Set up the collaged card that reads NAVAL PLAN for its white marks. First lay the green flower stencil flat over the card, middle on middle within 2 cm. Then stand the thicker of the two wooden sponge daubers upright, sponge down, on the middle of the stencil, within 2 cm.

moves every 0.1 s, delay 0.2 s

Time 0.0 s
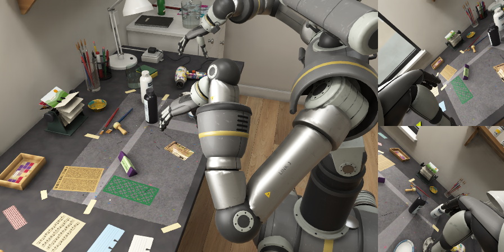C538 R506632531500600500404500529081t513490603i518589604m503589605r489590602l476588586e587600578 L498631422500600500596500471081t513510603i518411604m503410605r489410602l476412586e526640356

hold
L496505502e503499496
L489514504e506496490
L481524505500501500500e508492484
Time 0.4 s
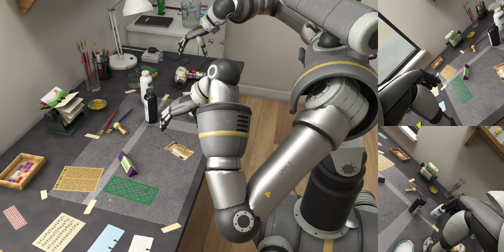C538 R506632531500600500404500529081t513490603i518589604m503589605r489590602l476588586e587600578 L497633423500600500596500471081t513510603i518411604m503410605r489410602l476412586e526640356

L475532507e509496487
L469536508500501500500e507506497
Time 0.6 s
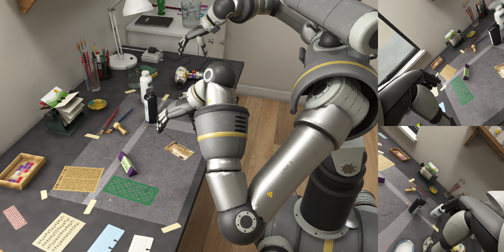C538 R506632531500600500404500529081t513490603i518589604m503589605r489590602l476588586e587600578 L494637423500600500596500470081t513510603i518411604m503410605r489410602l476412586e528638353

L466538510500502500500
L465541511
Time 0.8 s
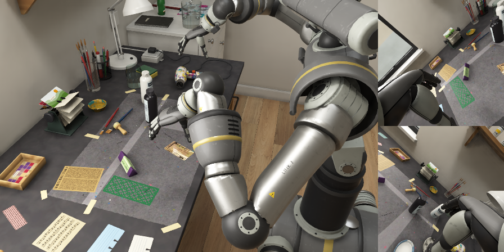C538 R506632531500600500404500529081t513490603i518589604m503589605r489590602l476588586e587600578 L487645425500600499595500470081t513510603i518411604m503410605r489410602l476412586e530639352

L464541511500501501500
L465541511501502501500e501521518
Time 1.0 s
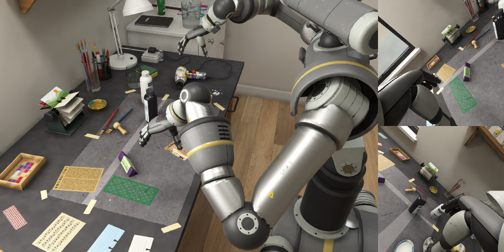C538 R506632531500600500404500529081t513490603i518589604m503589605r489590602l476588586e587600578 L478656428501600499595499468081t513510603i518411604m503410605r489410602l476412586e530643354

L465541510
L464542510500501501500
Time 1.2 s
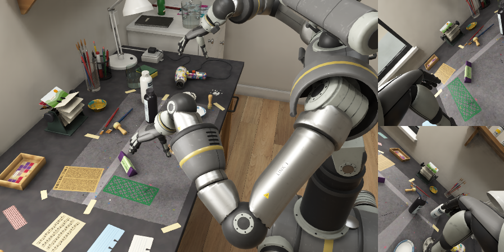C538 R506632531500600500404500529081t513490603i518589604m503589605r489590602l476588586e587600578 L472662430500600500594500467081t513510603i518411604m503410605r489410602l476412586e530647358

L464541511500501501500
L467542510500502500500
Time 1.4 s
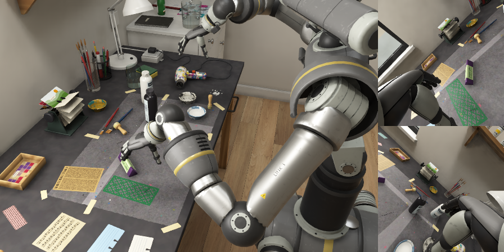C538 R506632531500600500404500529081t513490603i518589604m503589605r489590602l476588586e587600578 L462674432500600499594500466081t513510603i518411604m503410605r489410602l476412586e529651362

L473546508
L482545506
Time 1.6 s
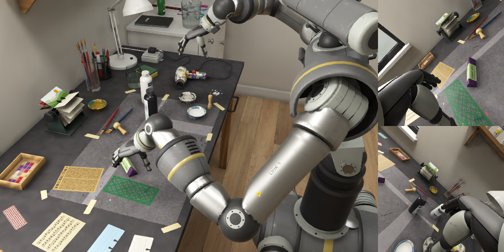C538 R506632531500600500404500529081t513490603i518589604m503589605r489590602l476588586e587600578 L457680434501600499594499465081t513510603i518411604m503410605r489410602l476412586e528653367

L492540503
L498531501
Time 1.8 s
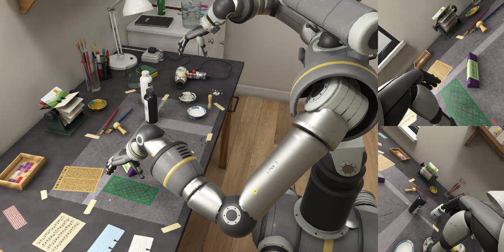C538 R506632531500600500404500529081t513490603i518589604m503589605r489590602l476588586e587600578 L452692435501600499594499465081t513510603i518411604m503410605r489410602l476412586e528656371

L501523500
L500513500
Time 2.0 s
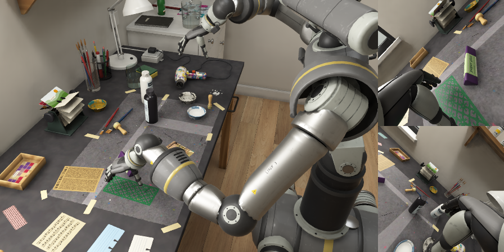C538 R506632531500600500404500529081t513490603i518589604m503589605r489590602l476588586e587600578 L452699435500600499594499465081t513510603i518411604m503410605r489410602l476412586e530658372

L500506500
hold
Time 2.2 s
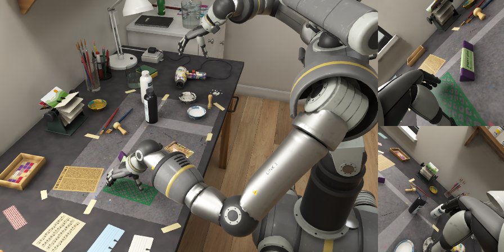C538 R506632531500600500404500529081t513490603i518589604m503589605r489590602l476588586e587600578 L452701435500600499594500465081t513510603i518411604m503410605r489410602l476412586e530659373

hold
hold
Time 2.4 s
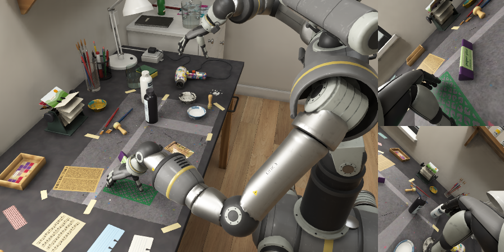C538 R506632531500600500404500529081t513490603i518589604m503589605r489590602l476588586e587600578 L452701435500600499594500465081t513510603i518411604m503410605r489410602l476412586e531659373

L500502500501500501500
L500505499501500503500
L500505498
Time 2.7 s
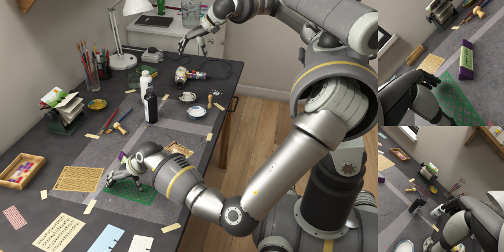C538 R506632531500600500404500529081t513490603i518589604m503589605r489590602l476588586e587600578 L452702435499600500594501465081t513510603i518411604m503410605r489410602l476412586e531659373

L500503499
L503502498
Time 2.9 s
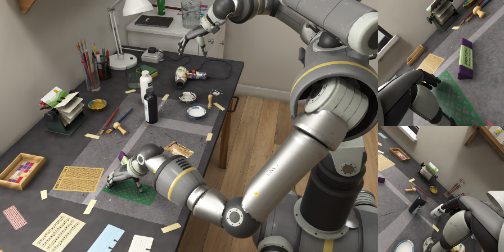C538 R506632531500600500404500529081t513490603i518589604m503589605r489590602l476588586e587600578 L452702435498600500594502465081t513510603i518411604m503410605r489410602l476412586e532660372

L508502496
L514502493
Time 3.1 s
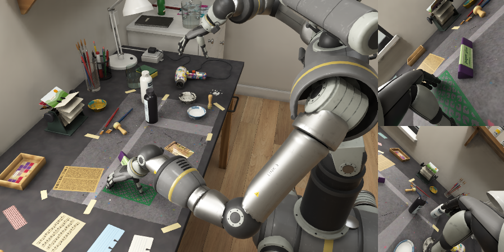C538 R506632531500600500404500529081t513490603i518589604m503589605r489590602l476588586e587600578 L453703434497600500594503465081t513511603i518411604m503410605r489410602l476412586e532660372

L520502490500501500500
L525502489
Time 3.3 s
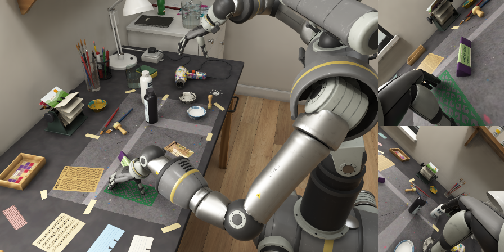C538 R506632531500600500404500529081t513490603i518589604m503589605r489590602l476588586e587600578 L455703433497600501594503465081t513510603i518411604m503410605r489410602l476412586e534660370

L529502488500500500500
L531502488m500501500
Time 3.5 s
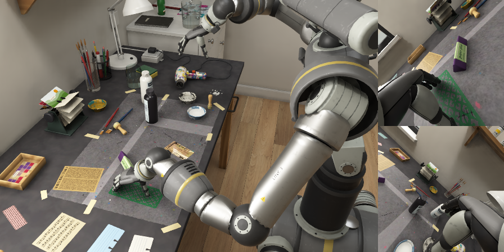C538 R506632531500600500404500529081t513490603i518589604m503589605r489590602l476588586e587600578 L460703431497600501593503464081t513510603i518411604m503410605r489410602l476412586e537660365

L532502489
L533502490m500502501
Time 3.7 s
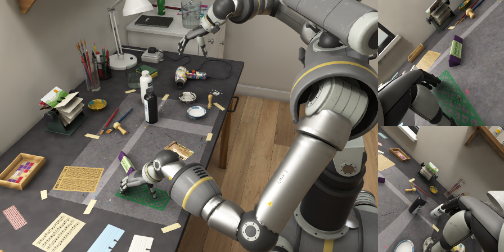C538 R506632531500600500404500529081t513490603i518589604m503589605r489590602l476588586e587600578 L467703428497600501593503464081t513510603i518411604m503410605r489410602l476412586e542660361

L533502490
L531502491
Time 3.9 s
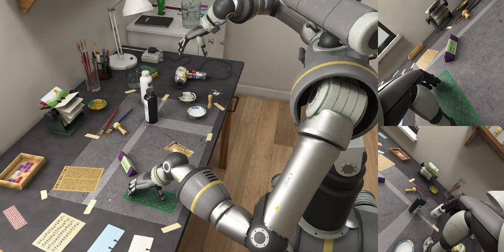C538 R506632531500600500404500529081t513490603i518589604m503589605r489590602l476588586e587600578 L473703426497600501593503464081t512510603i518411604m503410605r489410602l476412586e546659356

L528503492
L523502493
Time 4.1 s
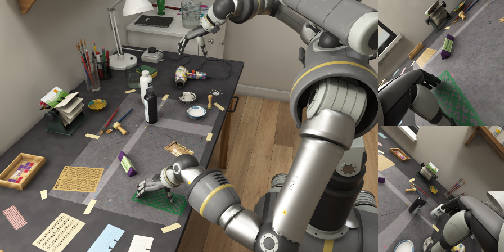C538 R506632531500600500404500529081t513490603i518589604m503589605r489590602l476588586e587600578 L480703424497600501593503464081t512510603i518411604m503410606r489410602l476412586e550659352

L518502495
L511502497m500502500
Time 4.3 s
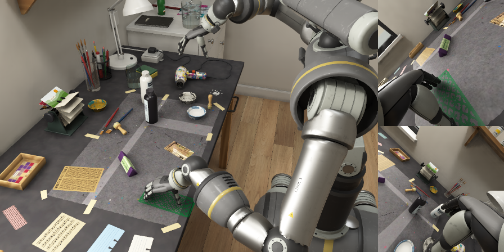C538 R506632531500600500404500529081t513490603i518589604m503589605r489590602l476588586e587600578 L485703423497600501593503464081t512510603i518411604m503410606r489410602l476412586e553658350

L505502498t501501500
hold
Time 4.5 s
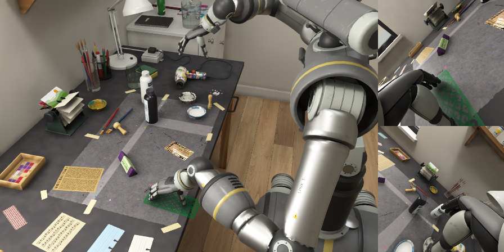C538 R506632531500600500404500529081t513490603i518589604m503589605r489590602l476588586e587600578 L488703422497600501593503464081t512510603i518411604m503410605r489410602l476412586e555657348

Lm500501500
Lt500499500m500501500
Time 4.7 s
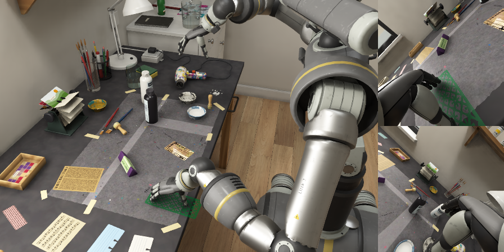C538 R506632531500600500404500529081t513490603i518589604m503589605r489590602l476588586e587600578 L488703422497600501593503464081t513511603i518411604m503411605r489410602l476412586e555657348

L502496499501500502500i500501500r500503500l500502501
L505487497503500505500t500479504i500511503m500507501r500506500l500504502
L509482495505501509500t501460502i499521503m500513500l500504502
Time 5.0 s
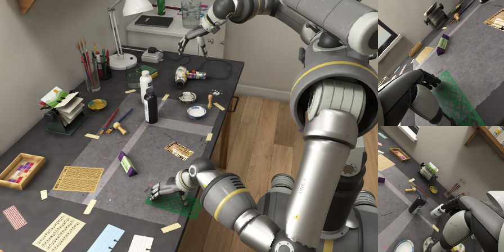C538 R506632531500600500404500529081t513490603i518589604m503589605r489590602l476588586e587600578 L488703422497600501593503464081t513510603i518411604m503411605r489410602l476412586e556657347

L513483494506501513500t502451496i499526502m500515499r500506500l500504502
L516488493507501515500t500512497i500494498m500498499r500501500l500497499
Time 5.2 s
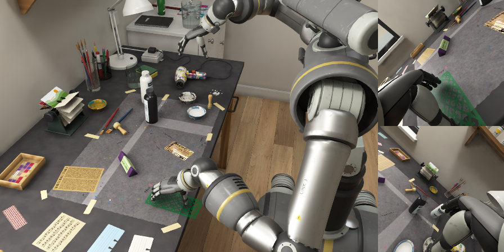C538 R506632531500600500404500529081t513490603i518589604m503589605r489590602l476588586e587600578 L490698421490599505593511464059t513492607i517422607m503418606r490415602l477416588e558654344

L518492492508502516500t499524499i501493498m500499500r500507500l500501501
L520494491508502517500t499517499i501500498m500508500r500514500l500514504
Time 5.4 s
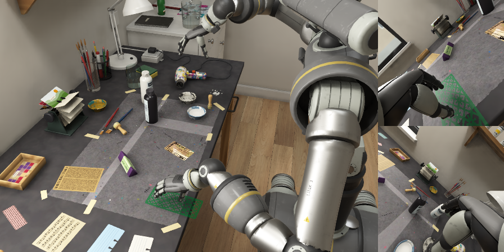C538 R506632531500600500404500529081t513490603i518589604m503589605r489590602l476588586e587600578 L493695420479597510590524464032t514472605i517432607m503424605r490418602l477416588e565653340

L521495491509502517500t500505499i500502499m500505500r500505500l500508503
L520495492509502517500t500492499i500501500m500503500r500498500l500496498
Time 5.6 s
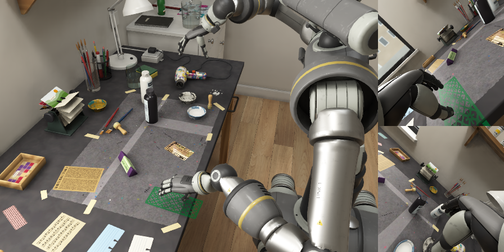C538 R506632531500600500404500529081t513490603i518589604m503589605r489590602l476588586e587600578 L496694418467593516586537465056t513494605i518426606m503424605r490424602l476420590e575652338

L520495492508501518500t500502500i500499500m500501500r500501500l500499500
L519496491508501518500t500499500i500502500m500501500l500504501
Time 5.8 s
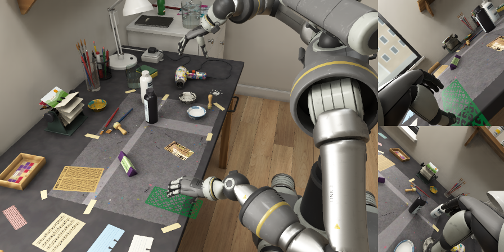C538 R506632531500600500404500529081t513490603i518589604m503589605r489590602l476588586e587600578 L499693417459589521582546466052t513493605i518428606m503427605r490426602l477425591e588653339

L519498490508501517500i500499500r500500499
L518501490508502517500t500498500i500501500m500503500r500501500l500506501
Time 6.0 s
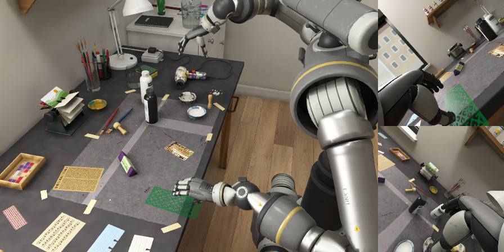C538 R506632531500600500404500529081t513490603i518589604m503589605r489590602l476588586e587600578 L503691415448581527574559468051t513491605i518427606m503428605r490426602l477422590e603657345

L517505492508502517500t500501500i500500499m500501500r500504500l500505501
L515509494509502517500t500489499i500507500m500503500r500507500l500505500
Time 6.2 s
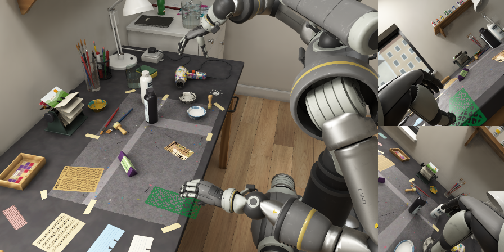C538 R506632531500600500404500529081t513490603i518589604m503589605r489590602l476588586e587600578 L508691413436569533563572472050t513491605i518427606m504428605r490426602l477427591e618661357

L513512495509502517500t500499500i500501500r500501500l500502500
L511514496509502517500t500498500i500503500m500505500r500502500l500504500e505514545
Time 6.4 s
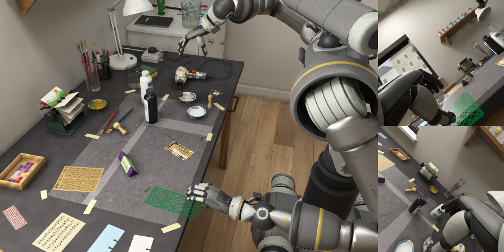C538 R506632531500600500404500529081t513490603i518589604m503589605r489590602l476588586e587600578 L510692412430562537556579474049t513491605i518429605m504429605r490429602l477430592e627666374

L510514496509501518500t500498500i500504500m500505500r500505500l500504500e495511524
L508515496509501518500t500496500i500505500m500505500r500505500l500505500e487511509
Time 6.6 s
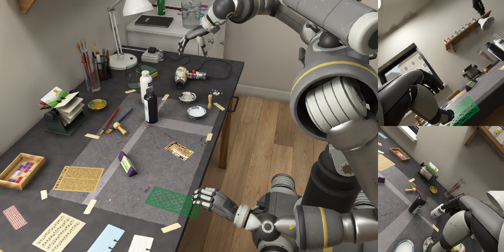C538 R506632531500600500404500529081t513490603i518589604m503589605r489590602l476588586e587600578 L513695411423547543543588480043t513487605i518431605m504432605r490431602l477432592e628669384

L507517497508502517500t500496500i500505500m500505500r500505500e481512500
L503517499507502515500i500502500m500501500r500504500l500502500e477512496
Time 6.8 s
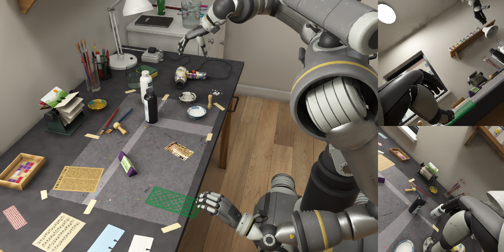C538 R506632531500600500404500529081t513490603i518589604m503589605r489590602l476588586e587600578 L515698410417533546530594486037t513485605i518435605m504435605r490435602l477435592e626671387

L500517500506501513500t501486497i500508499m500504499e474512495
L498515501505501510500t500499500i500502500m500502500r500501500e475510495
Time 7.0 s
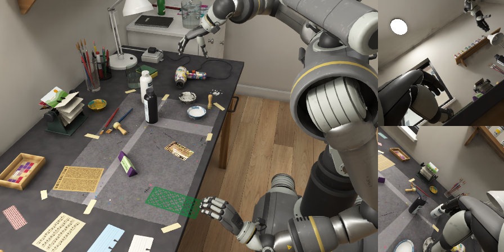C538 R506632531500600500404500529081t513490603i518589604m503589605r489590602l476588586e587600578 L516700410415523548521597490034t513484605i518436605m504437605r490437602l477437592e621674386

L498512501504501507500t500492498i500505499m500503499r500501500e480508497
L498507501502501504500t499506501i500499500m500500501e488505498
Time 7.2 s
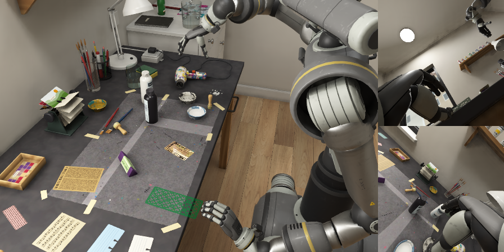C538 R506632531500600500404500529081t513490603i518589604m503589605r489590602l476588586e587600578 L515704410414511549510599495024t513476604i518441605m504439605r490438602l477437592e616676385

hold
hold
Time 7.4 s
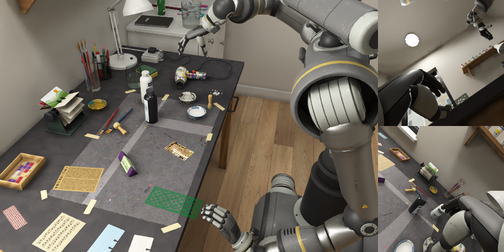C538 R506632531500600500404500529081t513490603i518589604m503589605r489590602l476588586e587600578 L515706410414507550507600497023t513477603i518442605m504440605r490439602l477437592e613677385

hold
L499500501t500499500i500499500m500501499
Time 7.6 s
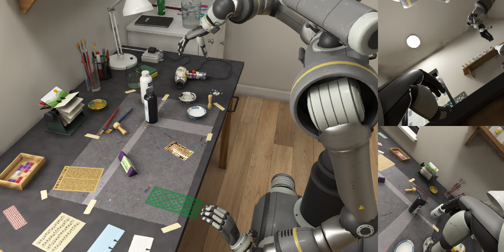C538 R506632531500600500404500529081t513490603i518589604m503589605r489590602l476588586e587600578 L515706410414507550506600497029t512481604i518440605m504439606r490439602l477437592e613677384

L492500504t500496500i500503500m500504499r500504500l500504500e493502496
L486500507i500501500m500502499r500506500l500506500e487503492
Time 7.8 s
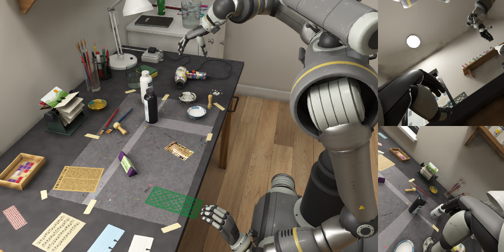C538 R506632531500600500404500529081t513490603i518589604m503589605r489590602l476588586e587600578 L515706410414507550507600497029t512482604i518440605m504440605r490439602l477437592e613677384

L486500507t501489497i500505499m500503499e487502493
L491500507t500498500i500501500m500502500r500501500l500501500e490502496
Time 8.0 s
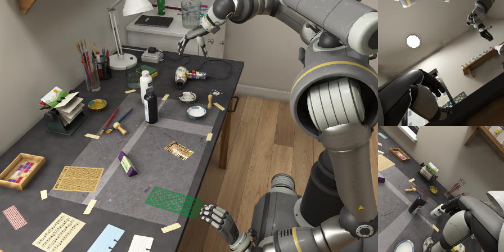C538 R506632531500600500404500529081t513490603i518589604m503589605r489590602l476588586e587600578 L512706412414507550507600497024t512479604i518442605m504442605r490443602l477441592e610678383

L495499504t500501501i500501501m500501501r500501500l500501500
L498500501500500500500t500495499i500502500m500501500
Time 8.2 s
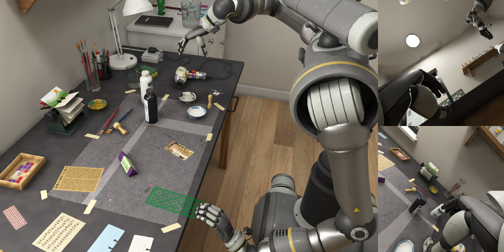C538 R506632531500600500404500529081t513490603i518589604m503589605r489590602l476588586e587600578 L510706413414507550506600497019t513474603i518443604m504443604r490445602l477443592e608678382

L500500500t500501500i500500501m500500501
Lt500499500i500503500m500503500r500502500l500502500
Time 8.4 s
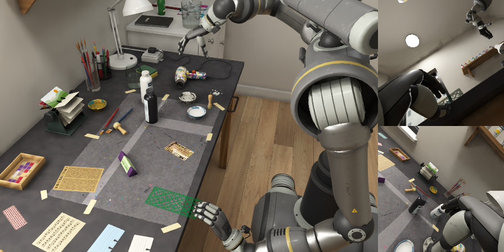C538 R506632531500600500404500529081t513490603i518589604m503589605r489590602l476588586e587600578 L509706414414507550506600497019t513475604i518443605m504444605r490445602l477443592e607678382

Lt500499501i500504500m500504500r500505500l500505500
Li500506500m500505500l500505500
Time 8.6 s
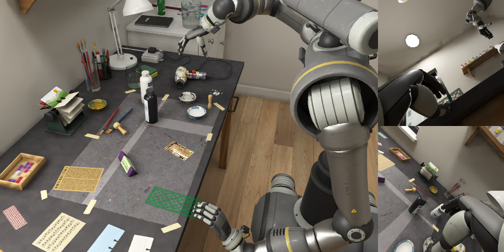C538 R506632531500600500404500529081t513490603i518589604m503589605r489590602l476588586e587600578 L509705414414507550506600497018t513474604i518444606m504444605r490446602l477443592e607678382

Lt500497500i500505500m500505500r500505500l500505500
Lt500496500i500505500m500505500r500505500l500505500
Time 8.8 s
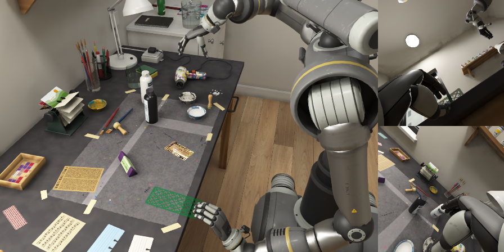C538 R506632531500600500404500529081t513490603i518589604m503589605r489590602l476588586e587600578 L509706414414507550506600497014t513473604i518447605m504447605r490448602l477446592e607678382

Lt500496500i500506500m500505500r500505500l500505500
Lt500496500i500506500m500505500r500505500l500505500
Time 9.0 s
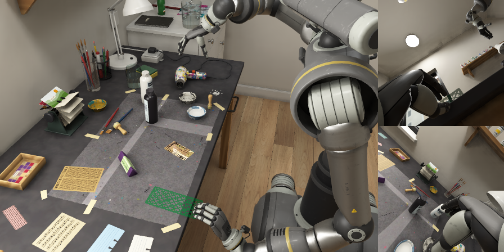C538 R506632531500600500404500529081t513490603i518589604m503589605r489590602l476588586e587600578 L509706414414507550506600497009t513472604i518450606m504450605r490451602l477449592e607678382

Lt500496500i500506500m500505500r500504500l500505500
L500499500t500496500m500505500r500503500l500503500
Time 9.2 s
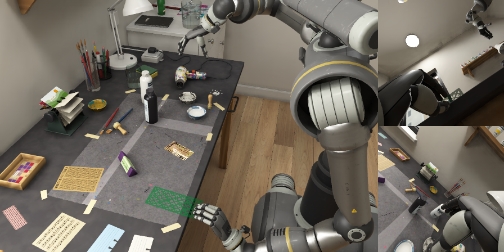C538 R506632531500600500404500529081t513490603i518589604m503589605r489590602l476588586e587600578 L509706414414507550506600497002t513469604i518454606m504454605r490455602l477453592e607678382

L499495500500500501500
L499490500t501491497i499506498m500502499r500505500l500504500e501498492
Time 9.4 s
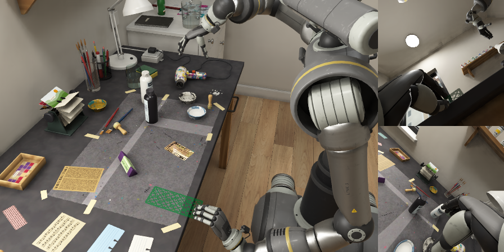C538 R506632531500600500404500529081t513490603i518589604m503589605r489590602l476588586e587600578 L509705414414507550506600497000t513468605i518456606m504456606r490456602l477455592e607678382

L500484500501500502500t502482492i499510496m500503497e502495487
L500479501502500503500t503477488i499514494m500505496
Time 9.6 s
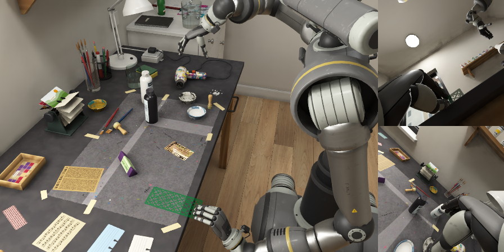C538 R506632531500600500404500529081t513490603i518589604m503589605r489590602l476588586e587600578 L509703414414506550505600497000t513467605i518457606m504457606r489458603l477457592e608678380

L500475505t502478489r501504498e506496493
L501475510501500502500i500516493m501505498r501505497e506495489
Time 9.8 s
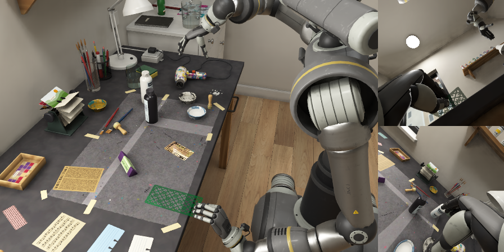C538 R506632531500600500404500529081t513490603i518589604m503589605r489590602l476588586e587600578 L509699414414504550503600498000t513465604i516457606m503458604r489460603l477459592e609677378

L500480513i502517492m501505498e504496493
L500486514r500501499
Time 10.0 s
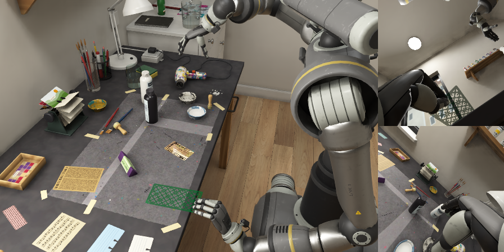C538 R506632531500600500404500529081t513490603i518589604m503589605r489590602l476588586e587601578 L509693416414502550502600499000t513464603i514456606m503458604r490462602l477460592e610675376

L501492509
hold
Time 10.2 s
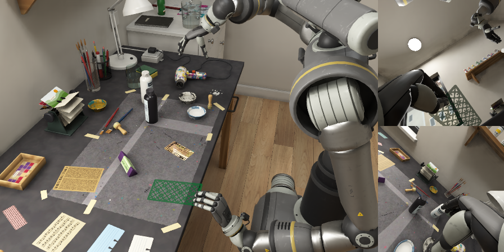C538 R506632531500600500404500529081t513490603i518589604m503589605r489590602l476588586e587600578 L509691418414502550502600499000t514464604i517456606m504459604r489462602l477460592e611675376

hold
Lt499479490i498516493
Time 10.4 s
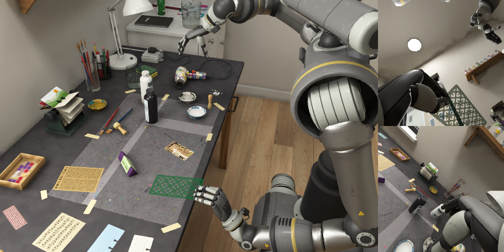C538 R506632531500600500404500529081t513490603i518589604m503589605r489590602l476588586e587600578 L509689420414502550502600499000t515464604i518456606m504458605r489461602l477460592e611675376

L500500502
L500500511
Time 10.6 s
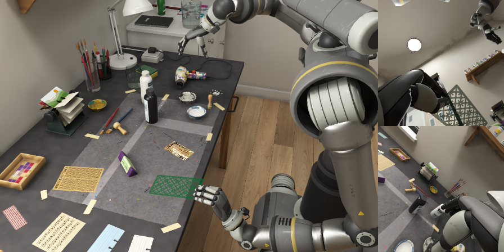C538 R506632531500600500404500529081t513490603i518589604m503589605r489590602l476588586e587600578 L509689420414502550502600499000t515464604i518456606m504458605r489461602l477460592e611675376

L501500523i499518492r501502499e497503506
L502500534e492504502
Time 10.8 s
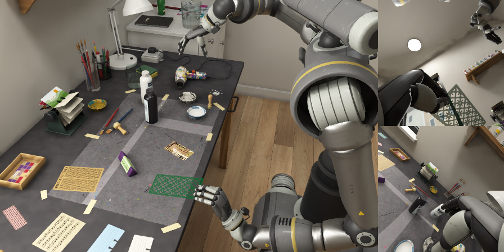C538 R506632531500600500404500529081t513490603i518589604m503589605r489590602l476588586e587600578 L509689420414502550502600499000t514464604i517456606m504458605r489461602l477460592e611675377

L503500541e490506505
L503501547501500501500t498480490e487508509
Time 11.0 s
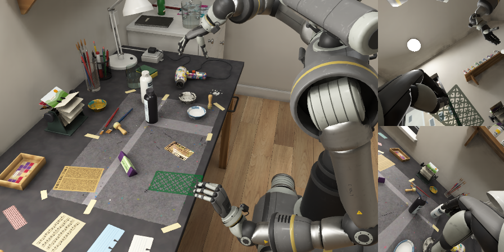C538 R506632531500600500404500529081t513490603i518589604m503589605r489590602l476588586e587600578 L509689426414502550502600499000t514464604i517456606m504458605r489461602l477460592e610676378

L503501551e482509511
L503500553e479509512
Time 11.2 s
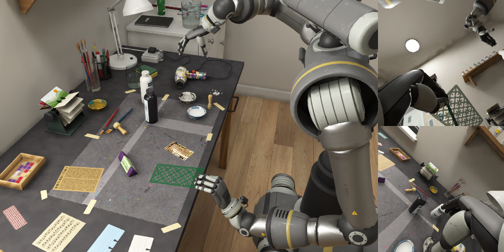C538 R506632531500600500404500529081t513490603i518589604m503589605r489590602l476588586e587601578 L510690439413501550501600500000t514464604i517456606m504458605r490461602l477460592e607678380

L503500553e479509516
L503502553e484509525
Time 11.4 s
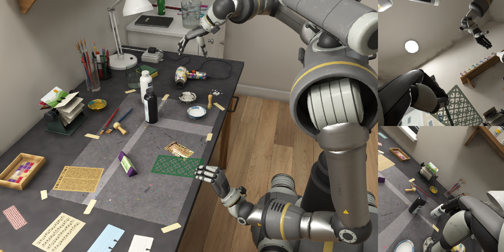C538 R506632531500600500404500529081t513490603i518589604m503589605r489590602l476588586e587600578 L511690450413500550500600500000t514464604i517456606m504458605r490461602l477460592e602680383

L503505550e491508533
L502513538498501497500
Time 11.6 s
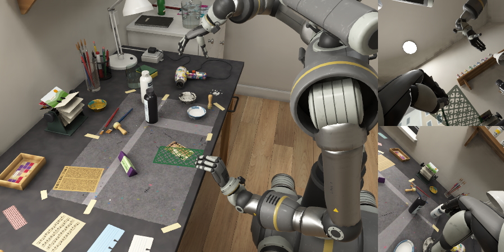C538 R506632531500600500404500529081t513490603i518589604m503589605r489590602l476588586e587600578 L511690459413500550500600500000t514464604i517456606m504458605r490461602l477460592e599682388

L501521522496501494500
L501521510496500494500
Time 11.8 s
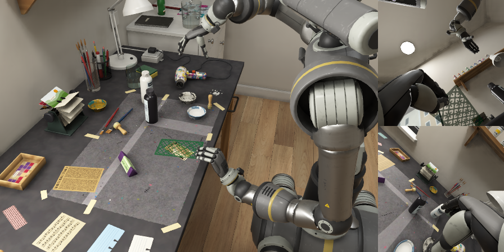C538 R506632531500600500404500529081t513490603i518589604m503589605r489590602l476588586e587600578 L512691469413501550501600500000t514464604i517456606m504458605r490461602l477460592e598683395

L501516504497500496500t498485493i500513494m500503498r500501500
L500507501498500497500t499494498i500504498m500501499
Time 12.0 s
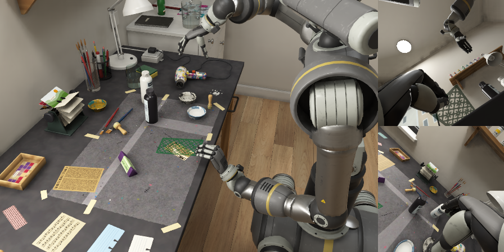C538 R506632531500600500404500529081t513490603i518589604m503589605r489590602l476588586e587600578 L512696473414506550506600497000t514464604i517456606m504458605r490461602l477460592e598684397

L499499500499500497500t500499500i499499500m500499500r500500499
L499496500497500493500t500499499l500499500
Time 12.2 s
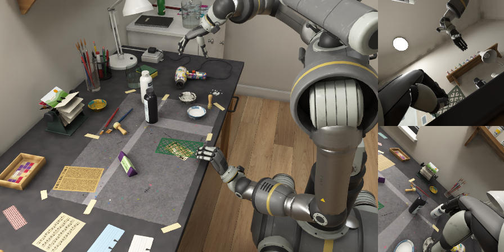C538 R506632531500600500404500529081t513490603i518589604m503589605r489590602l476588586e587600578 L512699473414510550508599495000t514466604i521458605m504458605r489460603l477460592e598684397

L498496501494500489500i499500500
L497495502492500487500t500499499i499500500m500499500r500499500l500498500
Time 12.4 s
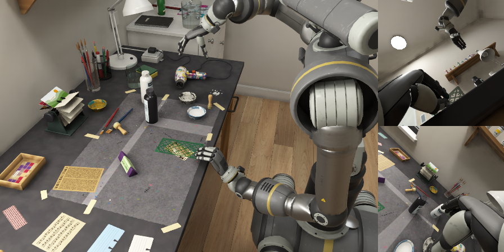C538 R506632531500600500404500529081t513490603i518589604m503589605r489590602l476588586e587600578 L512699473415515550513599493000t514467604i518455606m504457605r489461602l477460592e600683397

L497494502492500487500t500501500i499498500m500497500r500497500l500497500
L498496501495500492500t500505500i499492499m500493500r500492501l499492501e504498493
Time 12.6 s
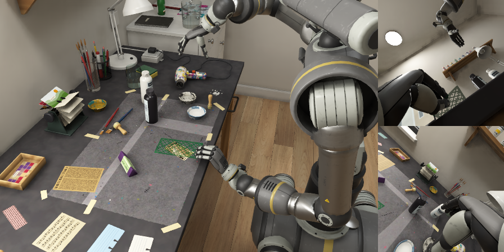C538 R506632531500600500404500529081t513490603i518589604m503589605r489590602l476588586e587600578 L511698474416523549520597489000t514467604i518455606m504457605r489461601l477459592e603682396

L500498500498500497500t499511500i499488499m500490500r500489501l500487500e489501484
Lt499513500i500488499m500488500r500488500l499485500e482502481
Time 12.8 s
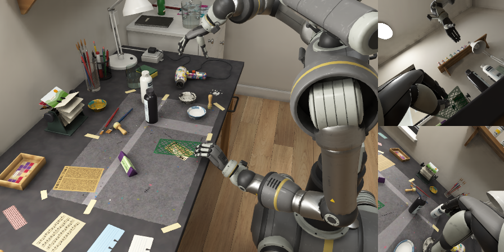C538 R506632531500600500404500529081t513490603i518589604m503589605r489590602l476588586e587600578 L511697474418533547529594484001t514468604i517454606m504455605r489459601l477457592e605682395

Lt499509500i501493500l500491500e479502481
Lt499503500r500492500l500493500e477501482
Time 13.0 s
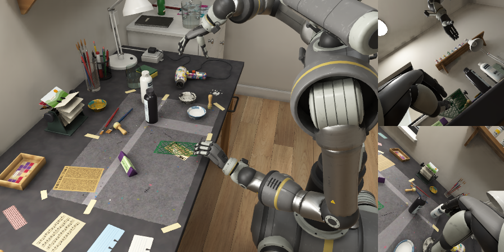C538 R506632531500600500404500529081t513490603i518589604m503589605r489590602l476588586e587600578 L511697474419535547530594483014t513474604i517446605m504449605r489451602l477448592e601682391

Le475500482
Le473499483
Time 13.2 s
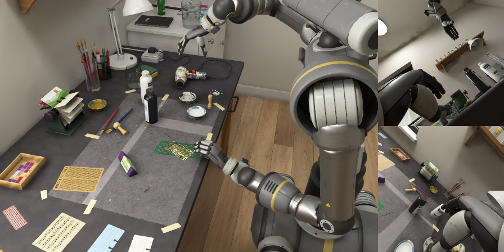C538 R506632531500600500404500529081t513490603i518589604m503589605r489590602l476588586e587600578 L511697474419534547530594483025t513480604i517442605m504443605r489446602l476442592e596682387

Le471498484
Lr500499500e469497485
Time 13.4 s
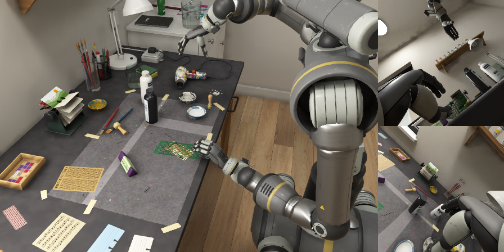C538 R506632531500600500404500529081t513490603i518589604m503589605r489590602l476588586e587600578 L511697474419534547530594483025t512480604i518441605m504442605r489442602l477439592e591682383

L499500500500500499500t500502500i500498500m499498500r500498500l500498500e469496486
L498500500497500494500r500498500e486497491
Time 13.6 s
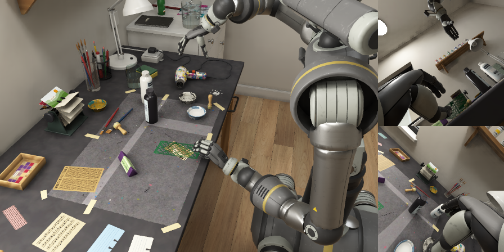C538 R506632531500600500404500529081t513490603i518589604m503589605r489590602l476588586e587600578 L511697474419534547530594483025t512480604i518441605m504442605r489441602l477439592e584682380

L496499501493500489500r500498500
L497500502492500486500
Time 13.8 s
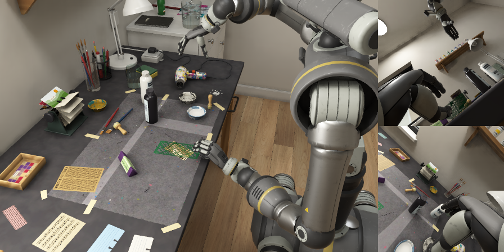C538 R506632531500600500404500529081t513490603i518589604m503589605r489590602l476588586e587600578 L511697474419536547531593482027t512481604i518440605m503441605r489440602l477438592e580681378

L497500502492500486500
L498501502491500486500m500499500e525503512
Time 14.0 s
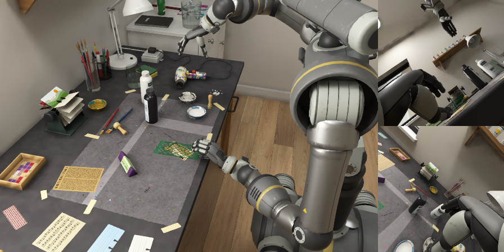C538 R506632531500600500404500529081t513490603i518589604m503589605r489590602l476588586e587600578 L510697474423546544540589477029t512481604i518439605m503440605r489439602l477437592e585681379

L498501502491500486500e512502509
L499501501492500486500
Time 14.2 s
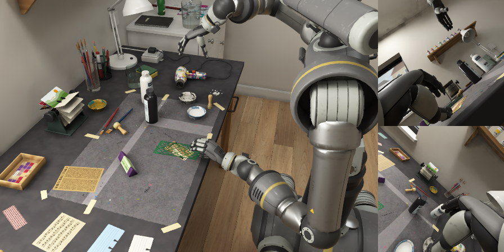C538 R506632531500600500404500529081t513490603i518589604m503589605r489590602l476588586e587600578 L510698474430559540551581470029t512482604i518439605m503440605r489439602l477437592e590682381

L499500500492500486500
L500501500491500486500
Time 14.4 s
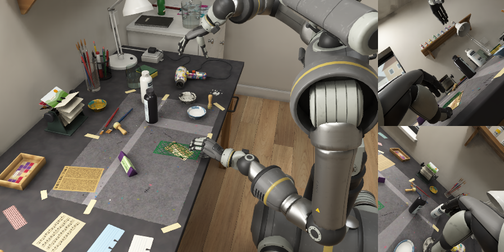C538 R506632531500600500404500529081t513490603i518589604m503589605r489590602l476588586e587600578 L509698475435566537557575467030t512482604i518439605m503439605r489439602l477437592e590682382

L501502500491501486500
L506501498493501489500
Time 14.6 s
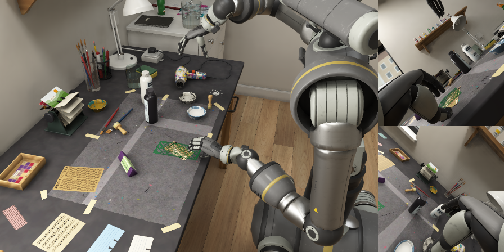C538 R506632531500600500404500529081t513490603i518589604m503589605r489590602l476588586e587600578 L510699474444577532566564462030t512482604i518439605m503439605r489439602l477437592e585682381

L509500496496500493500
L507499496
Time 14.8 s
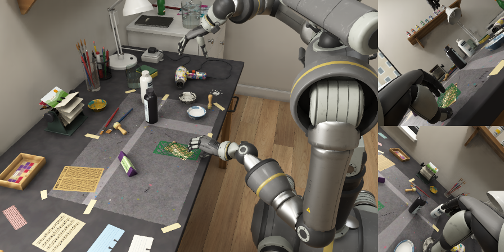C538 R506632531500600500404500529081t513490603i518589604m503589605r489590602l476588586e587600578 L510699474450582529570558458030t512482604i518439605m503439605r489439602l477437592e580681379

hold
L500500500500500499500
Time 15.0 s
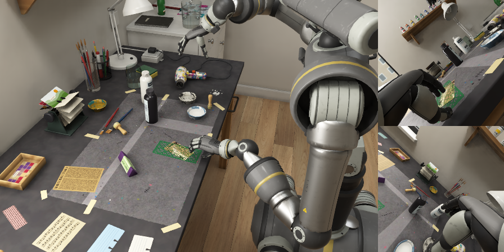C538 R506632531500600500404500529081t513490603i518589604m503589605r489590602l476588586e587600578 L513699473454584527573554457030t512482604i518439605m503439605r489439602l477437592e581681378

hold
hold
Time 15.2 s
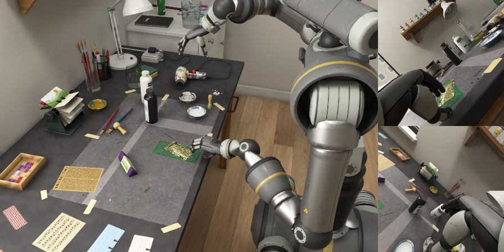C538 R506632531500600500404500529081t513490603i518589604m503589605r489590602l476588586e587600578 L513699473454584527573553457030t512482604i518439605m503439605r489439602l477437592e580681378

R492500497501496500500t500501500i500499500m500499500r500499500l500499501 L504494497
R483501493503492501500t500505501i500497501r500495500l500497502 L509487493500500501500
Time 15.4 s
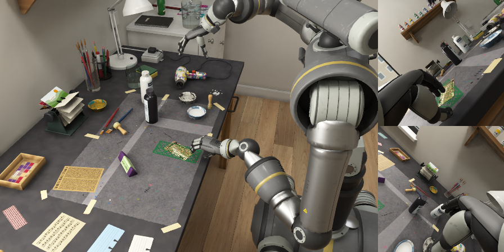C538 R506632531500600500404500529081t513490603i518589604m503589605r489590602l476588586e587600578 L513699473454585527573553457030t512482604i518439605m503439605r489439602l477437592e580681378

R474502490504489501500t500522504i500488503m500492501r500494500l500496502 L514486485e513495485
R469503488505487501500t500505501i500495501m500497500r500499500l500499500 L518489477
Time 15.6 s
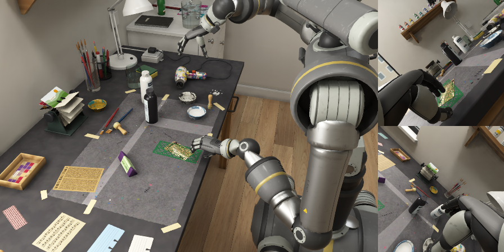C538 R504632530500600501403500525081t513491604i518588605m503589605r489589602l476587586e584601577 L514697472454585527573553457030t512482604i518439605m503439605r489439602l477437592e581681377

R465507487506485502500t500503500i500496500m500496500r500498500l500498501 L521493471
R462512486507484502500t500496498m500496499r500495500l500498501 L520497470
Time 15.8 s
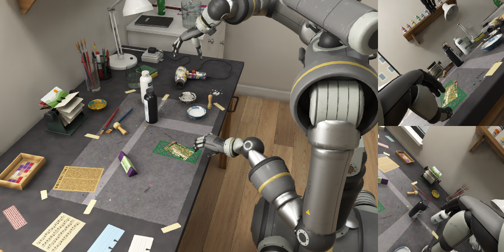C538 R496633527499600505401498514067t513503606i518580607m503584606r490585602l476584588e578601575 L519694467454584527573554457030t512482604i518439605m503439605r489439602l477437592e585679372

R462519486507483502500t500500499i500498499r500495500l500495503 L516500475
R462525486506483502500t500502499i500497499m500495500r500495500l501494503e475508485 L511500481
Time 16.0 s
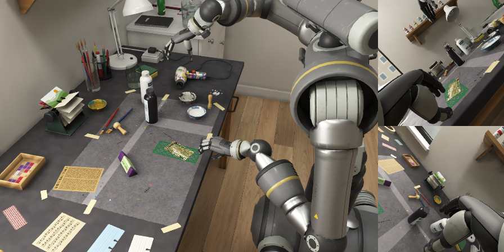C538 R490634525497600509400497505069t513500605i518580606m503584605r490584602l476584588e572602572 L522693462454584527573554457030t512482604i518439605m503439605r489439602l477437592e589675365

R462531486506483502500t500504500i500496500m500494501r500495500l501493503 L506500490
R462532485506483502500t500505500i500495500m500495500r500495500l500497501
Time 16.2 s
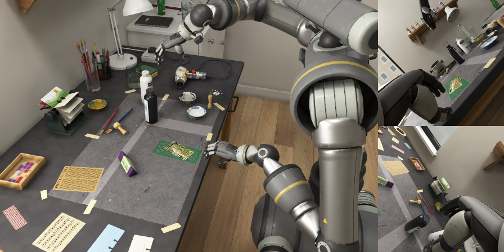C538 R479641521494599514401496489066t513501605i518578605m503580605r490580602l476580590e566604568 L526693456454584527573554457030t512482604i518439605m503439605r489439602l477437592e591672360

R463535486506483502500t500505500i500494500m500495500r500495500l500497501
R464535487506484502500t500505500m500495500r500495500l500495500
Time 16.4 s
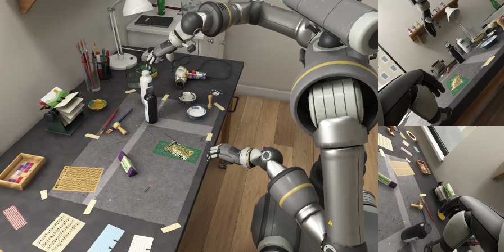C538 R471647518491598518403496476060t513503605i518576605m503576605r490577602l477576591e561607564 L526693455454584527573554457030t512482604i518439605m503439605r489439602l477437592e592671359

R465535487506484502500t500504500i500495500m500495500r500495500l500496500 L500500500
R464534486506484502500t500504500i500495500m500495500r500495500l500498499
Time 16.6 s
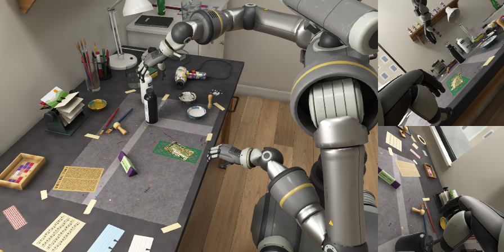C538 R463655516488597521407496464054t513506604i518572605m503573605r490574602l477572592e555611559 L526693455454584527573554457030t512482604i518439605m503439605r489439602l477437592e592672359

R463535487506484502500t500504500i500495500m500495500r500495500l499501499e474512469
R464535487506484502500t500504500i500495500m500495500r500495500l499503498
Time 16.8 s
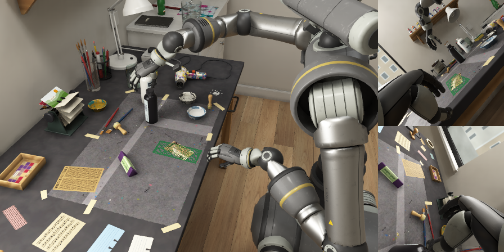C538 R457661514485596523411497455050t513508605i518570605m503571605r490571602l478569593e550614553 L526693455454584527573554457030t512482604i518439605m503439605r489439602l477437592e592672359

R466536489506485502500t500504500m500495500r500496500l499503498
R471538491505487502500t500505500i500497500m500498500r500497500l499501498
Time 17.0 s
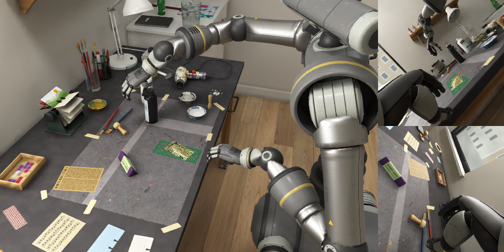C538 R447670510480595526418498442043t513511605i518566605m503567605r490567602l478568594e544616546 L526693455454584527573554457030t512482604i518439605m503439605r489439602l477437592e592672359

R482537494503492501500t501519497i500490499m500495499l499498498
R492534496501496501500t500501500i500499500m500499500l499504498
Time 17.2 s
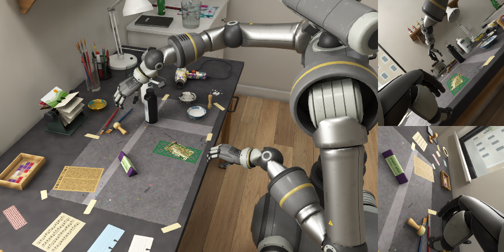C538 R440678508476593527425500434038t513514605i518564605m504564605r490565602l477569593e540621537 L526693455454584527573554457030t512482604i518439605m503439605r489439602l477437592e592672360

R498526499i500502500l500499499
R499519500
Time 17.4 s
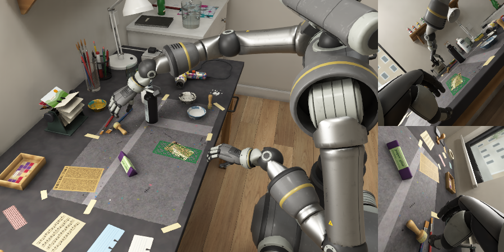C538 R438684507475593527426500432026t513522604i518559605m504563605r490565602l477567592e538626531 L526693455454584527573554457030t512482604i518439605m503439605r489439602l477437592e592672359

R499509500
Rt500499500
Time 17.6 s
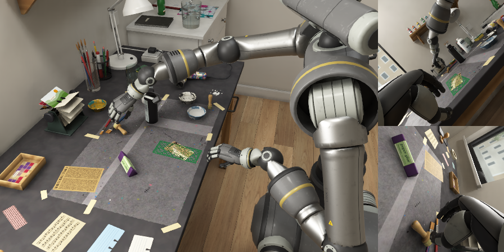C538 R438689507475593527427500432033t513517604i518562605m504563605r490564602l477568592e538628529 L526693455454584527573554457030t512482604i518439605m503439605r489439602l477437592e592672359

hold
R500500500
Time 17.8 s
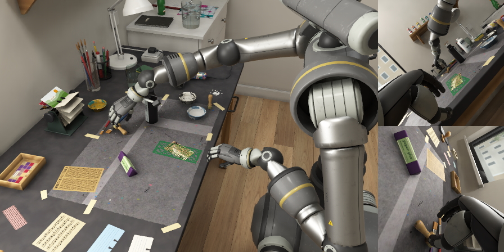C538 R438691507474593527427500432036t513515604i518563605m504563605r490564602l477566591e538628529 L526693455454584527573554457030t512482604i518439605m503439605r489439602l477437592e592672359

R500502500t500501500i500499500m500499500r500498500l500498500
R500509501t500504500i500498500
R500517502501500500500t500501500i500499500
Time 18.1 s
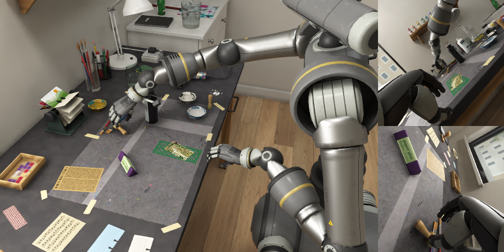C538 R438691507474593527427500432035t513515604i518563605m504563605r490564602l477566591e538629528 L526693455454584527573554457030t512482604i518439605m503439605r489439602l477437592e592672359

R501522502t500502500m500499500r500498500l500498500
R501522502t500503500i500498500m500498500r500498500
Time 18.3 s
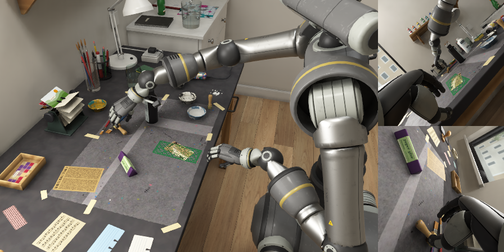C538 R438694507475593527427500432032t513517604i518562605m504562605r490563602l477564591e538630526 L526693455454584527573554457030t512482604i518439605m503439605r489439602l477437592e592672359

R500517502t500500499i500501500m500499500
R500512501t500504500i500498500m500499500
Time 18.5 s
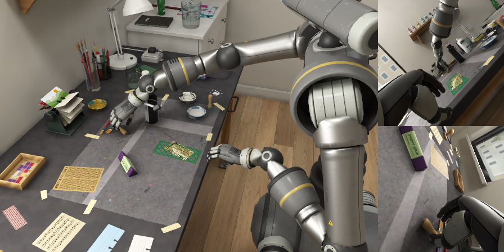C538 R438698508475593528427500432032t513517604i518562605m504562605r490562602l477563591e538633524 L526693455454584527573554457030t512482604i518439605m503439605r489439602l477437592e592672359

R500506500t500499500i500499500m500499500
hold
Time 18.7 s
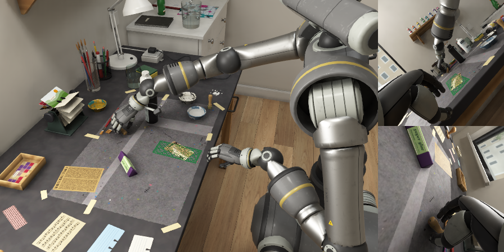C538 R438701508475593528427500432030t513519604i518562605m504561605r490561602l477563591e538634522 L526693455454584527573554457030t512482604i518439605m503439605r489439602l477437592e592672359

Rt500499500
R501502501500499499500t500501500i500499500m500498500r500498500l500498500
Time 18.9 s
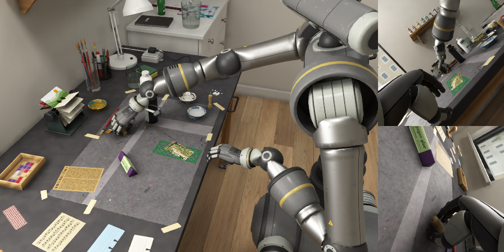C538 R438702508474593528427500432029t513519604i517561605m504560605r490561602l477563591e538635521 L526693455454584527573554457030t512482604i518439605m503439605r489439602l477437592e592672359

Rt500504500i500496500m500495500r500495500l500495500
Rt500504500m500495500r500495500l500495500
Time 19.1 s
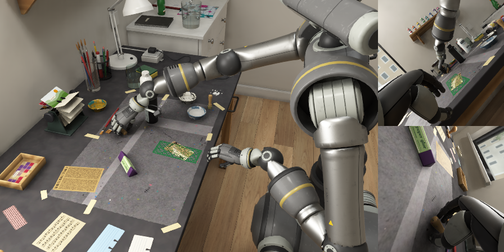C538 R438702508474593528427500432029t513518604i517561605m504560605r490561602l477563591e538635521 L526693455454584527573554457030t512482604i518439605m503439605r489439602l477437592e592672359

Rt500504500i501495500m500495500r500495500l500495500
Rt500504500i501495500m500495500r500495500l500495500
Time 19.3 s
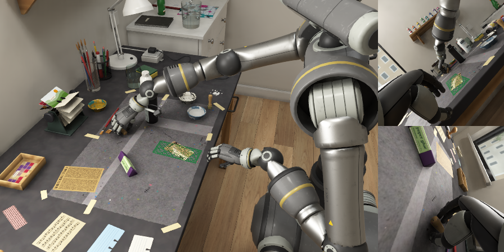C538 R438702508474593527428500431024t513521604i517560605m504556605r490557602l477559591e538635521 L526693455454584527573554457030t512482604i518439605m503439605r489439602l477437592e592672359

Rt500504500i500495500m500495500r500495500l500495500
Ri500494500m500495500r500495500l500495500
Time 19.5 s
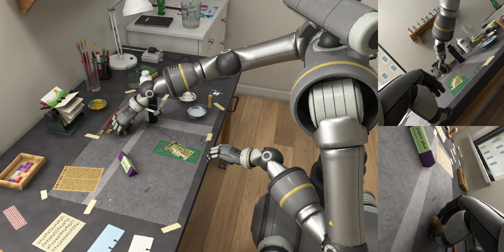C538 R438702508474593527428500431021t513523604i517559605m504554605r490555602l477557592e538635521 L526693455454584527573554457030t512482604i518439605m503439605r489439602l477437592e592672359

Rt500504500i500494500m500495500r500495500l500495500
R501501501t500499500i500493500m500499500r500495500l500495500
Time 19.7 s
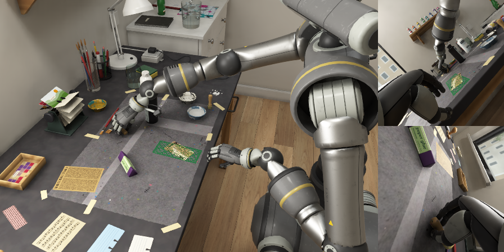C538 R438702508474593527428500431016t513525604i517557606m504551605r490551602l477553591e538635521 L526693455454584527573554457030t512482604i518439605m503439605r489439602l477437592e592672359

R500497501i500492499r500495500l500495500
R500491502i500492499m500501499r500495500l500495500
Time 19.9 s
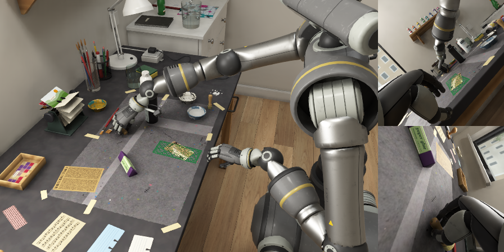C538 R438702508474593527428500431014t513526605i517554606m504550606r490548602l477550592e538635521 L526693455454584527573554457030t512482604i518439605m503439605r489439602l477437592e592672359

R500480501t500502499i500497499m500499499r500497500
R500473501t500507498m500498499e500482518
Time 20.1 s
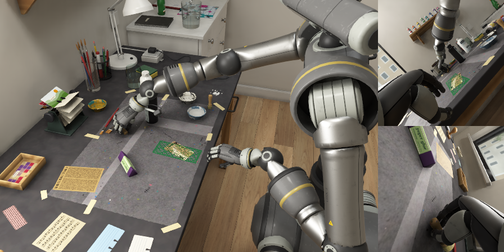C538 R438701508475593527428501431013t513524605i517550606m504550606r490545602l476547592e538634523 L526693455454584527573554457030t512482604i518439605m503439605r489439602l477437592e592672359

R500473500
R500479500t501506499
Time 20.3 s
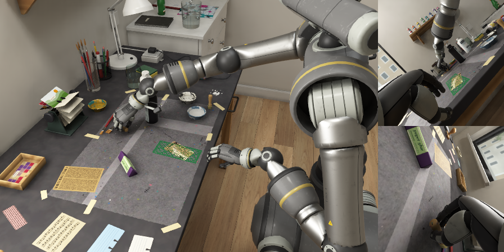C538 R438695509475593528428501431012t513524604i517549606m504549605r490543602l476545592e538630527 L526693455453584527573554457030t512482604i518439605m503439605r489439602l477437592e592672359

R500488500t501503500i500497499
Ri500496499
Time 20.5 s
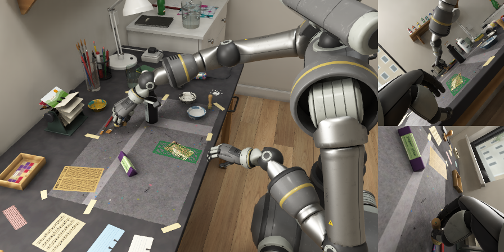C538 R438691508475593528428501431010t512526604i517550606m504548605r490543602l476544592e538627530 L526693455453584527573554457030t512482604i518439605m503439605r489439602l477437592e592672359

hold
hold
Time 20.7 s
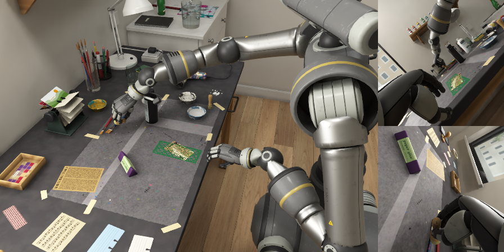C538 R438689508475593527427501431010t513526604i518550606m504548605r490543602l476544592e538627530 L526693455454584527573554457030t512482604i518439605m503439605r489439602l477437592e592672359

R506499497497502498500
R513498493494504496500
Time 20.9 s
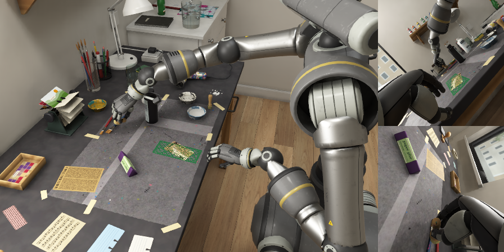C538 R438689508475593527427501431010t513526604i518550606m504548605r490543602l476544592e538627530 L526693455454584527573554457030t512482604i518439605m503439605r489439602l477437592e592672359

R518496491491505495500
R522495490489506494500
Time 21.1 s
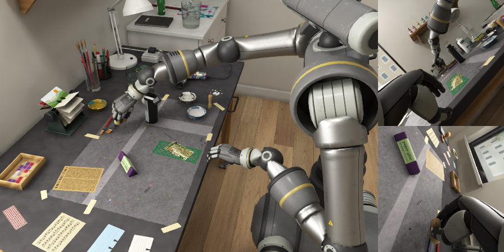C538 R440688507477594525426500433010t513526604i518550606m504548605r490543602l476544592e539626533 L526693455454584527573554457030t512482604i518439605m503439605r489439602l477437592e592672359

R525494489487507493500
R528493487485508491500
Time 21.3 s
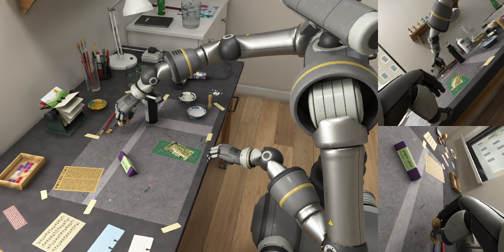C538 R446687504483597517423498437010t513526604i518550606m504548605r490543602l476544592e542626537 L526693455454584527573554457030t512482604i518439605m503439605r489439602l477437592e592672359

R530493486485509491500
R531494486485509491500e515499521
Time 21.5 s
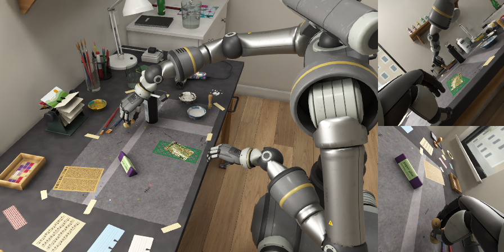C538 R452686501490599507419496442010t513526604i518550606m504548605r490543602l476544592e545626542 L526693455454584527573554457030t512482604i518439605m503439605r489439602l477437592e592672359

R530494487485508491500
R528494488485508491500
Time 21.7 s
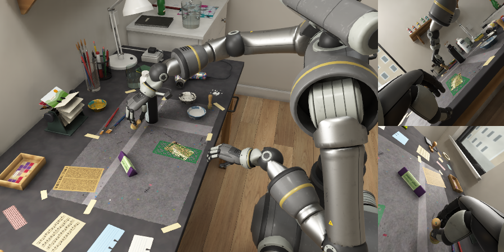C538 R459684498497600497415495448010t513526604i518550606m504548605r490543602l476544592e548626547 L526693455454584527573554457030t512482604i518439605m503439605r489439602l477437592e592672359

R529495487485508491500
R529495487485508492500t502504499m500499500
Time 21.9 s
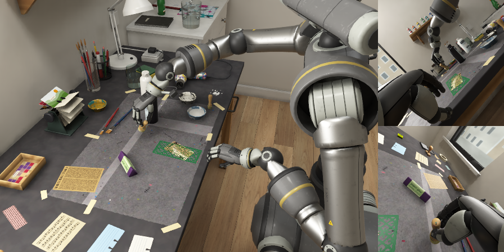C538 R464683496501599489412495452010t513526604i518550606m504548605r490543602l476544592e551627550 L526693455454584527573554457030t512482604i518439605m503439605r489439602l477437592e592672359

R530495487485508492500
R530494487485508491500e518503515
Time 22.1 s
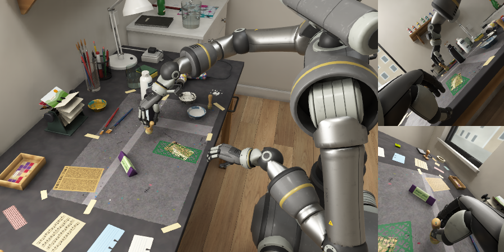C538 R472682492507596475408496460010t513526604i518550606m504548605r490543602l476544592e555628554 L526693455454584527573554457030t512482604i518439605m503439605r489439602l477437592e592672359

R529494487485508491500e517503514
R528496487485508492500e517506512
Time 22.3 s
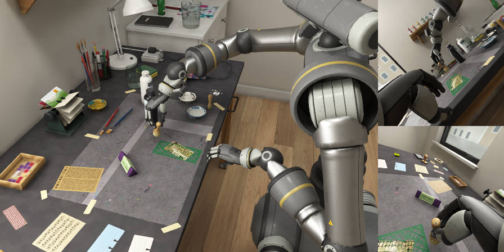C538 R477681489510594466407498464010t513526604i518550606m504547605r490543602l476544592e559629557 L526693455454584527573554457030t512482604i518439605m503439605r489439602l477437592e592672359

R525506488487507493500
R520516490490505494500
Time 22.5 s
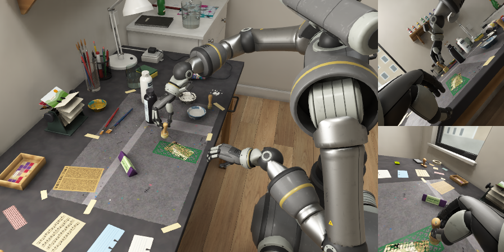C538 R483679486514588455404500470010t514526604i518550606m504547605r490543602l476544592e563630560 L526693455454584527573554457030t512482604i518439605m503439605r489439602l477437592e592672359

R513523494494503496500
R505524499
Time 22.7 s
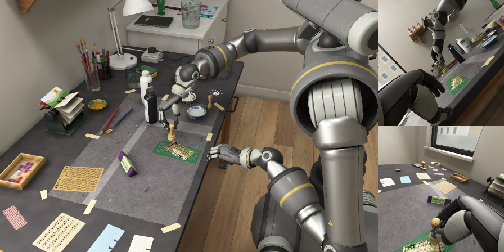C538 R489682483516582446403503476010t514526604i518550606m504547605r490543602l476544592e566633561 L526693455454584527573554457030t512482604i518439605m503439605r489439602l477437592e592672359

R501518500
R500511500
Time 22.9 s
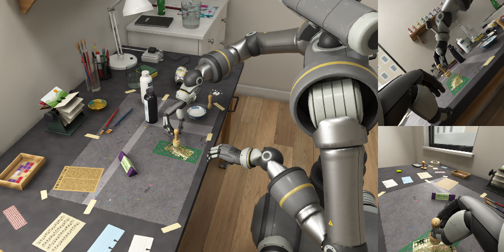C538 R491687482516581444403504477010t514526604i518550606m504547605r490543602l476544592e567636560 L526693455454584527573554457030t512482604i518439605m503439605r489439602l477437592e592672359

R500505500
R500502500
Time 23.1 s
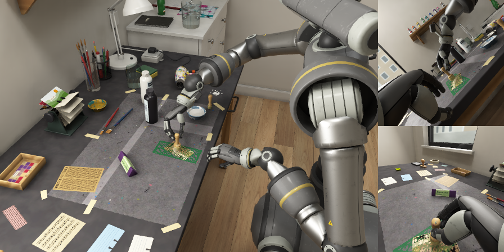C538 R491689482516581444403504477010t514526604i518550606m504547605r490543602l476544592e567637560 L526693455454584527573554457030t512482604i518439605m503439605r489439602l477437592e592672359

hold
hold
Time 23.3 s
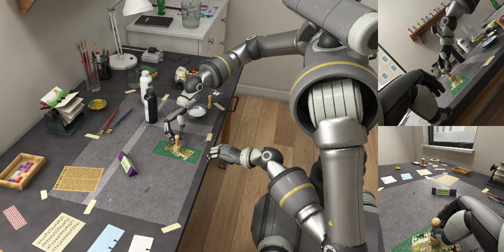C538 R491690482516581444403504477010t514526604i518550606m504547605r490543602l476544592e567638559 L526693455454584527573554457030t512482604i518439605m503439605r489439602l477437592e592672359

R500501500
R500503501t500503499i500497499
Rt500501500i500499500
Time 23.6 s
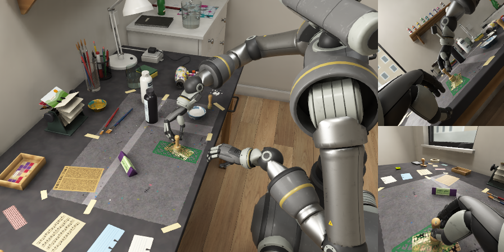C538 R491691482516581444403504477010t514526604i518550606m504547605r490543602l476544592e567638559 L526693455454584527573554457030t512482604i518439605m503439605r489439602l477437592e592672359

R500501500t500499500i500501500
Rm500501500r500501500l500501500
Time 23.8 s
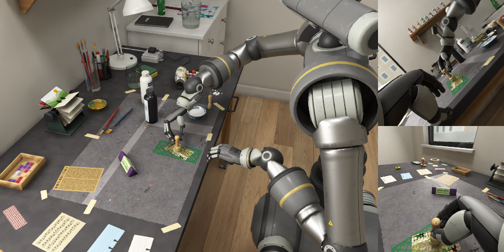C538 R491691482516581444403504477011t513525604i518551606m504547605r490543602l476544592e567638559 L526693455454584527573554457030t512482604i518439605m503439605r489439602l477437592e592672359

Rt500499500i500501500m500502500r500502500l500502500
Rt500499500i500501500l500502500
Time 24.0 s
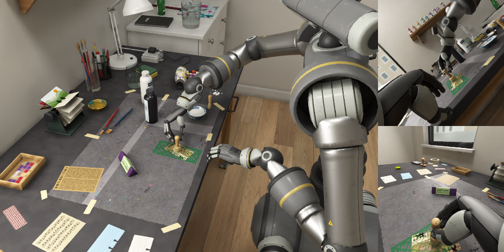C538 R491691482516581444403504477012t513525604i518551606m504547605r490544602l476545592e567638559 L526693455454584527573554457030t512482604i518439605m503439605r489439602l477437592e592672359

Rt500497500i500503500m500504500r500504500l500504500
Rt500494500i500507500m500509501r500508500l501506500
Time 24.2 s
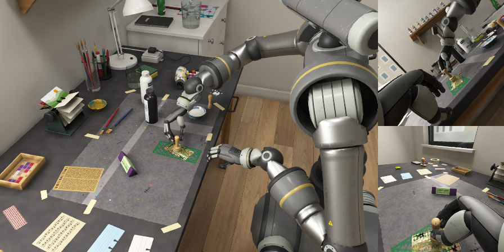C538 R491691482516581444403504477014t513524604i518552606m504549605r490545602l476546592e567638559 L526693455454584527573554457030t512482604i518439605m503439605r489439602l477437592e592672359

Rt500491500i500510500m500512501r500515500l500512500
Rt500491500i500510499m500512500r500516500l500516500
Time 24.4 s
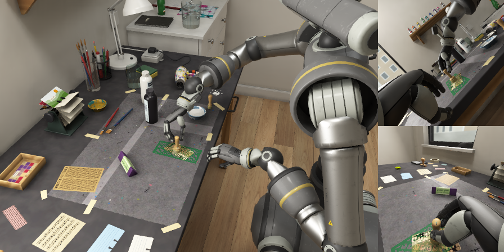C538 R491691482516581444403504477019t513522605i518555606m504552605r490548602l477549592e567638559 L526693455454584527573554457030t512482604i518439605m503439605r489439602l477437592e592672359

Rt500494500m500508500l500513500
Rt500498500r500506500l500508500
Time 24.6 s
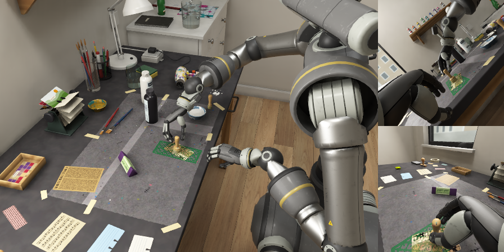C538 R491691482516581444403504477033t513516605i518561606m504561605r490559602l477558592e567638559 L526693455454584527573554457030t512482604i518439605m503439605r489439602l477437592e592672359

Ri500501500
hold
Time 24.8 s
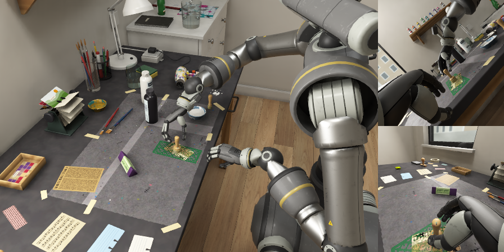C538 R491691482516581444403504477038t513514605i518564605m503564605r490564602l477566592e567638559 L526693455454584527573554457030t512482604i518439605m503439605r489439602l477437592e592672359

R500499501
R499496503
R498490506
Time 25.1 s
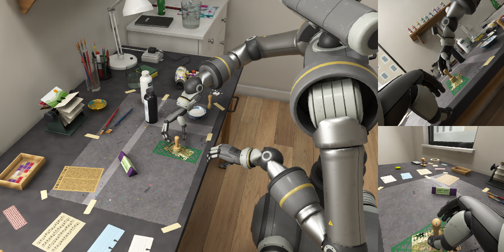C538 R491691483517581444403504477038t513514605i518565605m503565605r490565602l476566592e567638559 L526693455454584527573554457030t512482604i518439605m503439605r489439602l477437592e592672359

R497483511
R496475515
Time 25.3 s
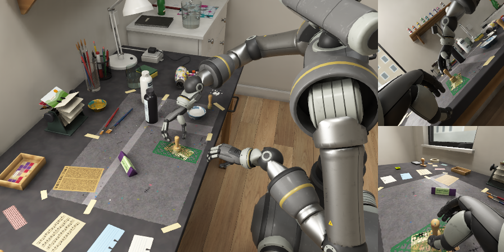C538 R490688484516581444403503477038t513514605i518565605m503565605r490565602l476566592e568637560 L526693455454584527573554457030t512482604i518439605m503439605r489439602l477437592e592672359

R495466517e503480511
R495459517
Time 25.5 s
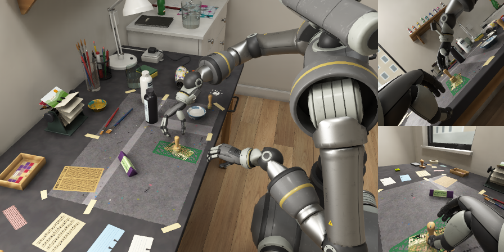C538 R490684487516581444403504477038t513514605i518565605m503565605r490565602l476566592e568635562 L526693455454584527573554457030t512482604i518439605m503439605r489439602l477437592e592672359

R496457516
R497459514
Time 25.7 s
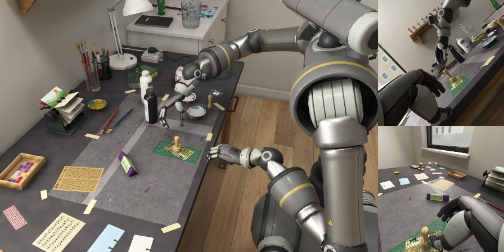C538 R488673491516581444403503477038t513514605i518565605m503565605r490565602l476566592e569629564 L526693455454584527573554457030t512482604i518439605m503439605r489439602l477437592e592672359

R497466513
R497474510
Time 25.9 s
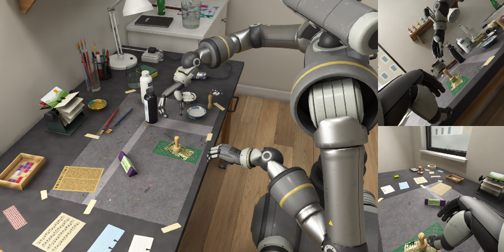C538 R488664494516581444403503477038t513514605i518565605m503565605r490565602l476566592e570626566 L526693455454584527573554457030t512482604i518439605m503439605r489439602l477437592e592672359

R498486505
R499495502
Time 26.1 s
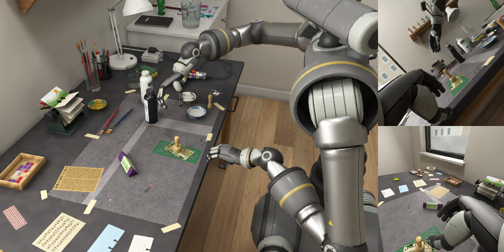C538 R487660496516581444403503477038t513514605i518565605m503565605r490565602l476566592e570623567 L526693455454584527573554457030t512482604i518439605m503439605r489439602l477437592e592672359

hold
R500500500
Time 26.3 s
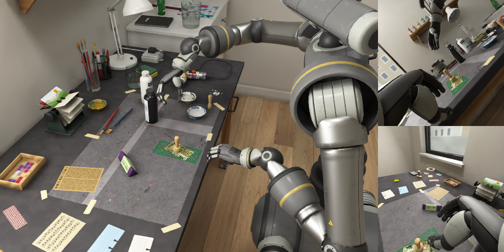C538 R487659497516581444403504477038t513514605i518565605m503565605r490565602l476566592e570623567 L526693455454584527573554457030t512482604i518439605m503439605r489439602l477437592e592672359

hold
hold
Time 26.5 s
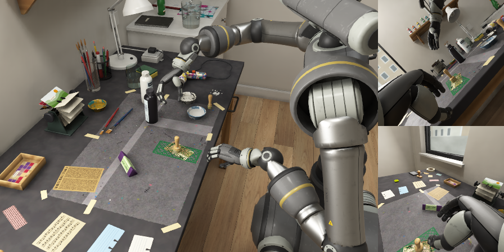C538 R487659497516581444403504477038t513514605i518565605m503565605r490565602l476566592e570623567 L526693455454584527573554457030t512482604i518439605m503439605r489439602l477437592e592672359

hold
hold
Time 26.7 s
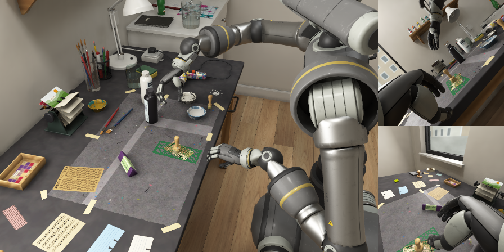C538 R487659497516581444403504477038t513514605i518565605m503565605r490565602l476566592e570623567 L526693455454584527573554457030t512482604i518439605m503439605r489439602l477437592e592672359

hold
hold
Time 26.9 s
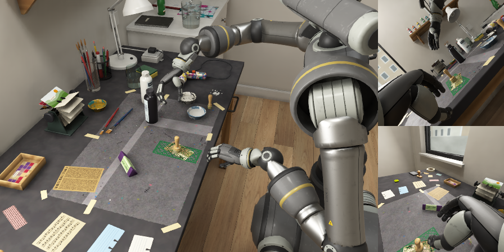C538 R487659497516581444403504477038t513514605i518565605m503565605r490565602l476566592e570623567 L526693455454584527573554457030t512482604i518439605m503439605r489439602l477437592e592672359

hold
hold
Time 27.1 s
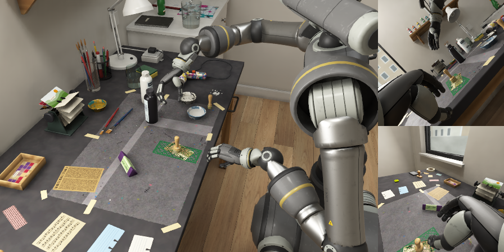C538 R487659497516581444403504477038t513514605i518565605m503565605r490565602l476566592e570623567 L526693455454584527573554457030t512482604i518439605m503439605r489439602l477437592e592672359

done
